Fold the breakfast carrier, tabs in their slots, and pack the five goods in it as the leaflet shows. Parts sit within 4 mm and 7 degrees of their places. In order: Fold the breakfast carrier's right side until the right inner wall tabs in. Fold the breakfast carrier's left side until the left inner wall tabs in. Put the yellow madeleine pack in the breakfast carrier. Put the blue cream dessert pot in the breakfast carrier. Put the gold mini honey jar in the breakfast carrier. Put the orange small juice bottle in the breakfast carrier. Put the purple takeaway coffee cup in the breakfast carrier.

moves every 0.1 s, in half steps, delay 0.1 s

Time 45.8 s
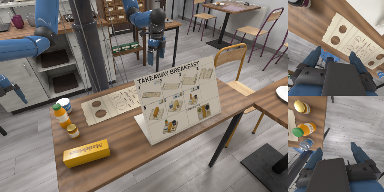C540 R366611366500600500437500422094e383568443 L517610459500600500437500422094e484568530

hold
R500504500 L500506500
R500518500e500518500 L500520500e500518500
R500536500e500536500 L500534500e500536500
R500544500e500544500 L500542500e500544500
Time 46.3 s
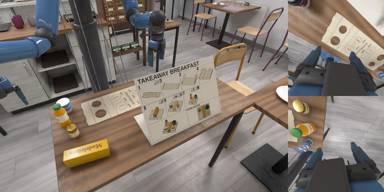C540 R366615366500600500437500423094e383572443 L516615459500600500437500422094e484572530

R500542500e500542500 L500540500e500542500
R500532500e500540500 L500534500e500540500
R501516502e500524500 L500518500e500524500
hold
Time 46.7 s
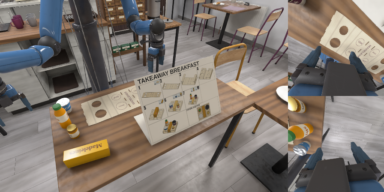C540 R366622366500600500437500423094e383580443 L517622459500600500437500422094e484580530

hold
L499500503
hold
hold
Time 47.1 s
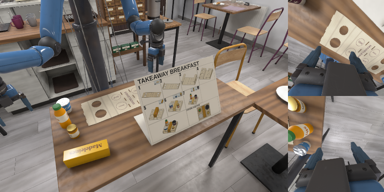C540 R366622367500600500437500423094e383579443 L517622459500600500437500422094e484579530

R511494490499498498500
R526484476500496496500
R550470457499494494500
R574456441497490490500
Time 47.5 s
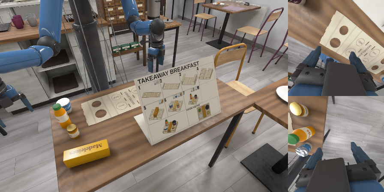C540 R372619361503600500439502421094e385576438 L516622459500600500437500422094e484579530

R592448434498488487500
R600446437498488487500
R607446445498488487500
R607446456497486486500
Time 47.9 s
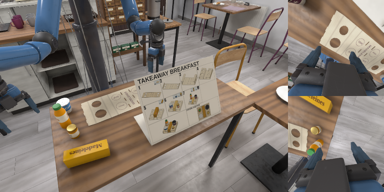C540 R394607347512599499447506415094e391566426 L517622459500600500437500422094e484579530

R613444466496486484500
R615442476496486484500
R615440481497486486500
R616438482497488486500
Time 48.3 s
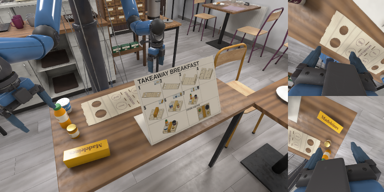C540 R423593341524597500459510410094e400558419 L516622459500600500437500422094e484579530

R616440482497488486500
R613444484497486486500
R613444489497486486500
R614442497497486486500
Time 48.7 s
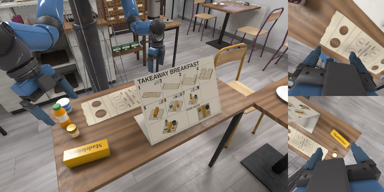C540 R445582338533594501468512406094e410547413 L517622459500600500437500422094e484579530

R615442507497486486500
R617444516497488486500
R611450525497490486500
R600454531498490487500
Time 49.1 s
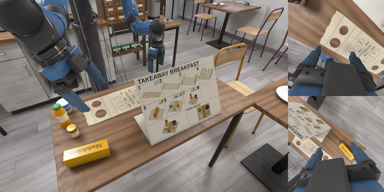C540 R471570341543590503478513403094e421539412 L517622459500600500437500422094e484579530

R576464527497492490500
R549476518497494495500
R524486508
R508494503501498497500
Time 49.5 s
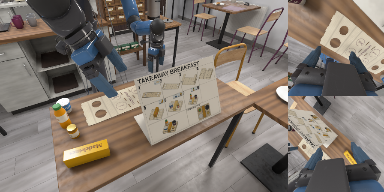C540 R483564346546589504483513402094e427537414 L517622459500600500437500422094e484579530

hold
hold
R490510516497498499461 L508508503486502507461
R483522538492496497500 L519518506472504516500
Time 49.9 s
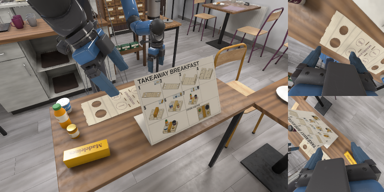C540 R482566348548588503485512402094e426540414 L518624459496600493436492423094e484580532

R475534562488492495500 L524522513463504520500
R469540578487490495500 L527524513458504523500
R467550590485488496500 L529526514454506525500
R468558601485484496500 L532526515453506526500
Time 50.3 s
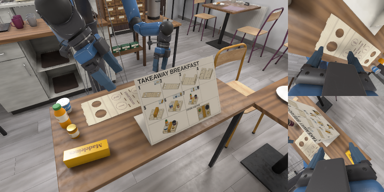C540 R476574363550586497491502400067e420563428 L523628461480592467437462432066e487585544

R477564607486484498500 L533528517452506528500
R487568609485484501500 L533526517450506529500
R500568607487482504500 L533524517449506528500
R510566606489482510500 L533524517451506527500
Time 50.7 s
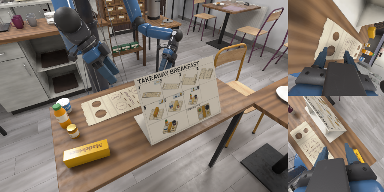C540 R472588386551586493504490401055e414582450 L530634465460567437447427456055e492586552

R522566607491482513500 L528518515460504522500
R531566607491482513500 L519510511471502514500
R539566606494482514500 L509504504486502507500
R545568600495484518500
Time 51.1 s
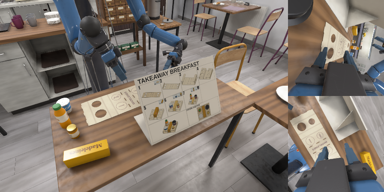C540 R479603410542590493518484403055e412590469 L535637467451546425456414476055e500583552

R553568592496484520500 L500498500500500500500
R561568586497484521500
R570566582500484522500
R575562574502486521500
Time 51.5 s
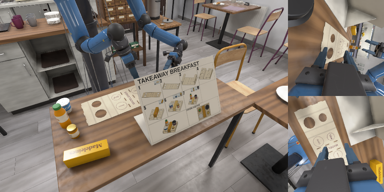C540 R492618429527596495532486406055e416590476 L535637467451545425456413476055e500583551

R575560570503486523500
R576558567504486525500
R578560566504488525500
R580560563503488523500
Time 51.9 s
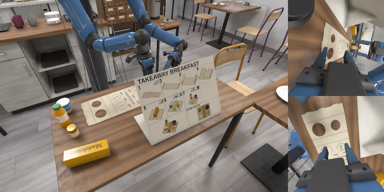C540 R509632445508600499543495410055e431585476 L535637467451546425456414476055e500583551

R562562548502490517500
R536562527502496508500 L500500500
R514544511
R504516503
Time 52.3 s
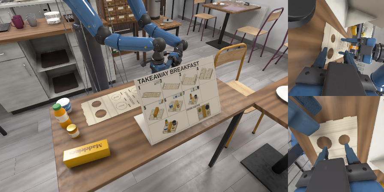C540 R519645452499600500547500412055e443579476 L535637467451545425456413476055e500583551

hold
hold
R497520499
R497540499
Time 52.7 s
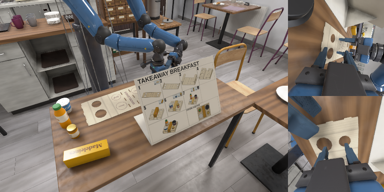C540 R518647452500600500547500412055e443579476 L535637467451546425456414476055e500583551

R497542499
R500534500
R498528501
R499522503
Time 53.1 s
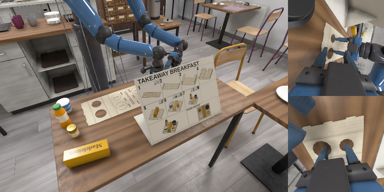C540 R518655452500600500547500412055e444578476 L535637467451546425456414476055e500583551

hold
R501504502500498500500
R500504500500498500474
R500504500500500500500
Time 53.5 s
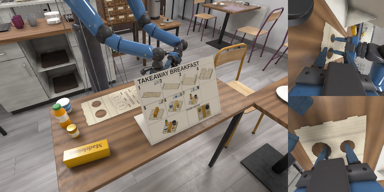C540 R518656452500600500548500412055e444578476 L535637467451546425456414476055e500583551

hold
hold
L500500500
hold
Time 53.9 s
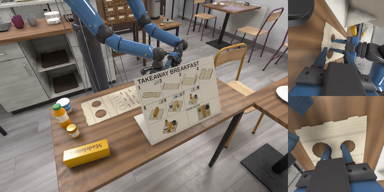C540 R518656452500600500548500412036e445578476 L535637467451546425456414476055e500583551

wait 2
R500496500501500497500
R499484498503500492500
R498470496505500488500
R498460496507500487500
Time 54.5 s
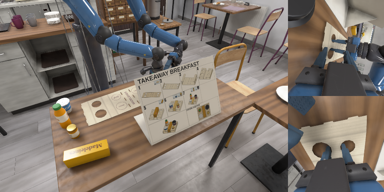C540 R518654452504600502548500412036e440580476 L535637467451545425456413476055e500583551

R496462497505500488500
R497470499504500491500
R500482500504500494500
hold
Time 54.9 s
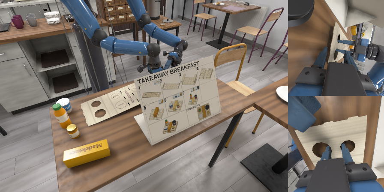C540 R518646451512599506547500412036e436583476 L535637467451546425456414476055e500583551

R500498500
hold
hold
L491504491
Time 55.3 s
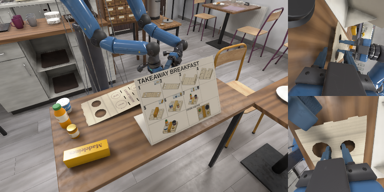C540 R518646451512599507547500412036e436583476 L535637467451546425456413476055e500583551

L486508480
L482512473
L480514470
L484512477
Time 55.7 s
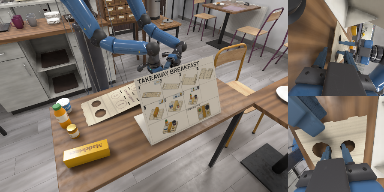C540 R518646451512599506547500412036e436583476 L531640462451545425456413476055e500582549

L490510485
hold
L499500498
hold
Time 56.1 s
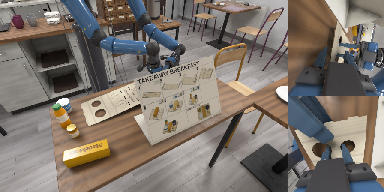C540 R518646451512599507547500412036e436583476 L530641460451546425456413476055e500581547

L498500501500500500460
L498500501500500500460
L500500500500500500460
hold
L500498500
L498498501500500500460
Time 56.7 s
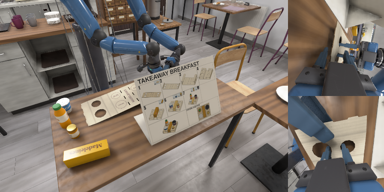C540 R518646451512599507547500412036e436583476 L530641460451546425456413476037e500581547

L498500501500500500470
hold
hold
L497498499
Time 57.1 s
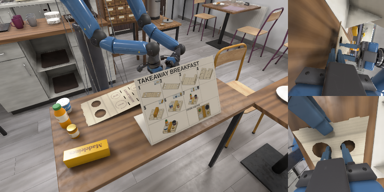C540 R518646451512599507548500412036e436583476 L530641460451545425456413476003e500581547

R501498502500500500516
hold
hold
hold
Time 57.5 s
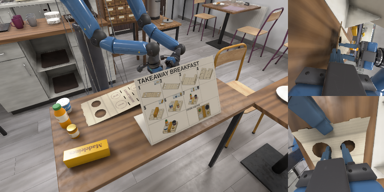C540 R518646452512599507548500412047e436583476 L530641460451545425456413476002e500581547

R500500500
hold
R497490499
R495470498
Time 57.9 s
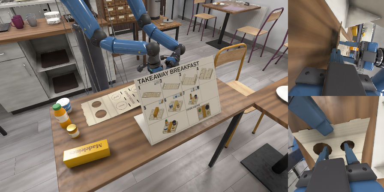C540 R518645451512599507548500412052e436583476 L530641460451545425456413476002e500581547

R474466488498500501540
R440478469497500504540
R413494456496500506540
R402506451497500508534
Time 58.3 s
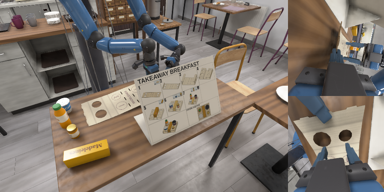C540 R506640446510599505547500412074e428587476 L530641460451545425456413476002e500581547

R399512450497500508500 L499500498502500495500
R399516450496500506500 L496500497507500487500
R399518450496500506500 L494500496511500481500
R399516450497500508500 L492500497513500476500
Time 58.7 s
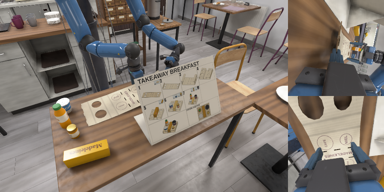C540 R481644433505600503548500412094e415591478 L529641459456554428447420471002e496584549

R403514452497500508500 L493500499514500475500
R411516455496500506500 L494498496514500475500
R431524465496500504500 L496498496512500479500
R458530478497500504500 L496498497509500482500
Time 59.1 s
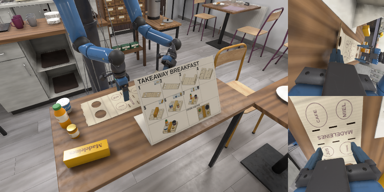C540 R465647425501600501548500412094e407593480 L528641459466566433436432465002e490587551

R479534490
R492536497 L500500500503500496500
R497534499
R499530498498500501500
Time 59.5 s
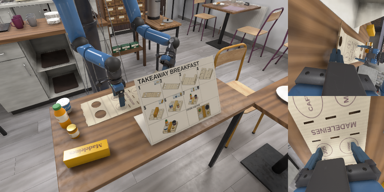C540 R462655423500600501548500412094e406593480 L528641459469569435433435463002e488587551

R500520500
R498520501 L502500499
hold
hold
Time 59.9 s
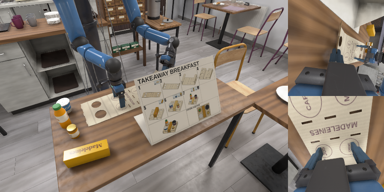C540 R462655423500600500548500412094e406593480 L527640459469569435433435463002e489587551

hold
L500502496507502487500
L497504495514502475500
L494504492522500460500
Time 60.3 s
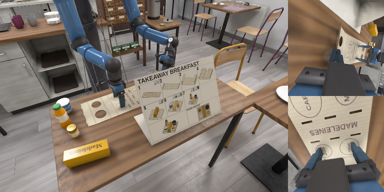C540 R462655423500600500548500412094e406593480 L527641459475575438428443460002e486588551

L494506492529500450500
L493506490530500447500
L493508490530500447500
L494510492530500447500
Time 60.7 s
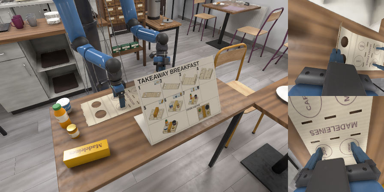C540 R462655423500600500548500412094e406593480 L526641458509590457413486452002e478589550

L494514492530500447500
L494516492530500447500
L494512492530500447500
L494510492530500447500
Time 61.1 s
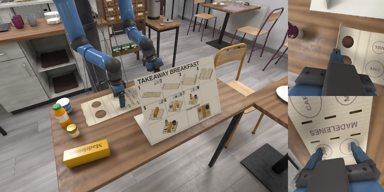C540 R462655423500600500548500412094e406593480 L524644456551584479419538455002e472589545

L494508492530500447500
L494506492531500449500
L494504492530500452500
L495502494522500462500
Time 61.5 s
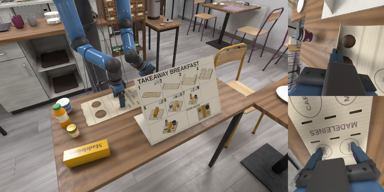C540 R462655423500600500548500412094e406593480 L522645455577564494438571466002e468585534

L497500495514500475500
L500500496507500487500
L501498497502500499500
L492480493495500512500
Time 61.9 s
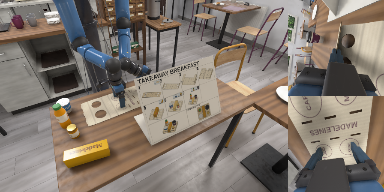C540 R462655423500600500547500412094e406593480 L521645455583555497446579471002e466582530

L483460488489498523500
L475448486484498530500
L468442480480500537500
L457446472481500534500
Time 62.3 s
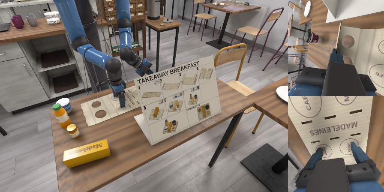C540 R462655423500600500548500412094e406593480 L517634453570571490431562463002e467586537

L447452466487500527500
L438462460489500519500
L435472459492500515500
L446482464494500510500
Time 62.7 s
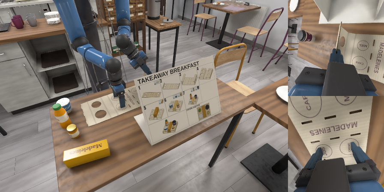C540 R462655423500600500548500412094e406593480 L504625446559579484423548458002e465584534

L462492472496500506520
L478498482
hold
hold
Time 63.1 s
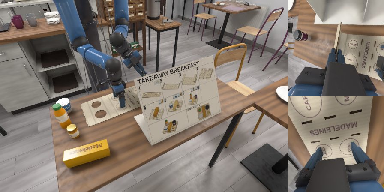C540 R462655423500600500548500412094e406593480 L499623443557580483422546457022e464583532

hold
hold
L504500498501500502540
L515486504500500504540
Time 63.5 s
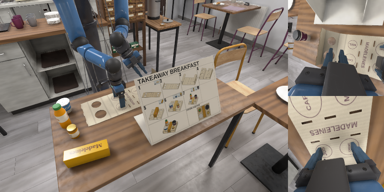C540 R462655423500600500548500412094e406593480 L499623443556581483422545457036e464583532

L530474512496500511540
L558486527495498527537
L582506540495498543500
L594514545492498551500
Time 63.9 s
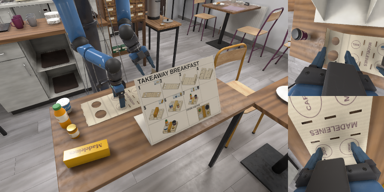C540 R462655423500600500548500412094e406593480 L513621450535591479414523455076e471585536

L595514547491498554500
L595514547493498553500
L588518543494498550500
L565544532498498541500
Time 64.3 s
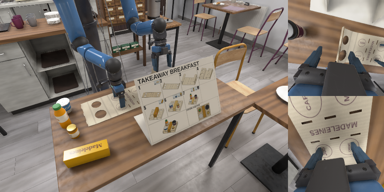C540 R462655423500600500548500412094e406593480 L533625461498597474413486453087e486584539

L540574518505500529500
L521588507508502516500
L512584501509502509500
L504566500507502505500
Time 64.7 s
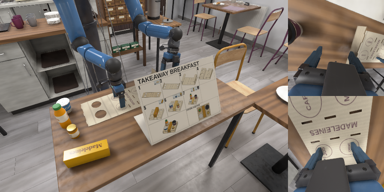C540 R462655423500600500548500412094e406593480 L537641463486597479415477453087e495579536

L502544499506502504500
L502522499
hold
hold
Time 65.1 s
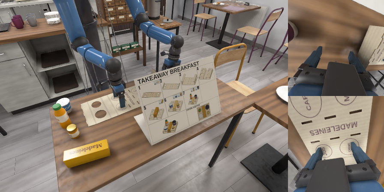C540 R462655423500600500548500412094e406593480 L537647463484597481415477453087e496577535

hold
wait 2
L502504495
hold
L502502495
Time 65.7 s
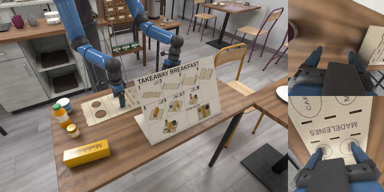C540 R462655423500600500548500412094e406593480 L537647463484597481415477453087e496577534

hold
hold
hold
L480498487505502511503
L459494476509504522500
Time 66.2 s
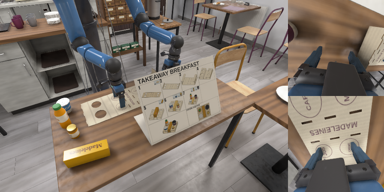C540 R462655423500600500548500412094e406593480 L537647463483597482415477453087e497576533

L452490470502504521500
L449488469495502518500
L451484473495500512496
L456478475496500509500
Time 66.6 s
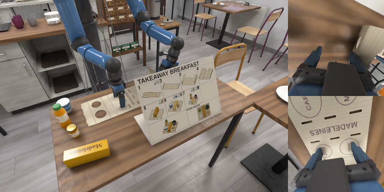C540 R462655423500600500548500412094e406593480 L525643456468593482418464455090e497574529

L458476474497500508500
L460476473497500508500
L463488474496500506500
L463502476496500506500
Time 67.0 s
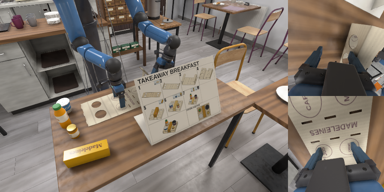C540 R462655423500600500548500412094e406593480 L517639452464591480420459456086e494575529

L465510479496500506500
L468514480497500508500
L473524482497500508500
L477532485497500508500
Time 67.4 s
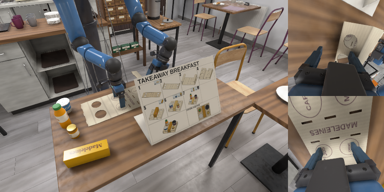C540 R462655423500600500548500412094e406593480 L510640448459588478422453457086e492575527

L480536487495500507500
L478532487496500506500
L466520481
L455506473503502496500
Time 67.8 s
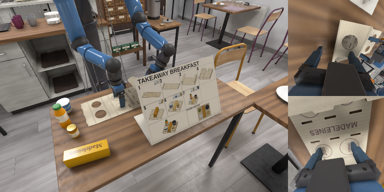C540 R462655423500600500548500412094e406593480 L504647445454585475425448458086e492573525

L452494470504502491500
L457490472505500488500
L476504483506500490500
L492518493505500493500
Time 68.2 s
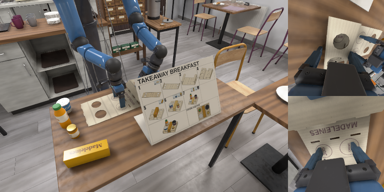C540 R462655423500600500548500412094e406593480 L495646440460589478422454458086e486574522

L500516496
L501510497
hold
L501504497500500500494
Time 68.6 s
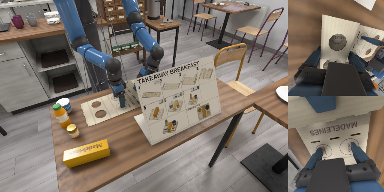C540 R462655423500600500548500412094e406593480 L494648440462590479421456457086e486573522

hold
hold
hold
hold
L501502497
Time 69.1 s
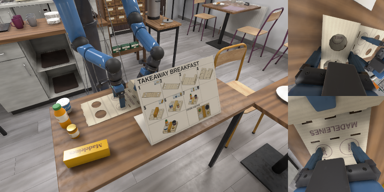C540 R462655423500600500548500412094e406593480 L494648440462590479421456457082e486573522

hold
hold
L498496496505500488500
L495492494512500479500
L492490493516500474500
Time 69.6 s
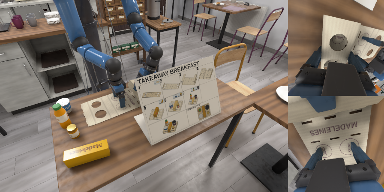C540 R462655423500600500548500412094e406593480 L494648439471594484417467455082e484574521

L492490493516500470500
L491502491518500469500
L489512492518500469500
L491514491513500473500
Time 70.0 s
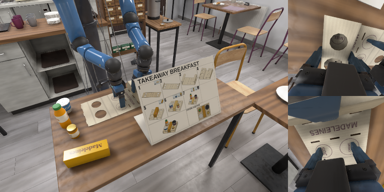C540 R462655423500600500548500412094e406593480 L492648438491599495413489452083e478571516

L491514491512502479500
L492510493510500484500
R498520501 L492508493507500487500
L493506495505500493500
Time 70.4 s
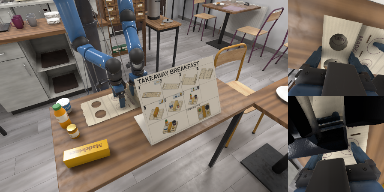C540 R462655423500600500547500412094e406593480 L491650438505600502412505452085e475566511

L496504496504500496500
L499504498
L502504499502500499504
hold
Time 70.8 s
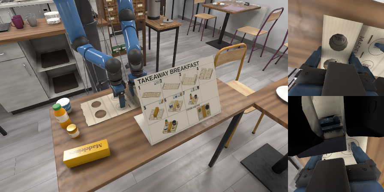C540 R462655423500600500547500412094e406593480 L492650438506600503413506452084e475566510

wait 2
L502506499
L502510499503500496500
L502514499
hold
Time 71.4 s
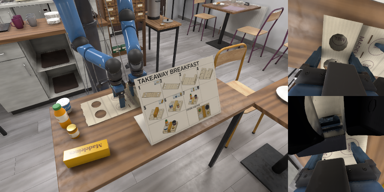C540 R462655423500600500547500412094e407593479 L492650438506600503413506452084e475565510

L502514499
hold
hold
R498498501 L502508499502500499500
R497474499 L501502497
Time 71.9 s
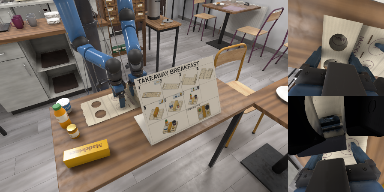C540 R462655423500600500547500412094e406593480 L492650438506600503413506452084e475566510

R502448495 L502500499500500500500
R501438497
R501452502 L512500510
R501470502 L523502515
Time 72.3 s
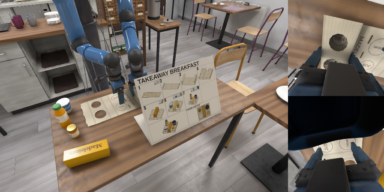C540 R462645423500600500547500412094e406593480 L492650438505600503412506452084e475567511

L531502518
R500498500 L531500518
L528500515
R500500500 L521502512502500499514
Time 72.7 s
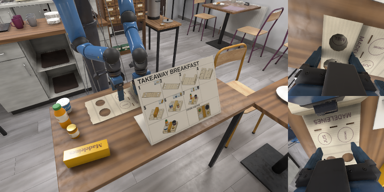C540 R462642423500600500548500412094e406593480 L498650442505600503412506452084e478570515

L513502507
hold
hold
hold
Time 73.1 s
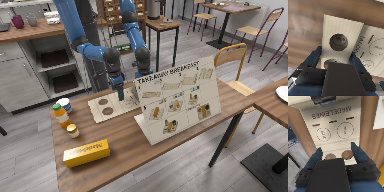C540 R462642423500600500548500412094e406593480 L501651443505600503412506452094e478570515

hold
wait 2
L498498501
L499498503
L500498504
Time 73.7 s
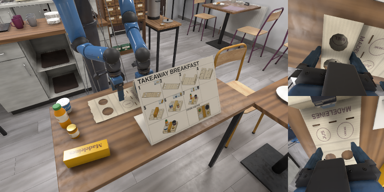C540 R462642423500600500548500412094e406593480 L501650443506600503412507452094e478570516

hold
hold
hold
R507494505509510496461 L498480501
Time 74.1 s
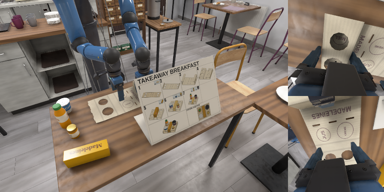C540 R462642423500600500548500412094e406593480 L501650443506600503412507452094e478571516

R513486509517522489500 L498458501
R518480513523532484500 L498442501500506500500
R522474518528536480500 L498436501500514500460
R522470518531538478500 L497458504499532498500
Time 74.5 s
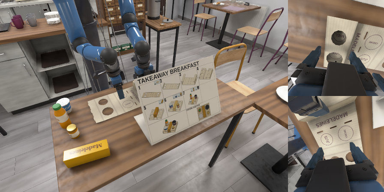C540 R466638426513598515528511405073e407592477 L500638443506600503410506457094e477573519

R523470515532540480500 L497484504499548498500
R525472514532540480500 L498496505502554499500
R525474514531540478500 L498498505501554497500
R525474514530540479500 L496498506501554497500
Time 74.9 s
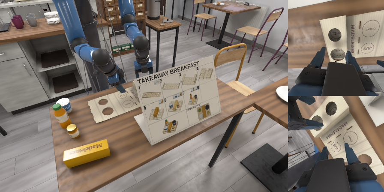C540 R472631430539587532498535406055e405592476 L500636444508600499400508499054e476576522

R526470512530540480500 L496496506499554498500
R524470513532540480500 L498496505499554498500
R524470513531540478500 L498496505501554497500
R525470510530540479500 L497496504501554497500
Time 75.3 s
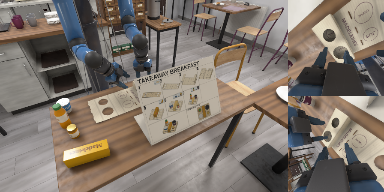C540 R477625432559573535480555419055e402593479 L499635445509600496407509535054e475578525

R524470508530540479500 L497496504499552498500
R522470509531540478500 L497496504500542500500
R521472507530538479500 L497496504500528500500
R518478505522528485500 L499498503500514500500
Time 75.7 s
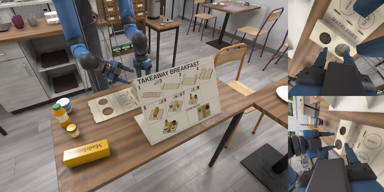C540 R482619434579554529469576442055e398594486 L499634446508600494423510563054e475580527

R511484504513518491500
R505492502506510495500
hold
hold
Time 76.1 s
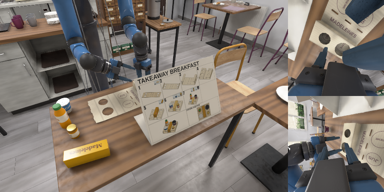C540 R484617434584549525468580450055e396594489 L499634446507600494424510564054e475580527

hold
B500499496
B500496484
B500491468
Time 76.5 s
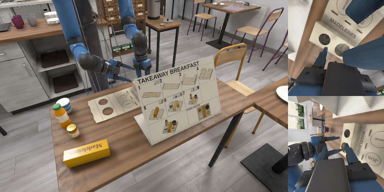C540 R481617432584549523467580450055e394594489 L496634444507600493425510565054e474580526

B499487454
B499485443
B499483436
B499482434
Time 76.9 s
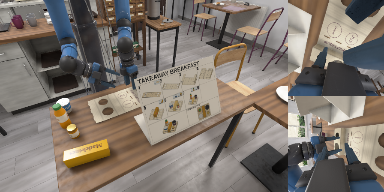C540 R456617417587549509459580457055e381594488 L473635426506600492437510577054e465580511

B498483437
B498486445
B499489457
R502498504500500500500 B500493471
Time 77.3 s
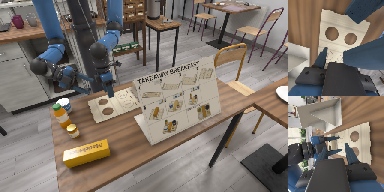C540 R429617407587549494453580464055e367594490 L447634414505600491451510587054e454580498

hold
hold
hold
hold
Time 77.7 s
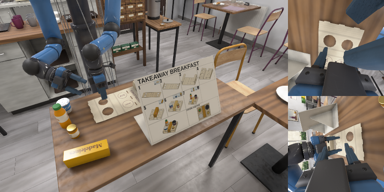C540 R426617407587549493452580465055e365594490 L445635413505600491453510588054e452580497

hold
R497500499
hold
hold
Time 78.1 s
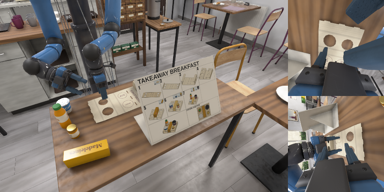C540 R426617407587549493452581465055e365594490 L444634413505600491453510588054e452580497

hold
R499520503506500504500 L501518502503500501500
R495542503512500505500 L498536501506500504500
R495544498512500505500 L496548502507500505500
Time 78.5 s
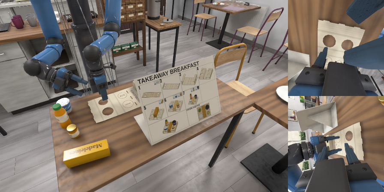C540 R426621407586551495450581469055e365594489 L445639413503600494452507588054e453579496

R496536497510500506500 L496552502506500504500
R497520499 L496554502506500504500
L498550501506500504500
L499538503504500503500
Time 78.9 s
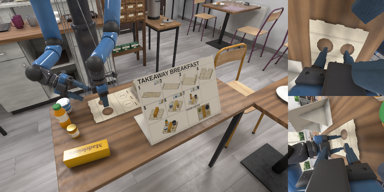C540 R425626407585553497448581472055e365594488 L444650413500600499452501588054e453576492

L499528503
L498522501
L498518501
L500510500
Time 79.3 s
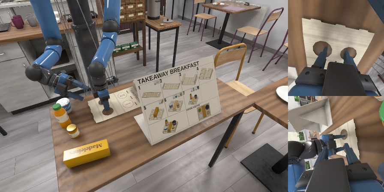C540 R425626407585553497448581472055e365594488 L444656413500600499452500588054e452575490

L500504500
L500504500500500500472
hold
hold
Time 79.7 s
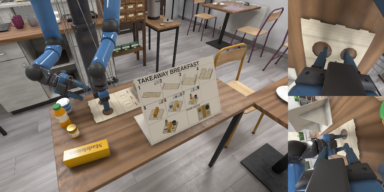C540 R425626407585553497448581472055e365594488 L444656413500600500452500588052e452574489

hold
hold
hold
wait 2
L502496499497500504500
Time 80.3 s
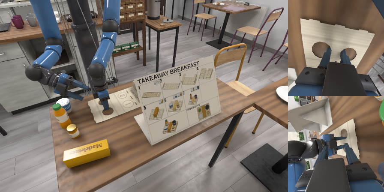C540 R425626407585553497448581472055e365594488 L444656413500600500452500588034e452574489

L503480501496500509500
L504462503493500513500
L506452504492500515500
L506450504493500517500
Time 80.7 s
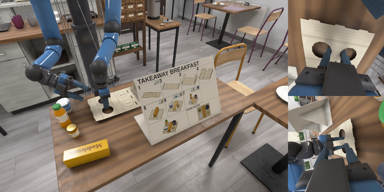C540 R425626407585553497448581472055e365594488 L444650413493600496452500588034e455579496

L504450504491500518500
L504456503492500515500
L503464501495500512500
L502476499497500508500
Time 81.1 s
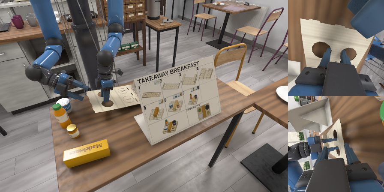C540 R425626407585553497448581472055e365594488 L445639414480597489452500588034e458582501

hold
hold
hold
R511508499
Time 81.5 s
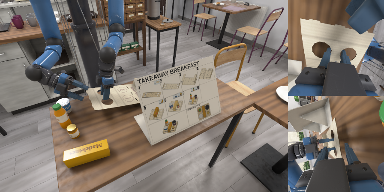C540 R425626407585553497448581472055e365594488 L445638414478597489452500588034e459582501

R521516498
R530518498
R533520499
R527516500
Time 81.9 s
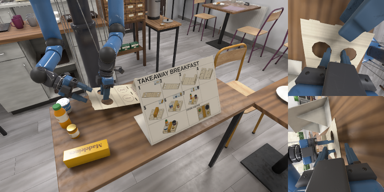C540 R431630406585553497448581472055e366594486 L445638414478597489452500588034e459582501

R518510500
R509504500
hold
hold
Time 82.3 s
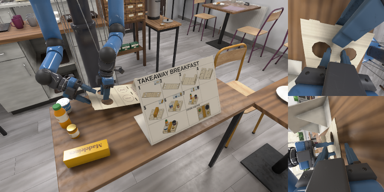C540 R434632406585553497448581472055e366594486 L445638414478597489452500588034e459582501

R500500500500500500460
R500500500500500500460
R500500500500500500460
R500498500500500500460
R500498500500500500465
hold
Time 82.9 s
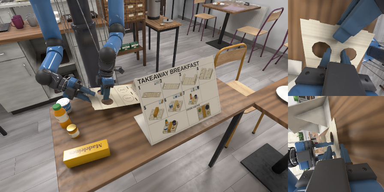C540 R434632406584553497448581472016e366594486 L446638414478597489452500588034e459582501

hold
hold
L498498501500500500515
hold
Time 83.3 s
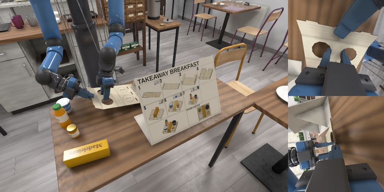C540 R434632406585553497448581472002e366594486 L446638414478597488452500588034e459582501

hold
hold
hold
hold
L502496499
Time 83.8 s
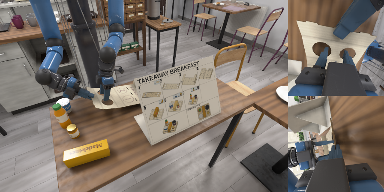C540 R434632406585553497448581472002e366594486 L445638414478597488452500588049e459582501

L503480501
L509464504499500498460
L539470521502500495460
L573484540504500491460
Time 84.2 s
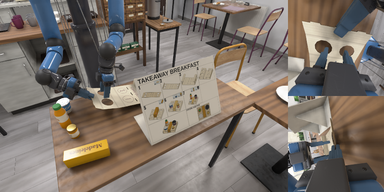C540 R434632406585553497448581472002e366594486 L449632416480597489452500588049e460583502

L591496549506500490500
R501502502499500503500 L598506549506500490472
R501512502496500509500 L603510549507502487500
R501524502493500517500 L601510550507502487500
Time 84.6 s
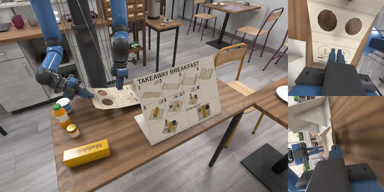C540 R434634407582556496445578470002e366594486 L473633428489599494453500588008e465586509

R501532502490500521500 L600510549507500487500
R501532502489500523500 L599512547507500487500
R499528503488500521500 L592514541505500488500
R501520502491498518500 L579518537504500491500
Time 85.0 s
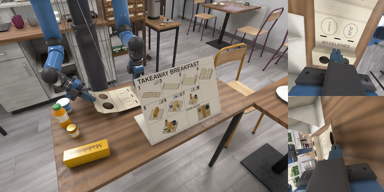C540 R434639407574567491435568465002e366594488 L492636437496600498453500588002e469588514

R500510500 L555524526504500494500
L531530514502500495500
L513534505
L503536501
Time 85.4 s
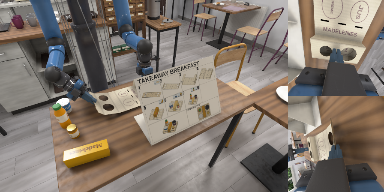C540 R434641407572569491433565464002e367594488 L500642441499600499453500588002e471588516

L500532500
L500526500
L503522501
hold
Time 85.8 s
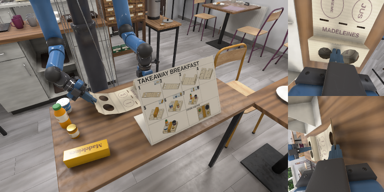C540 R435641407572569490433565464002e367594488 L500645441499600499453501588002e471588515

L504522503
R498500496 L504522503502498499500
hold
R498498496500500504500
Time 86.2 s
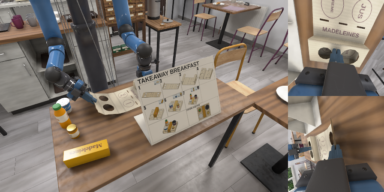C540 R435641407572569490433565464002e367594488 L500645441500600499453501588002e471588515

R499498498494500514500
R501500497488500526500
R504504498480498541500
R506504499475498553500
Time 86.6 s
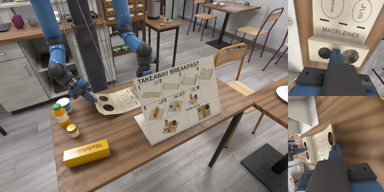C540 R435642408559579483423549459002e367594489 L500645441500600499453501588002e471588515

R507504501472498556500
R507506501472498556500
R506510499472498556500
R506514499472498556500
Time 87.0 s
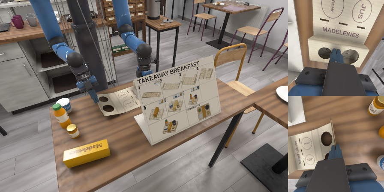C540 R437643409523590464412504453002e369594488 L500645441500600499453501588002e471588515

R506512499472498556500
R504510500471500559500
R504510500471500559500
R504508500473500558500
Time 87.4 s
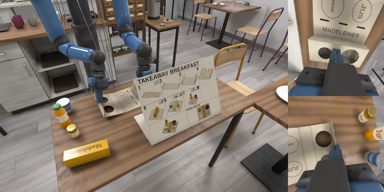C540 R439645410487582444420458457002e379593484 L500645441500600499453501588002e471588515

R504508500472500556500
R504506500474500555500
R504504498479500544500
R501502497487500529500
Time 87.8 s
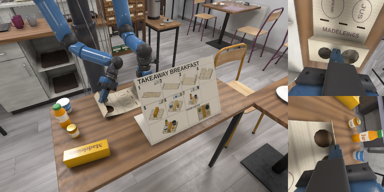C540 R441645410461560430442425469002e393589481 L499645441499600499452501588002e471588515

R496502497495500516500
R496500497498502505500
R503484501505502493500
R513464507513500480500
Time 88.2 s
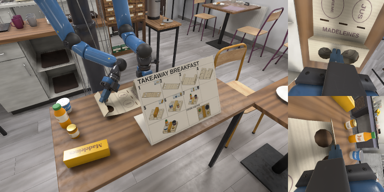C540 R441643411460558429443424469002e394589481 L499645441500600499453501588002e471588515

R523450511517500471500
R534442514520500468500 L504520503
R548444521519500471500
R557452525514500475500
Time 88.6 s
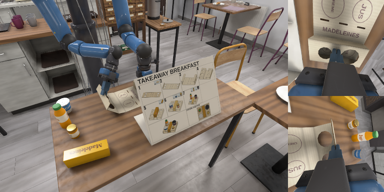C540 R447631415476575438428444460002e389590483 L500645441500600499452501588002e471588515

R563462529511500481500
R566472530507500487500
R557482525505500493500
R545490518504500496520
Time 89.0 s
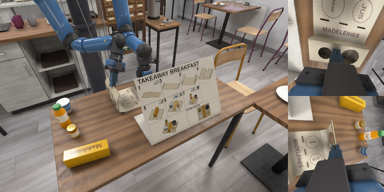C540 R460625421483580442422454458002e396588482 L500645441500600499452501588002e471588515

R527496509
hold
R505502497
hold
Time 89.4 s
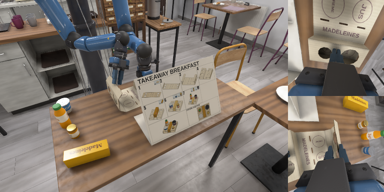C540 R463624423484581443422455457022e398587482 L500645441500600499452501588002e471588515

hold
R501500497500500500540
R491486491504500498540
R476474483508500494540
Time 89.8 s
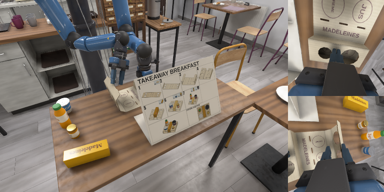C540 R462622422485581444421456457051e397588482 L500645441500600499452501588002e471588515

R447486470521500483537
R421504457532502471500
R410512449539504465500
R411512446540502464500
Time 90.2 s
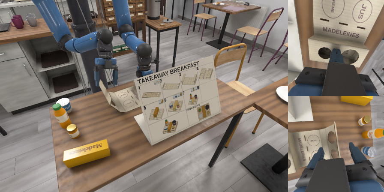C540 R446621414502593463415482451088e384591480 L500645441500600499452501588002e471588515

R412510448540502464500
R415516451538502468500
R436544465531502478500
R462572478526500489500
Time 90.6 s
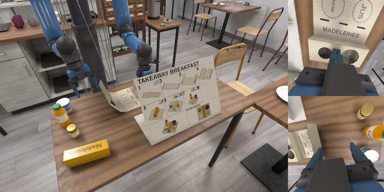C540 R428626404524596490414517452088e375592476 L500645441500600499452501588002e471588515

R483588488520498499500
R495586494513498503500
R501566497508498503500
R501542497506500504500
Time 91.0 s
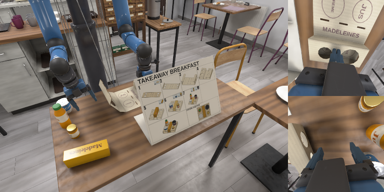C540 R425644403525597502415523453088e375591472 L500645441500600499452501588002e471588515

R501522497
R501508497
hold
hold
hold
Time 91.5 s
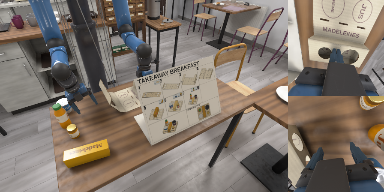C540 R424646402524597503414523454088e375591472 L500645441500600499452501588002e471588515

hold
R504502496
hold
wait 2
R518494505511498499500
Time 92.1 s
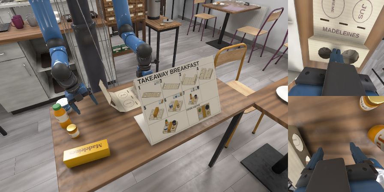C540 R425646402524597503414523454088e376591471 L500645441500600499452501588002e471588515

R530488512521496498500
R537486515518496496500
R537484515511498490500
R537482515507500487500
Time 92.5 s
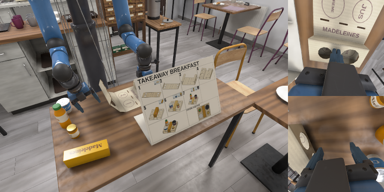C540 R431643406528595515417532455088e378589467 L500645441500600499452501588002e471588515

R538482517506500490500
R540480518505500493500
R545476518504500494500
R548474521504500494500
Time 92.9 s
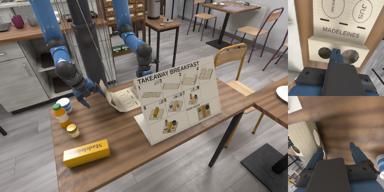C540 R438639409533592518419538456087e380589467 L500645441500600499452501588002e471588515

R548478521504500494500
R545496518504500494500
R542512517
R539522516503500496500
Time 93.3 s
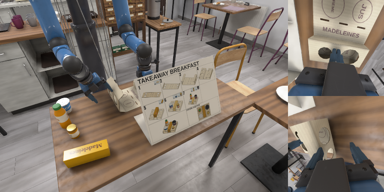C540 R448636414537591520420542457088e382589468 L500645441500600499452501588002e471588515

R538530517503500496500
R529536513503502496500
R521540510503502496500
R517544507
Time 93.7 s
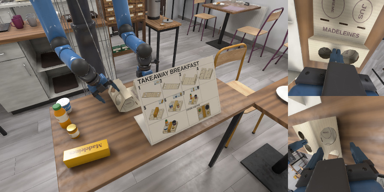C540 R455641418541588522422547458088e383589469 L500645441500600499452501588002e471588515

R517542507502500499500
R522526509501500502500
R526510512498500505500
R529502514496500506500
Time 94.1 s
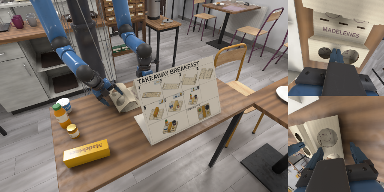C540 R460647421541588522422547459087e385588469 L500645441500600499452501588002e471588515

R532500515496500506500
R538494517
R539490516500500500500
R533502513
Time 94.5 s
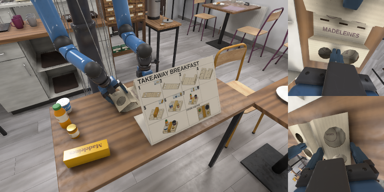C540 R465646424538590520420543458090e388588469 L500645441501600499452501588002e471588515

R521518507502498499491
R511518504
hold
hold
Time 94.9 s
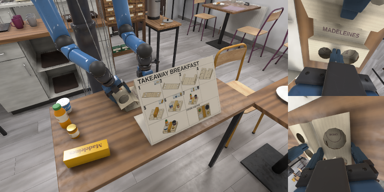C540 R468648425538590521420543457083e390587468 L500645441501600499452501588002e471588515

hold
hold
R511500504496500509500
R514496506489500519500
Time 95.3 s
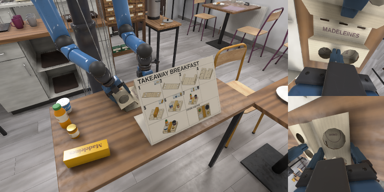C540 R468648425535592519419540456083e391587469 L500645441501600499452501588002e471588515

R517492507487500524500
R517492507486500529500
R516502505485500532500
R513512505484500530500
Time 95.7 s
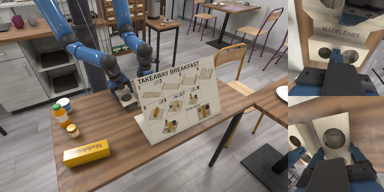C540 R471648427515599508413517454083e399584469 L501645441500600499452501588002e471588515

R513514503486500525500
R511512504490500521500
R508508503494500514500
hold
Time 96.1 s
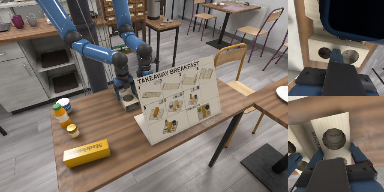C540 R473650427502600501412502453086e405581469 L500645441501600499452501588002e471588515

hold
R501500497500500500500
R498496496503500496500
R498494496505500493500
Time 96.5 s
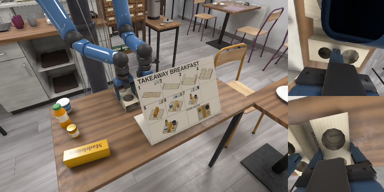C540 R472649427503600501412503453083e404582469 L500645441500600499452501588002e471588515

R498494496506500490500
hold
hold
R501498497500500500500
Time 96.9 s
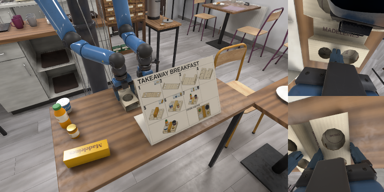C540 R472649427508600504412509453083e402583469 L500645441500600499452501588002e471588515

hold
hold
R503502496498500505500
R504504498496500509500
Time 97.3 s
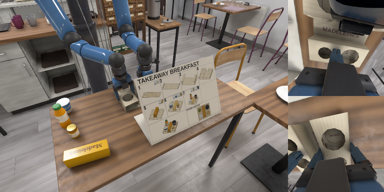C540 R472649427507600504412508453083e402583469 L500645441500600499452501588002e471588515

R504506498495500512500
R504508498495500512500
R505508497496500509500
R505508497496500506500
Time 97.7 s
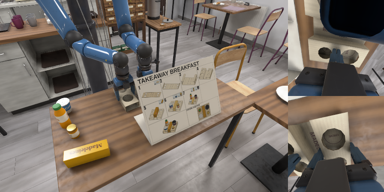C540 R472650427499600500412499453083e405581468 L500645441501600499452501588002e471588515

R504510498498500505500
R504510498498500505500
R504510498
hold
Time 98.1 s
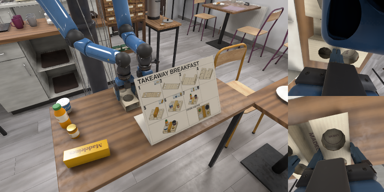C540 R472650427496600498412496453083e407580468 L500645441501600499452501588002e471588515

hold
R504504498503498496500
R506502499505498493500
R506502499503500496500
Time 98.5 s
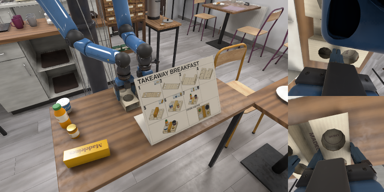C540 R472650427499600500412499453082e406581468 L500645441501600499452501588002e471588515

R506506499498500501500
R506508499497500504500
R504510500500500504500
R504510500501500502500
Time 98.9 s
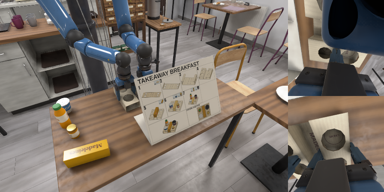C540 R472650427496600498412496453083e407580468 L500645441501600499452501588002e471588515

hold
hold
R504506498500500500512
hold
hold
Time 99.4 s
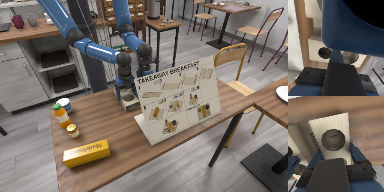C540 R473651427496600498412495453085e407580468 L500645441501600499452501588002e471588515

R502506499
R502500499 L499516503501500502540
R502482499 L499500503501500502540
R498460496502498499478 L501478502501498502540
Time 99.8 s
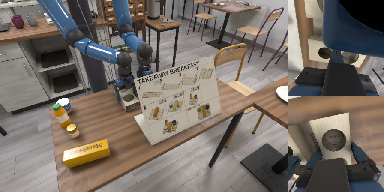C540 R473649427496600498412496453094e407580468 L500645441500600500452500588002e471588515

R491438487500494500500 L512454501498488501540
R479428470499490498500 L523440502495474503540
R456440439498480496500 L534450505493460504540
R438458410498470496500 L543464505493450504540
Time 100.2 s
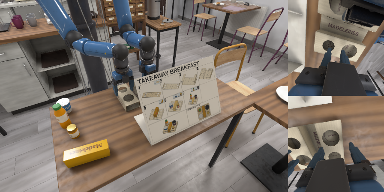C540 R466634417499600497418497442072e403581467 L506634442498600495433502574052e473588515

R431468396498466496500 L549470505493446504530
R428472395498464496500 L551470504491446504500
R426474401499462494500 L551470504491446504500
R422472407498462492500 L550470506491446504500
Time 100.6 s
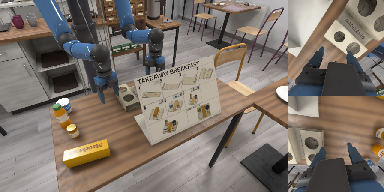C540 R452629397504600497435500424072e397581458 L516628443498599489411503545075e477587516

R421474408500462491500 L551470508493446504500
R422478405502460490500 L551470508493448504500
R418482407501458488500 L552472506491448504500
R413484411501456488500 L549474505491448504500
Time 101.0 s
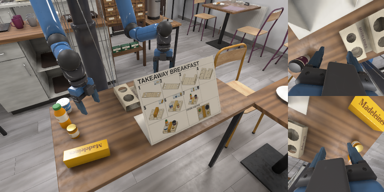C540 R434624376513599500461505408072e390577446 L528621444501598482400502505075e481586516

R405490422499454489500 L540478505495458503500
R396498431496450491500 L529484504496472502500
R391506442492450493500 L513492503498486501500
R395510454491454496500
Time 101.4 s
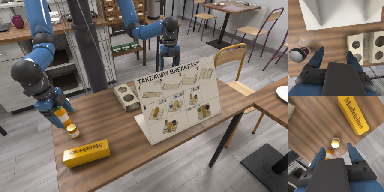C540 R412623360519598504497505400072e380571435 L534618445503598480402499482075e484585516

R420510468492464497500
R448508481495476498500
R475502490497488499500
hold
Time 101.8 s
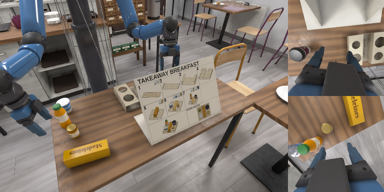C540 R399625355521598504517501402072e375569432 L534618445504598480402500482075e484585516

R501500502
hold
hold
L500498500
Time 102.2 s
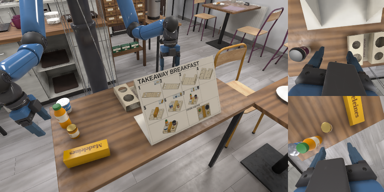C540 R399625355520598504517501401072e375570432 L534618445503598480402500482075e484585516

R498500501
R497498504 L500498500
hold
hold
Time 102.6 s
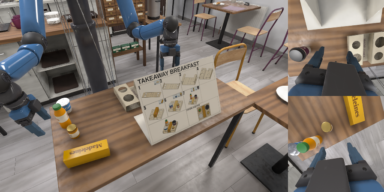C540 R399625356520598504517501401072e374570432 L534617445503598480402500482075e484585515

hold
B501500501
B505500505
B512501512
B519502518
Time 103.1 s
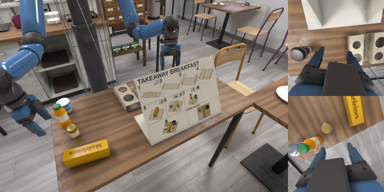C540 R403624354521598504519500402072e378570430 L537617446504598479402500480075e486585515

B524503523
B527504526
B528504527
B526503526
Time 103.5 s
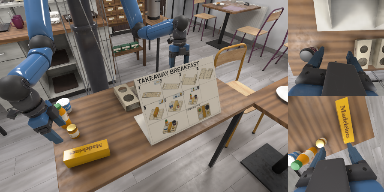C540 R428625344520598506527501404072e393570419 L553618447505598480404500471075e494585512

B522502523
B517502518
B511501511
hold
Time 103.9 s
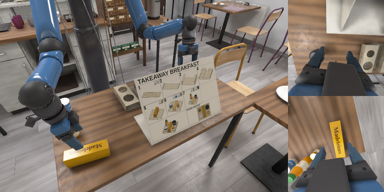C540 R440625340519598507532501405072e404570412 L561618449506598480406500467075e500585511

hold
hold
hold
hold
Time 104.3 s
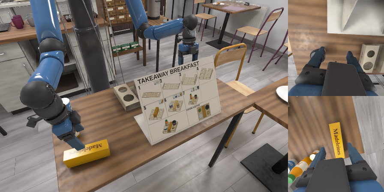C540 R440625340520598507532501405072e404570412 L560617449507598480406500467075e500585511

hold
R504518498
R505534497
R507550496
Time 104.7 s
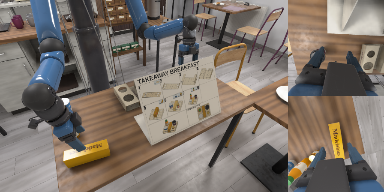C540 R441629340519598507532501405072e405570412 L560617449506598480406500467075e500585511

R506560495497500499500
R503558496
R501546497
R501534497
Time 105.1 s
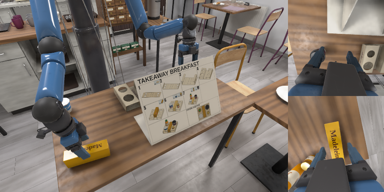C540 R442641339520598506532500405072e406567409 L560617449507598480406500467075e500585511

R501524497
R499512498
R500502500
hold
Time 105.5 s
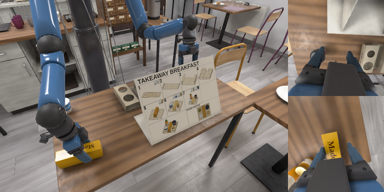C540 R442644338520598506532500405072e406566408 L560617449506598480406500467075e500585511

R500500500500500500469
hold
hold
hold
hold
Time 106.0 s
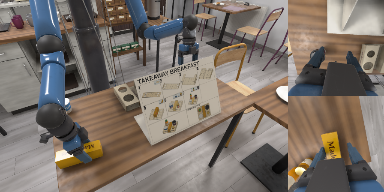C540 R442644338520598506532500405067e406565408 L560617449506598480406500467075e500585511

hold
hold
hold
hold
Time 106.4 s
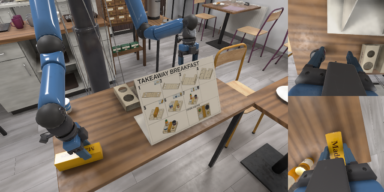C540 R442644338520598506532500405045e406565408 L560617449506598480406500467075e500585511

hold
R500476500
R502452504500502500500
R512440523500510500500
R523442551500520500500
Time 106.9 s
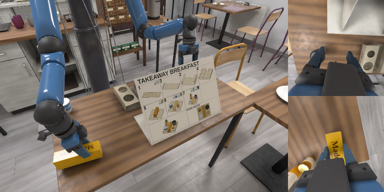C540 R443636340520598505528500404045e405570413 L560617449506598481406500467075e500585511

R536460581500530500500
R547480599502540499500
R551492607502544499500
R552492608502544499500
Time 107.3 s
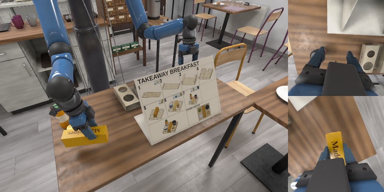C540 R452630360521598499500499400045e405583432 L560617449506598480406500467075e500585511

R551492607502544499500
R551494602502544499500
R552494604502542499500
R551492607500542500500
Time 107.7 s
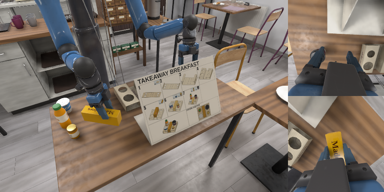C540 R462629380520598494471500404045e403590448 L560617449506598480406500467075e500585511

R551494607500544500500
R551498602502544499500
R551498602502544499500
R550496605502542499500
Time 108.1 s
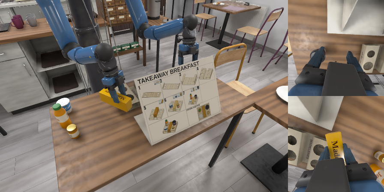C540 R473628403517598487441500419045e402592459 L560617449506598480406500467075e500585511

R548496606502542499500
R549498603502542499500
R546504593500538500500
R536512576501532502500
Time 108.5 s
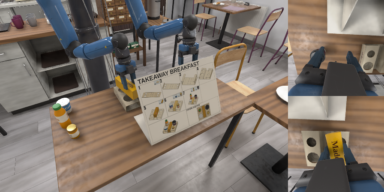C540 R483627426513598482418500442045e405592464 L560617449507598480406500467075e500585511

R520520546503520501500
R509522518
R502514504
hold
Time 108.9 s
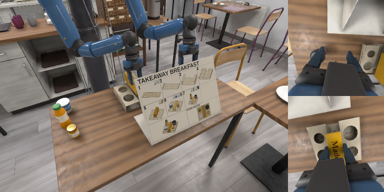C540 R487632435509598481412500453045e406592466 L560617449506598480406500467075e500585511

hold
hold
hold
hold
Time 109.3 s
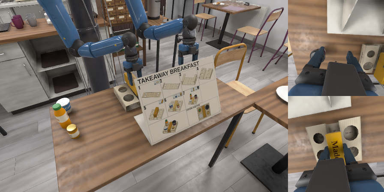C540 R487632435510598482412500452045e406592466 L560617449506598480406500467075e500585511

R507498487
R516496474
R519498471
R514502475
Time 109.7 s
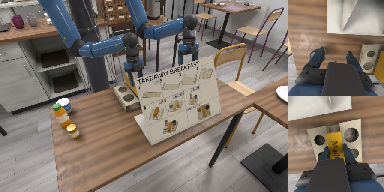C540 R490632431510598482412500452045e410591464 L560617449507598480406500467075e500585511

R509508487
R503516496
R498524501
R496528500
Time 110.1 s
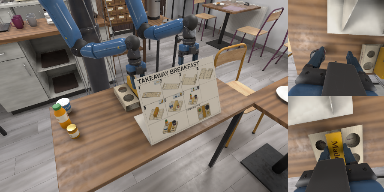C540 R491635428510598482412500452045e410590463 L560617449506598480406500467075e500585511

R497530499
R497530499
R498526501
R500518500
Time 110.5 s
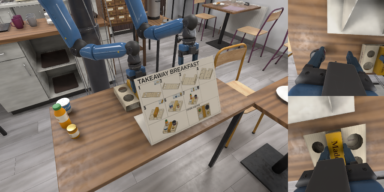C540 R491641428510598482412500452045e409591463 L560617449506598480406500467075e500585511

R501510502
hold
hold
R500498500499502498500
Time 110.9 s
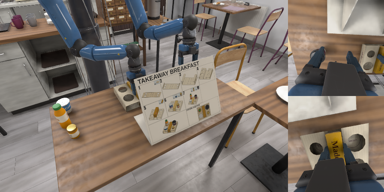C540 R491644428510598482412500452045e409591463 L560617449506598480406500467075e500585511

hold
hold
R500500500500500500514
R500500500500500500513
hold
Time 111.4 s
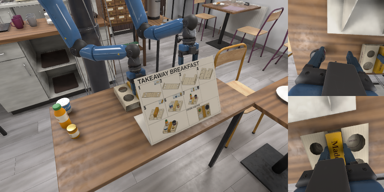C540 R491644428510598482412500453052e409591463 L560617449506598480406500467075e500585511

hold
hold
hold
R498498501
R500486500
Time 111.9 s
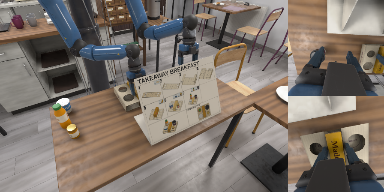C540 R491643428510598481412500453058e409591464 L560617449506598480406500467075e500585511

R500472500
R500460500
R498456501
R498464501
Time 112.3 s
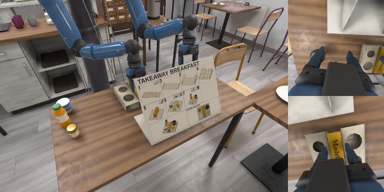C540 R491635428510598481412500453058e410591463 L560617449506598480406500467075e500585511

R500478500
hold
R500498500
hold
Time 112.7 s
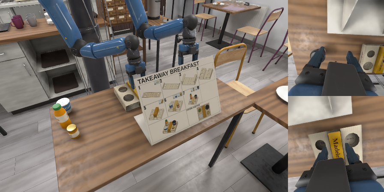C540 R491633428510598481412500453058e410590463 L560617449506598480406500467075e500585511

hold
B497502499
B489507495
B479514489
B470520485
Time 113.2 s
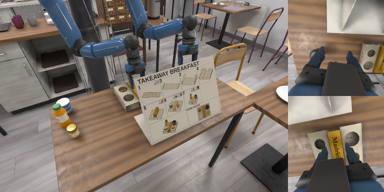C540 R489633431510598482411500454058e409590469 L559618451506598481405500469075e499585515

B466523484
B467523484
B472519486
B481513490
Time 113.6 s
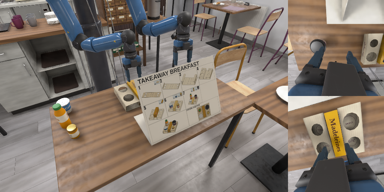C540 R484632448509598480409500459058e406590486 L554617464505598479404500473075e498585528

hold
R500504491
hold
hold
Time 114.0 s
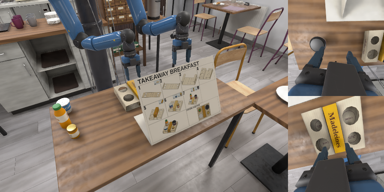C540 R483633447509598481409500459058e405591489 L554618463505598480403500474075e498585530

hold
hold
hold
hold
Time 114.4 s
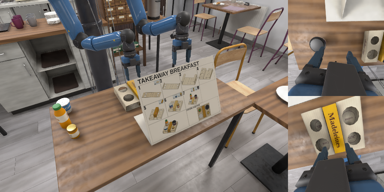C540 R483632449509598481409500459058e405590489 L554617464505598480403500474075e498585530

hold
hold
R480498492500498500533
R456496484500496500500
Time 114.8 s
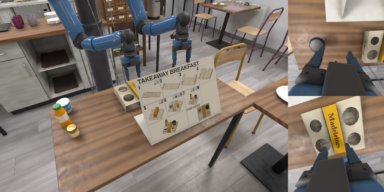C540 R482633447509598481409500459058e404591489 L554618463505598480403500474075e498585530

R430498472500494500500
R408502459500492500500
R395502451500490500500
R394498448500490500500
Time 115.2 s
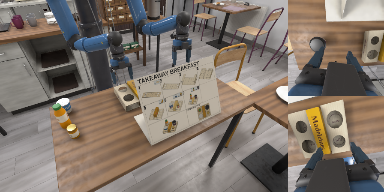C540 R463633439510598482412501453091e391593492 L554617464505598480403500474075e498585530

R393498446498490501500
R391498447498490501500
R387500449500490500500
R387500449499490503500
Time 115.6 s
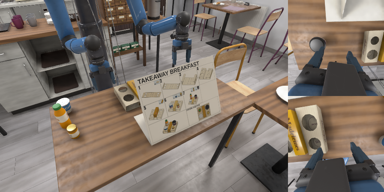C540 R439632427512598483416501446091e382594497 L554617464505598480403500474075e498585530

R387500449499490503500
R387498449501490502500
R387498449498490501500
R390498450498490501500
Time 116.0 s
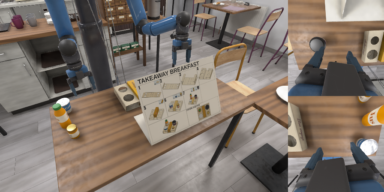C540 R414632416514598484420501440091e381594499 L554617463505598480403500474075e498585530

R395500454499490503500
R405498458499492503500
R430498468499494503500
R459498480
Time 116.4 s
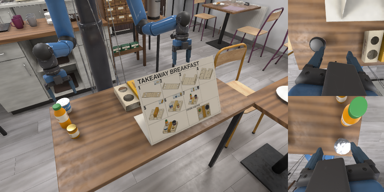C540 R394632407514598484424501435091e381594494 L554617463505598480403500474075e498585530

R482500491
R494498496
hold
hold
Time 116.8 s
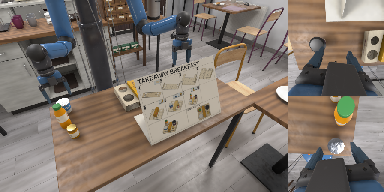C540 R392632406514598484424500434091e381594493 L554617463505598480403500474075e498585530

R501514502
R501530502
R501538502
R503538501
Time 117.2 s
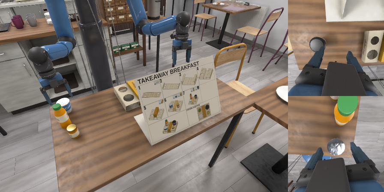C540 R392637406514598484424500435091e381594494 L554617463505598480403500474075e498585530

R503534501
R500524500
R500512500
hold
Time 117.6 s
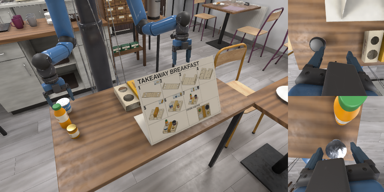C540 R392643406514598484424500435091e381594495 L554617463505598480403500474075e498585530

hold
R498500501500500500469
hold
R500500500
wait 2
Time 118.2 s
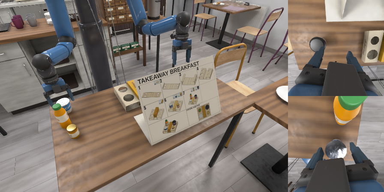C540 R392643406514598484424500435073e381594495 L554617463505598480403500474075e498585530

hold
hold
hold
R500478500
R503456501500498500500
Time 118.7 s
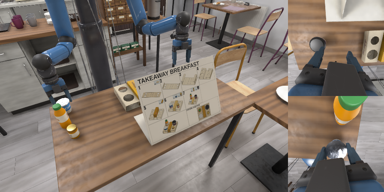C540 R392643406513598484424500435064e381594495 L554617463505598480403500474075e498585530

R520442504500494500500
R541438506502488499500
R572454509502478499500
R597476512500470500500
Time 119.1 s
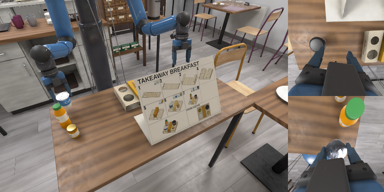C540 R398630407515598485429500429064e382594492 L554617463505598480403500474075e498585530

R610488515500466500500
R611488516501466497500
R612490518501466497500
R612494518499466498500
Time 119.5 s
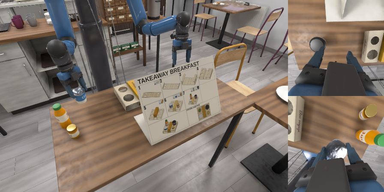C540 R425627411518598490452500412064e385594487 L554617463505598480403500474075e498585530

R611494516499466498500
R613490516499466498500
R613490516500464500500
R611490516502464499500
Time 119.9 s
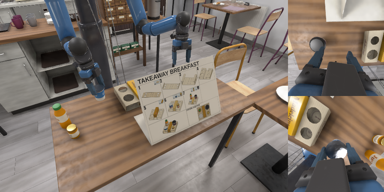C540 R447626415520598494473500404064e394592480 L554617463505598480403500474075e498585530

R612488514501466497500
R609490513499468498500
R593504512500472500500
R571518512500478500500
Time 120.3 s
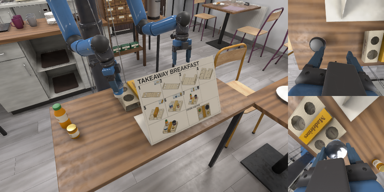C540 R471624418520598500498500400064e406587473 L554617463505598480403500474075e498585530

R539524507499486498500
R512522501
R499512498
R499502498
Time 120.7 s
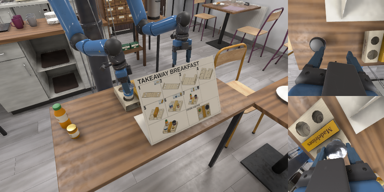C540 R478629419521598502507500400064e409586472 L554617463505598480403500474075e498585530

hold
hold
hold
hold
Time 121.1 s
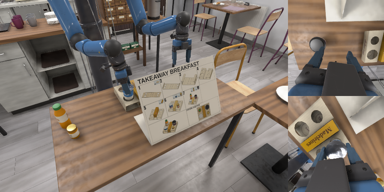C540 R478630419521598501507500400064e409586472 L554617463505598480403500474075e498585530

R497508504
R495516507
R496522506
R498526501
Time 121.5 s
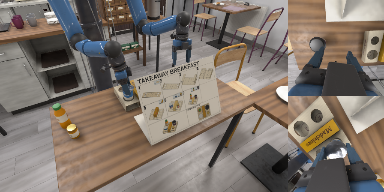C540 R478632420521598501507500400064e408587473 L554617463505598480403500474075e498585530

R497532499
R497534499
R497530499
R498522501
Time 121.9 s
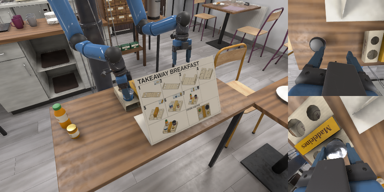C540 R477640419521598502507500400064e407587474 L554617463505598480403500474075e498585530

R498510501
hold
R500498500
hold
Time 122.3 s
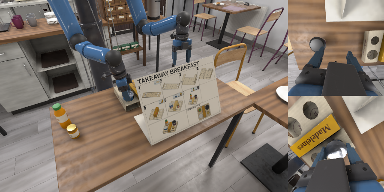C540 R477642420521598501507500400064e407587474 L554617463505598480403500474075e498585530

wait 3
R503496501
hold
R500498500
hold
hold
R498502501
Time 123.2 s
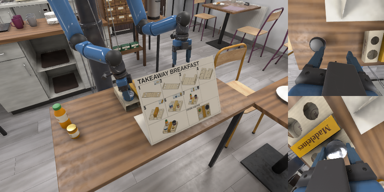C540 R477642419521598501507500400064e407587474 L554617463505598480403500474075e498585530

R498504501500500500514
R500502500500500500513
hold
hold
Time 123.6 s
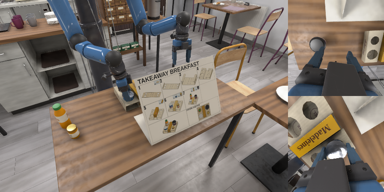C540 R477642419521598501507500400073e407587474 L554617463505598480403500474075e498585530

R498496501
R499476503
R495458498500502500491
R471456478501510502500
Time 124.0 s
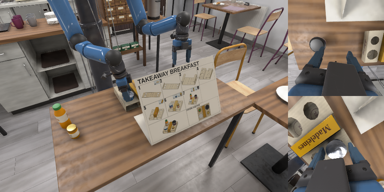C540 R477637419521598501506500400068e407587474 L554617463505598480403500474075e498585530

R443464452503520505500
R421482432504528509500
R408496418503532510500
R401502413503536510500
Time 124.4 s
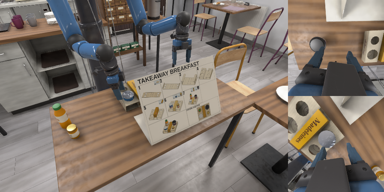C540 R464633408516599500490502401068e404586468 L554617464505598480403500474075e498585530

R402500415503536510500
R403500417503536510500
R404502418503536510500
R404502418503534510500
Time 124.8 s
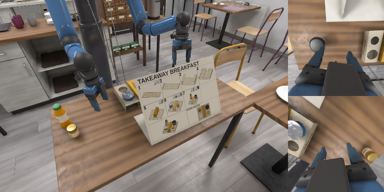C540 R442633389510600499463503407068e400583459 L554617463505598480403500474075e498585530

R404502418503534510500
R412500426503532510500
R426498436502526508500
R450498458501518506500
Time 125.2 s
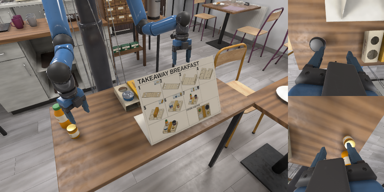C540 R422633372503600500441502420068e396577447 L554617463505598480403500474075e498585530

R471498478500510504500
R488498490
hold
R501500502
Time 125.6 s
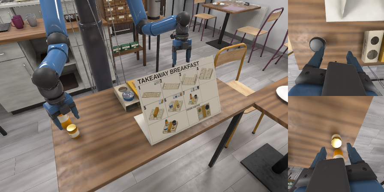C540 R416633367500600501435501424068e395575444 L554617463505598480403500474075e498585530

hold
hold
hold
R500516496
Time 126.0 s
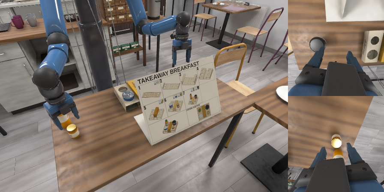C540 R416633367500600501436501424068e396575444 L554617463505598480403500474075e498585530

R501532493
R502538495
R501538497
R500534500
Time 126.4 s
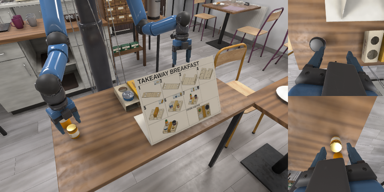C540 R417641366500600501436501424068e396573442 L554617463505598480403500474075e498585530

R498526501
R499514503
hold
hold
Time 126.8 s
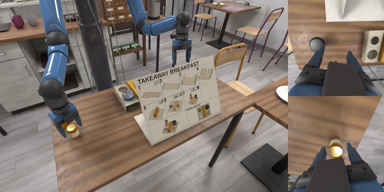C540 R417645366500600501436501424068e396573442 L554617463505598480403500474075e498585530

R500500500500500500469
hold
hold
hold
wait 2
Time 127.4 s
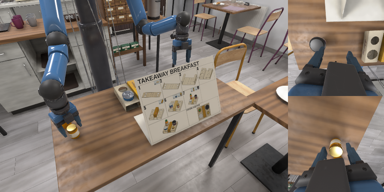C540 R417645366500600501436501424050e396573442 L554617463505598480403500474075e498585530

hold
hold
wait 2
R500478500
R504454503
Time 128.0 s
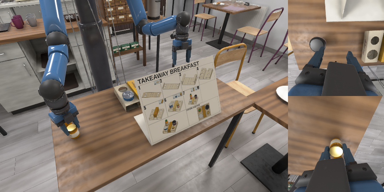C540 R417645366500600501436501424042e396574442 L554617463505598480403500474075e498585530

R520438513
R538436528500502500500
R562452548
R580474563
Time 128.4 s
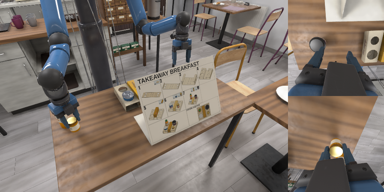C540 R425631372500600500435500424042e398577447 L554617463505598480403500474075e498585530

R590486569500500500500
R591488571
R591486571
R591484571502502499500
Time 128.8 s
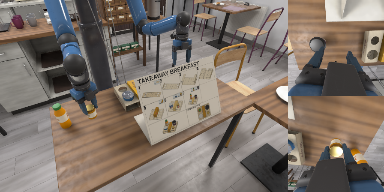C540 R442629386500600500435500424042e405580456 L554617463505598480403500474075e498585530

R589482567
R588480566
R587480568
R588480570
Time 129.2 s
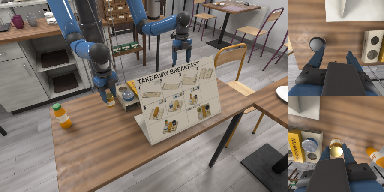C540 R462625401500600500434500425042e413581462 L554617463505598480403500474075e498585530

R589482572
R590486569502502499500
R589496567
R591502566
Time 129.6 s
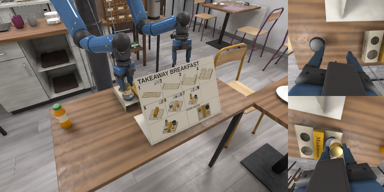C540 R482622416500600501433500426042e422578466 L554617463505598480403500474075e498585530

R593508566
R591514562
R576526554
R554534542499500498500
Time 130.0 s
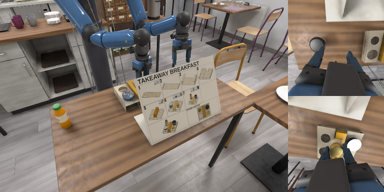C540 R502625431500600501433500425042e433572470 L554617463505598480403500474075e498585530

R529534523
R511528508
R500514500
hold
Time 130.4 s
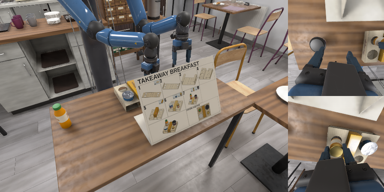C540 R508632435500600500433501426042e436571471 L554617463505598480403500474075e498585530

hold
R500500500
hold
hold
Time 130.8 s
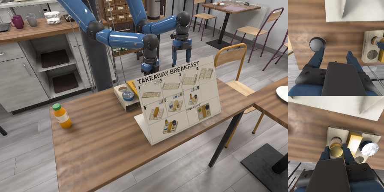C540 R508632435500600500433501426042e436571471 L554617463505598480403500474075e498585530

R499506498
R497516499
R499524498
R500528500
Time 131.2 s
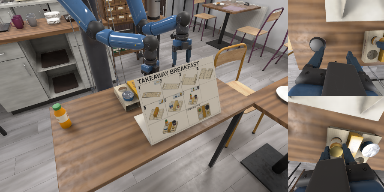C540 R507635435500600501433501426042e436570470 L554617463505598480403500474075e498585530

R500530500
R498532501
R498530501
R498522501
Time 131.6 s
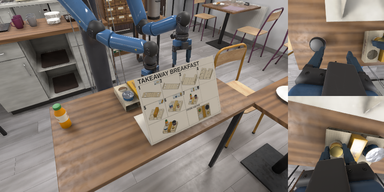C540 R507642435500600501433501426042e437569470 L554617463505598480403500474075e498585530

R498510501
hold
R500500500
hold
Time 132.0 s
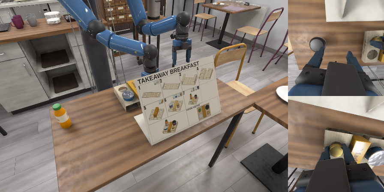C540 R507644435500600500433501426042e437569470 L554617463505598480403500474075e498585530

R500498500
hold
hold
R497500499500502500514
R497500499500502500511
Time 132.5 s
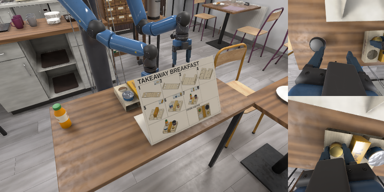C540 R507644435500600500433501426042e437569470 L554617463505598480403500474075e498585530

hold
hold
hold
hold
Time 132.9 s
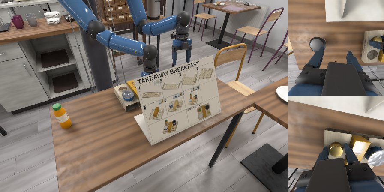C540 R507644435500600500433501426053e437569470 L554617463505598480403500474075e498585530

R500496500
R498478501
R493460499498500501523
R471450486496510500500
R440450469493520499500
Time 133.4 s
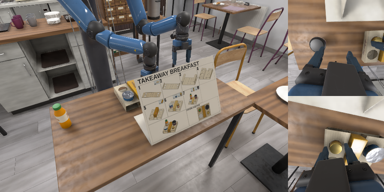C540 R506638434500600499432500427053e433573471 L554617463505598480403500474075e498585530

R412462457490528498500
R392472449488536499500
R385478443488538499500
R387480442487538497500
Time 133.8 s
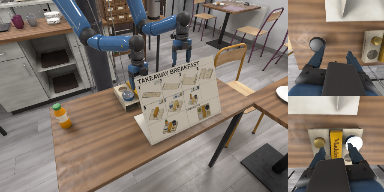C540 R483629422501600490415496448076e417583473 L554617463505598480403500474075e498585530

R389480443486538498500
R387480444487538500500
R387478444487538500500
R387478444487538500500
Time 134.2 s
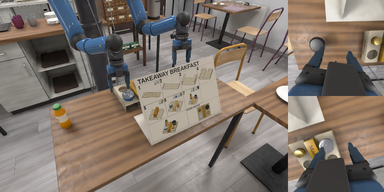C540 R461625412500598482405494471076e404588476 L554617463505598480403500474075e498585530

R387478444487538500500
R387480444486538498500
R387478444486538498500
R387474444487538500500
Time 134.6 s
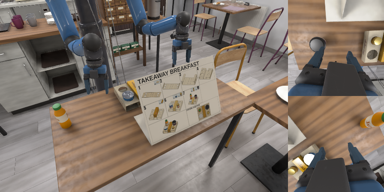C540 R437621399495596473400495500076e395591477 L554617463505598480403500474075e498585530

R388478446487538500500
R388480446486538498500
R395480450487536497500
R406480455488532499500
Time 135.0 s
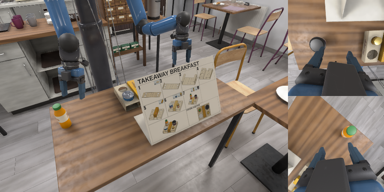C540 R412616388488593466404498528076e390591475 L554617463505598480403500474075e498585530

R432486467491522500500
R460492478496514500500
R481496489
hold
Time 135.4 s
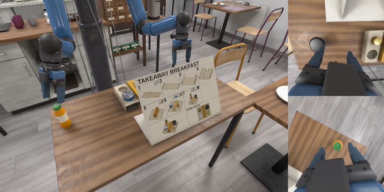C540 R400613381484592464410501543076e388590473 L554617463505598480403500474075e498585530

hold
R500498500498500501500
hold
R500502500
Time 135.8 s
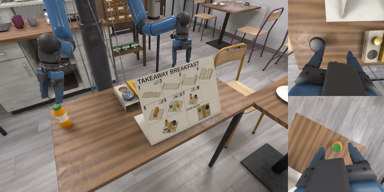C540 R399613381483591463410500543076e388590473 L554617463505598480403500474075e498585530

R501518502
R502534504
R502542504
R501544502
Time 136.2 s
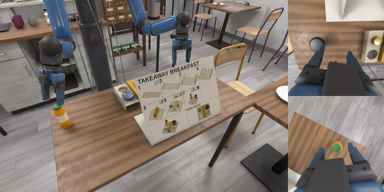C540 R400618381483591463410500543076e388591475 L554617463505598480403500474075e498585530

R500544500
R501544502
R501542502
R503538501
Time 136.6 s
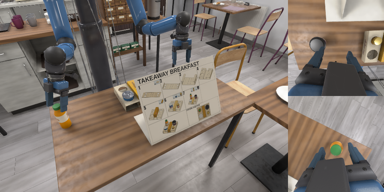C540 R400628381483591463410500543076e387592478 L554617463505598480403500474075e498585530

R500534500
R498526501
R498514501
hold
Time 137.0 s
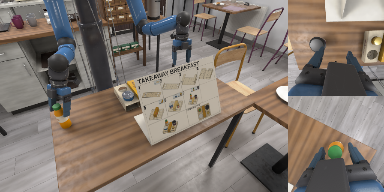C540 R400635381483591463410500543076e387592479 L554617463505598480403500474075e498585530

hold
R501498502500500500469
hold
R500500500
hold
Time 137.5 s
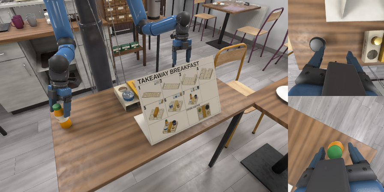C540 R400635382483591463410500543064e387592479 L554617463505598480403500474075e498585530

hold
hold
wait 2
R498478501
R502456504
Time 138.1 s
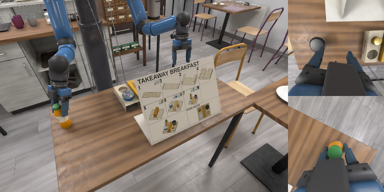C540 R400634382483591463410500543049e387592479 L554617463505598480403500474075e498585530

R515440513500496500500
R533436526500492500500
R557454548500486500500
R579480566500482500500
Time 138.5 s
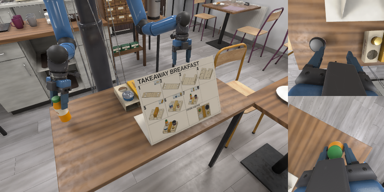C540 R405622386485591462408501539049e388592481 L554617463505598480403500474075e498585530

R588492570500480500500
R587492568500478500500
R586490569500478500500
R587490571500478500500
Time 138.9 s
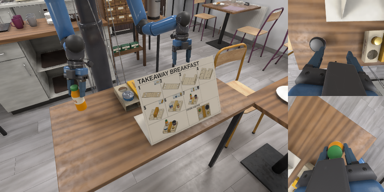C540 R424620401490591460403500524049e388593488 L554617463505598480403500474075e498585530

R588488570502478499500
R587488573502480499500
R589488572500480500500
R589490572500478500500
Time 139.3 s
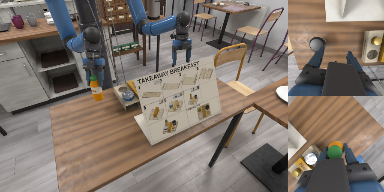C540 R443618417496591460400500508049e390594490 L554617463505598480403500474075e498585530

R590490574501478497500
R588492574501478497500
R577506565500482500500
R559520551500486500500
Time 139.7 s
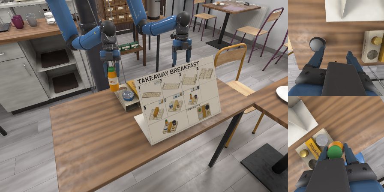C540 R462616433503591459400500492049e395593491 L554617463505598480403500474075e498585530

R535528530
R512526512502496499500
R501514502
hold
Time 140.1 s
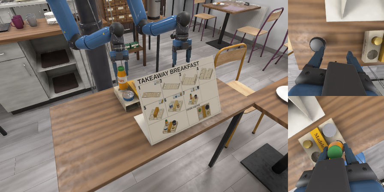C540 R468622438505592460401500487049e395593492 L554617463505598480403500474075e498585530

R500500500
hold
hold
R497500499
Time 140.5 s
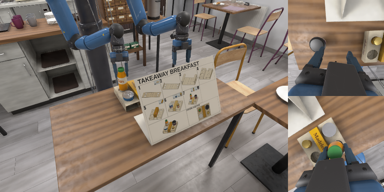C540 R468622438505592460401500487049e395593492 L554617463505598480403500474075e498585530

R492506497
R492510497
R496516500
R498522501
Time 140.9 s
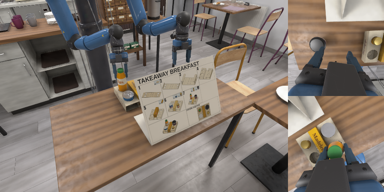C540 R467624437506592460401500487049e394593492 L554617463505598480403500474075e498585530

R500528500
R498530501
R498526501
R498522501
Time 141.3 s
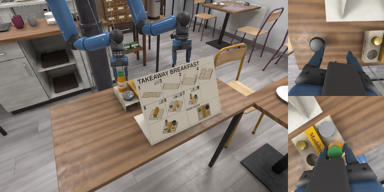C540 R467631437505592460401500487049e392594493 L554617463505598480403500474075e498585530

R498516501
R500508500
R500502500
hold
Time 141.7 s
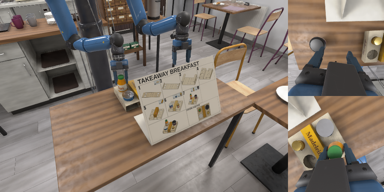C540 R467634437506592460401500487049e392594493 L554617463505598480403500474075e498585530

hold
hold
R498500501498500501514
R500500500498500501513
R500500500500500500500
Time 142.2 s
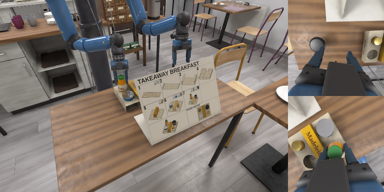C540 R467634437505591460401500487062e392594493 L554617464505598480403500474075e498585530

hold
R498496501 L503500501500500500519
R498476501 L521506507
R498454501 L543514514
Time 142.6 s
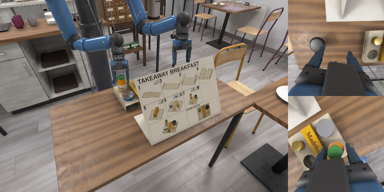C540 R467631437506591460401500486062e392594493 L557618465505598480403500474075e499585530

R502432499 L563524520
R499420494 L576530523
R488420470 L565524519499502498500
R474430444 L545514514
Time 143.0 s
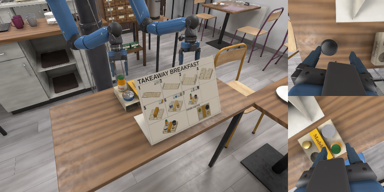C540 R466616435506591460401500486062e396593491 L570624469505598480403500475094e506582529

R460442419 L521506507
R455454409
R463466425
R473478451
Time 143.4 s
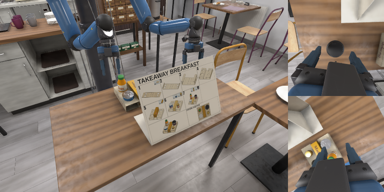C540 R457606417506592460401500486062e399591484 L573624469505598480403500475094e508581530

R487488478
hold
R503498501
hold
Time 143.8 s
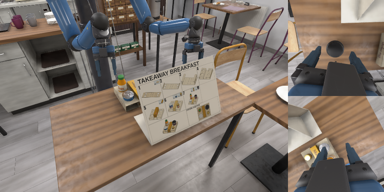C540 R456604414505592460401500486062e400591482 L573625470505598480403500475094e508582530

L499502498
L500518500
L502536499
L501546502
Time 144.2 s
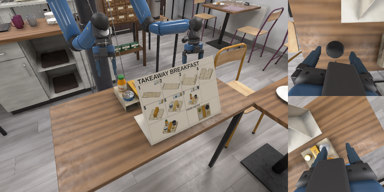C540 R456604414505591460401500487062e400591482 L573629469505598480403500475094e507582530

L501546502
L499540503
L498530501
L498516501
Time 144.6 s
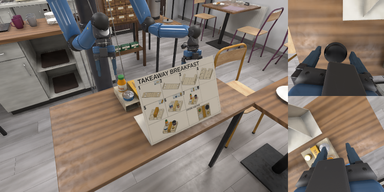C540 R456604414505591460401500487062e400591482 L573638470505598480403500475094e507582530

L500504500
L500500500
L500500500500500500475
hold
hold
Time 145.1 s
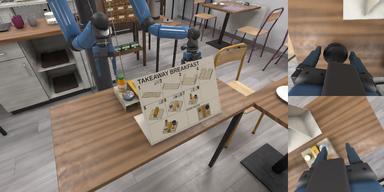C540 R456604414505591460401500487062e400591482 L573639470505598480403500475087e507582530

hold
hold
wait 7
L498478501
L496454500
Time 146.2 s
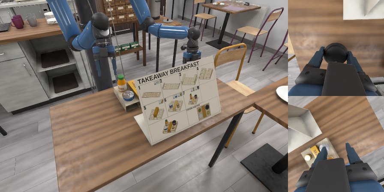C540 R456604414505591460401500487062e400591482 L573638470505598480403500475073e506582530

L479438495
L454436489
L425454484
L402476477
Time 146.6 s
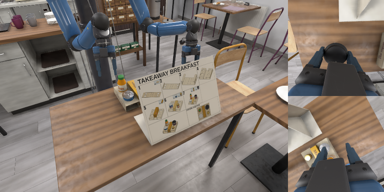C540 R456604414505591460401500487062e400591482 L566626468506598480403500475073e501585531

L389486475
L386486476
L386488478
L386490478
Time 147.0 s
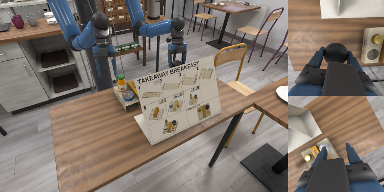C540 R456604414505591460401500487062e400591482 L542622462506598480403501475073e489589534

L386492478
L386490476
L387490476
L389494475
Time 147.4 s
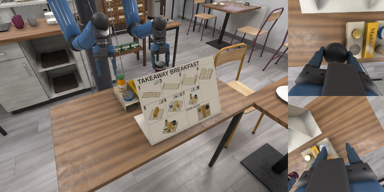C540 R456604414505591460401500487062e400591482 L514620457506598480403501475073e480591537

L403508479
L425520484
L457526490
L483524497
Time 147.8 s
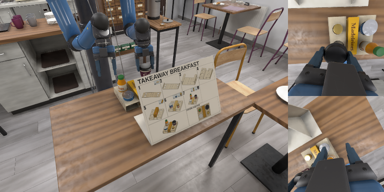C540 R456604414505591460401500487062e400591482 L498623453506598480403501475073e476592538

L496514500
L500504500
hold
hold
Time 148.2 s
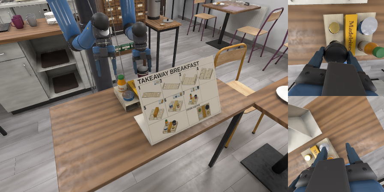C540 R456604414505591460401500487062e400591482 L497626453505598480403500475073e475592539

L500506500
L500516500
L500524500
L500528500
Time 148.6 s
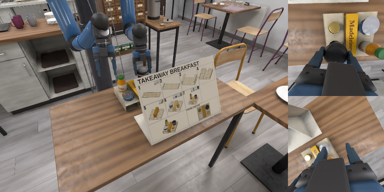C540 R456604414505591460401500487062e400591482 L497629453505598480403500475073e475592540

L498532501
L498534501
L498530501
L498520501
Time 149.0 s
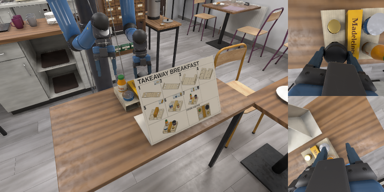C540 R456604414505591460401500487062e400591482 L497637453505598480403500475073e475593541

L500508500
L500502500
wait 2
L500500500500500500514
L500500500500500500513
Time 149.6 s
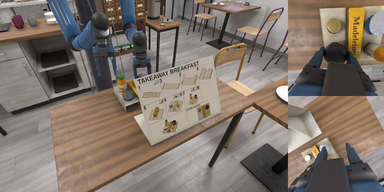C540 R456604414505591460401500487062e400591482 L497638453505598480403500475073e475593541

hold
hold
hold
hold
L500490500
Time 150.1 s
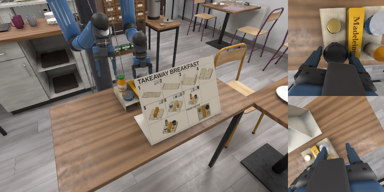C540 R456604414505591460401500487062e400591482 L497638453505598480403500475086e475593541

L500474500
L496456502
L491440509
L478442531
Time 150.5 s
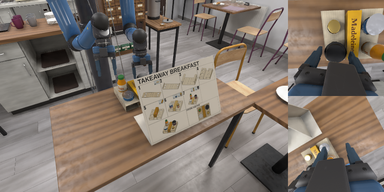C540 R456604414505591460401500487062e400591482 L496631453505598479403500475086e475593541

L459460561
L449474577
L451480576
L461486562
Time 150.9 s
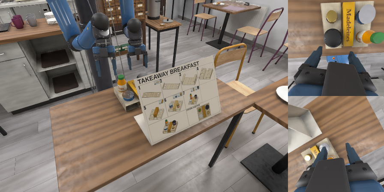C540 R456604414505591460401500487062e400591482 L486622468506598479403500475086e471594553

L477492538
L489498519
L495500507
hold
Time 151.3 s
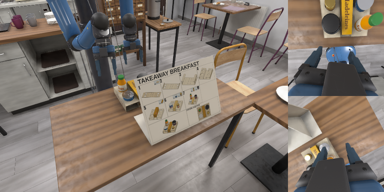C540 R456604414505591460401500487062e400591482 L483621473506598479403500475086e471594559

hold
L500500500
hold
hold
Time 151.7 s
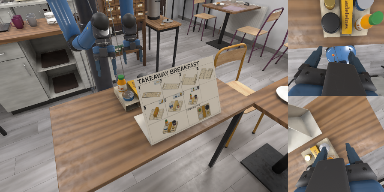C540 R456604414505591460401500487062e400591482 L483621473505598480403500475086e471594558

hold
hold
hold
hold
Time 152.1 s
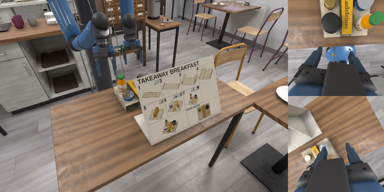C540 R456604414505591460401500487062e400591482 L483621473505598480403500475086e471594558

hold
hold
hold
hold
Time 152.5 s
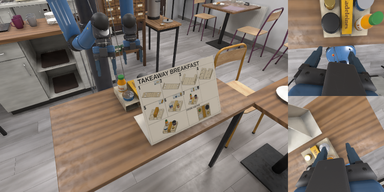C540 R456604414505591460401500487062e400591482 L483621473505598480403500475086e471594558

done
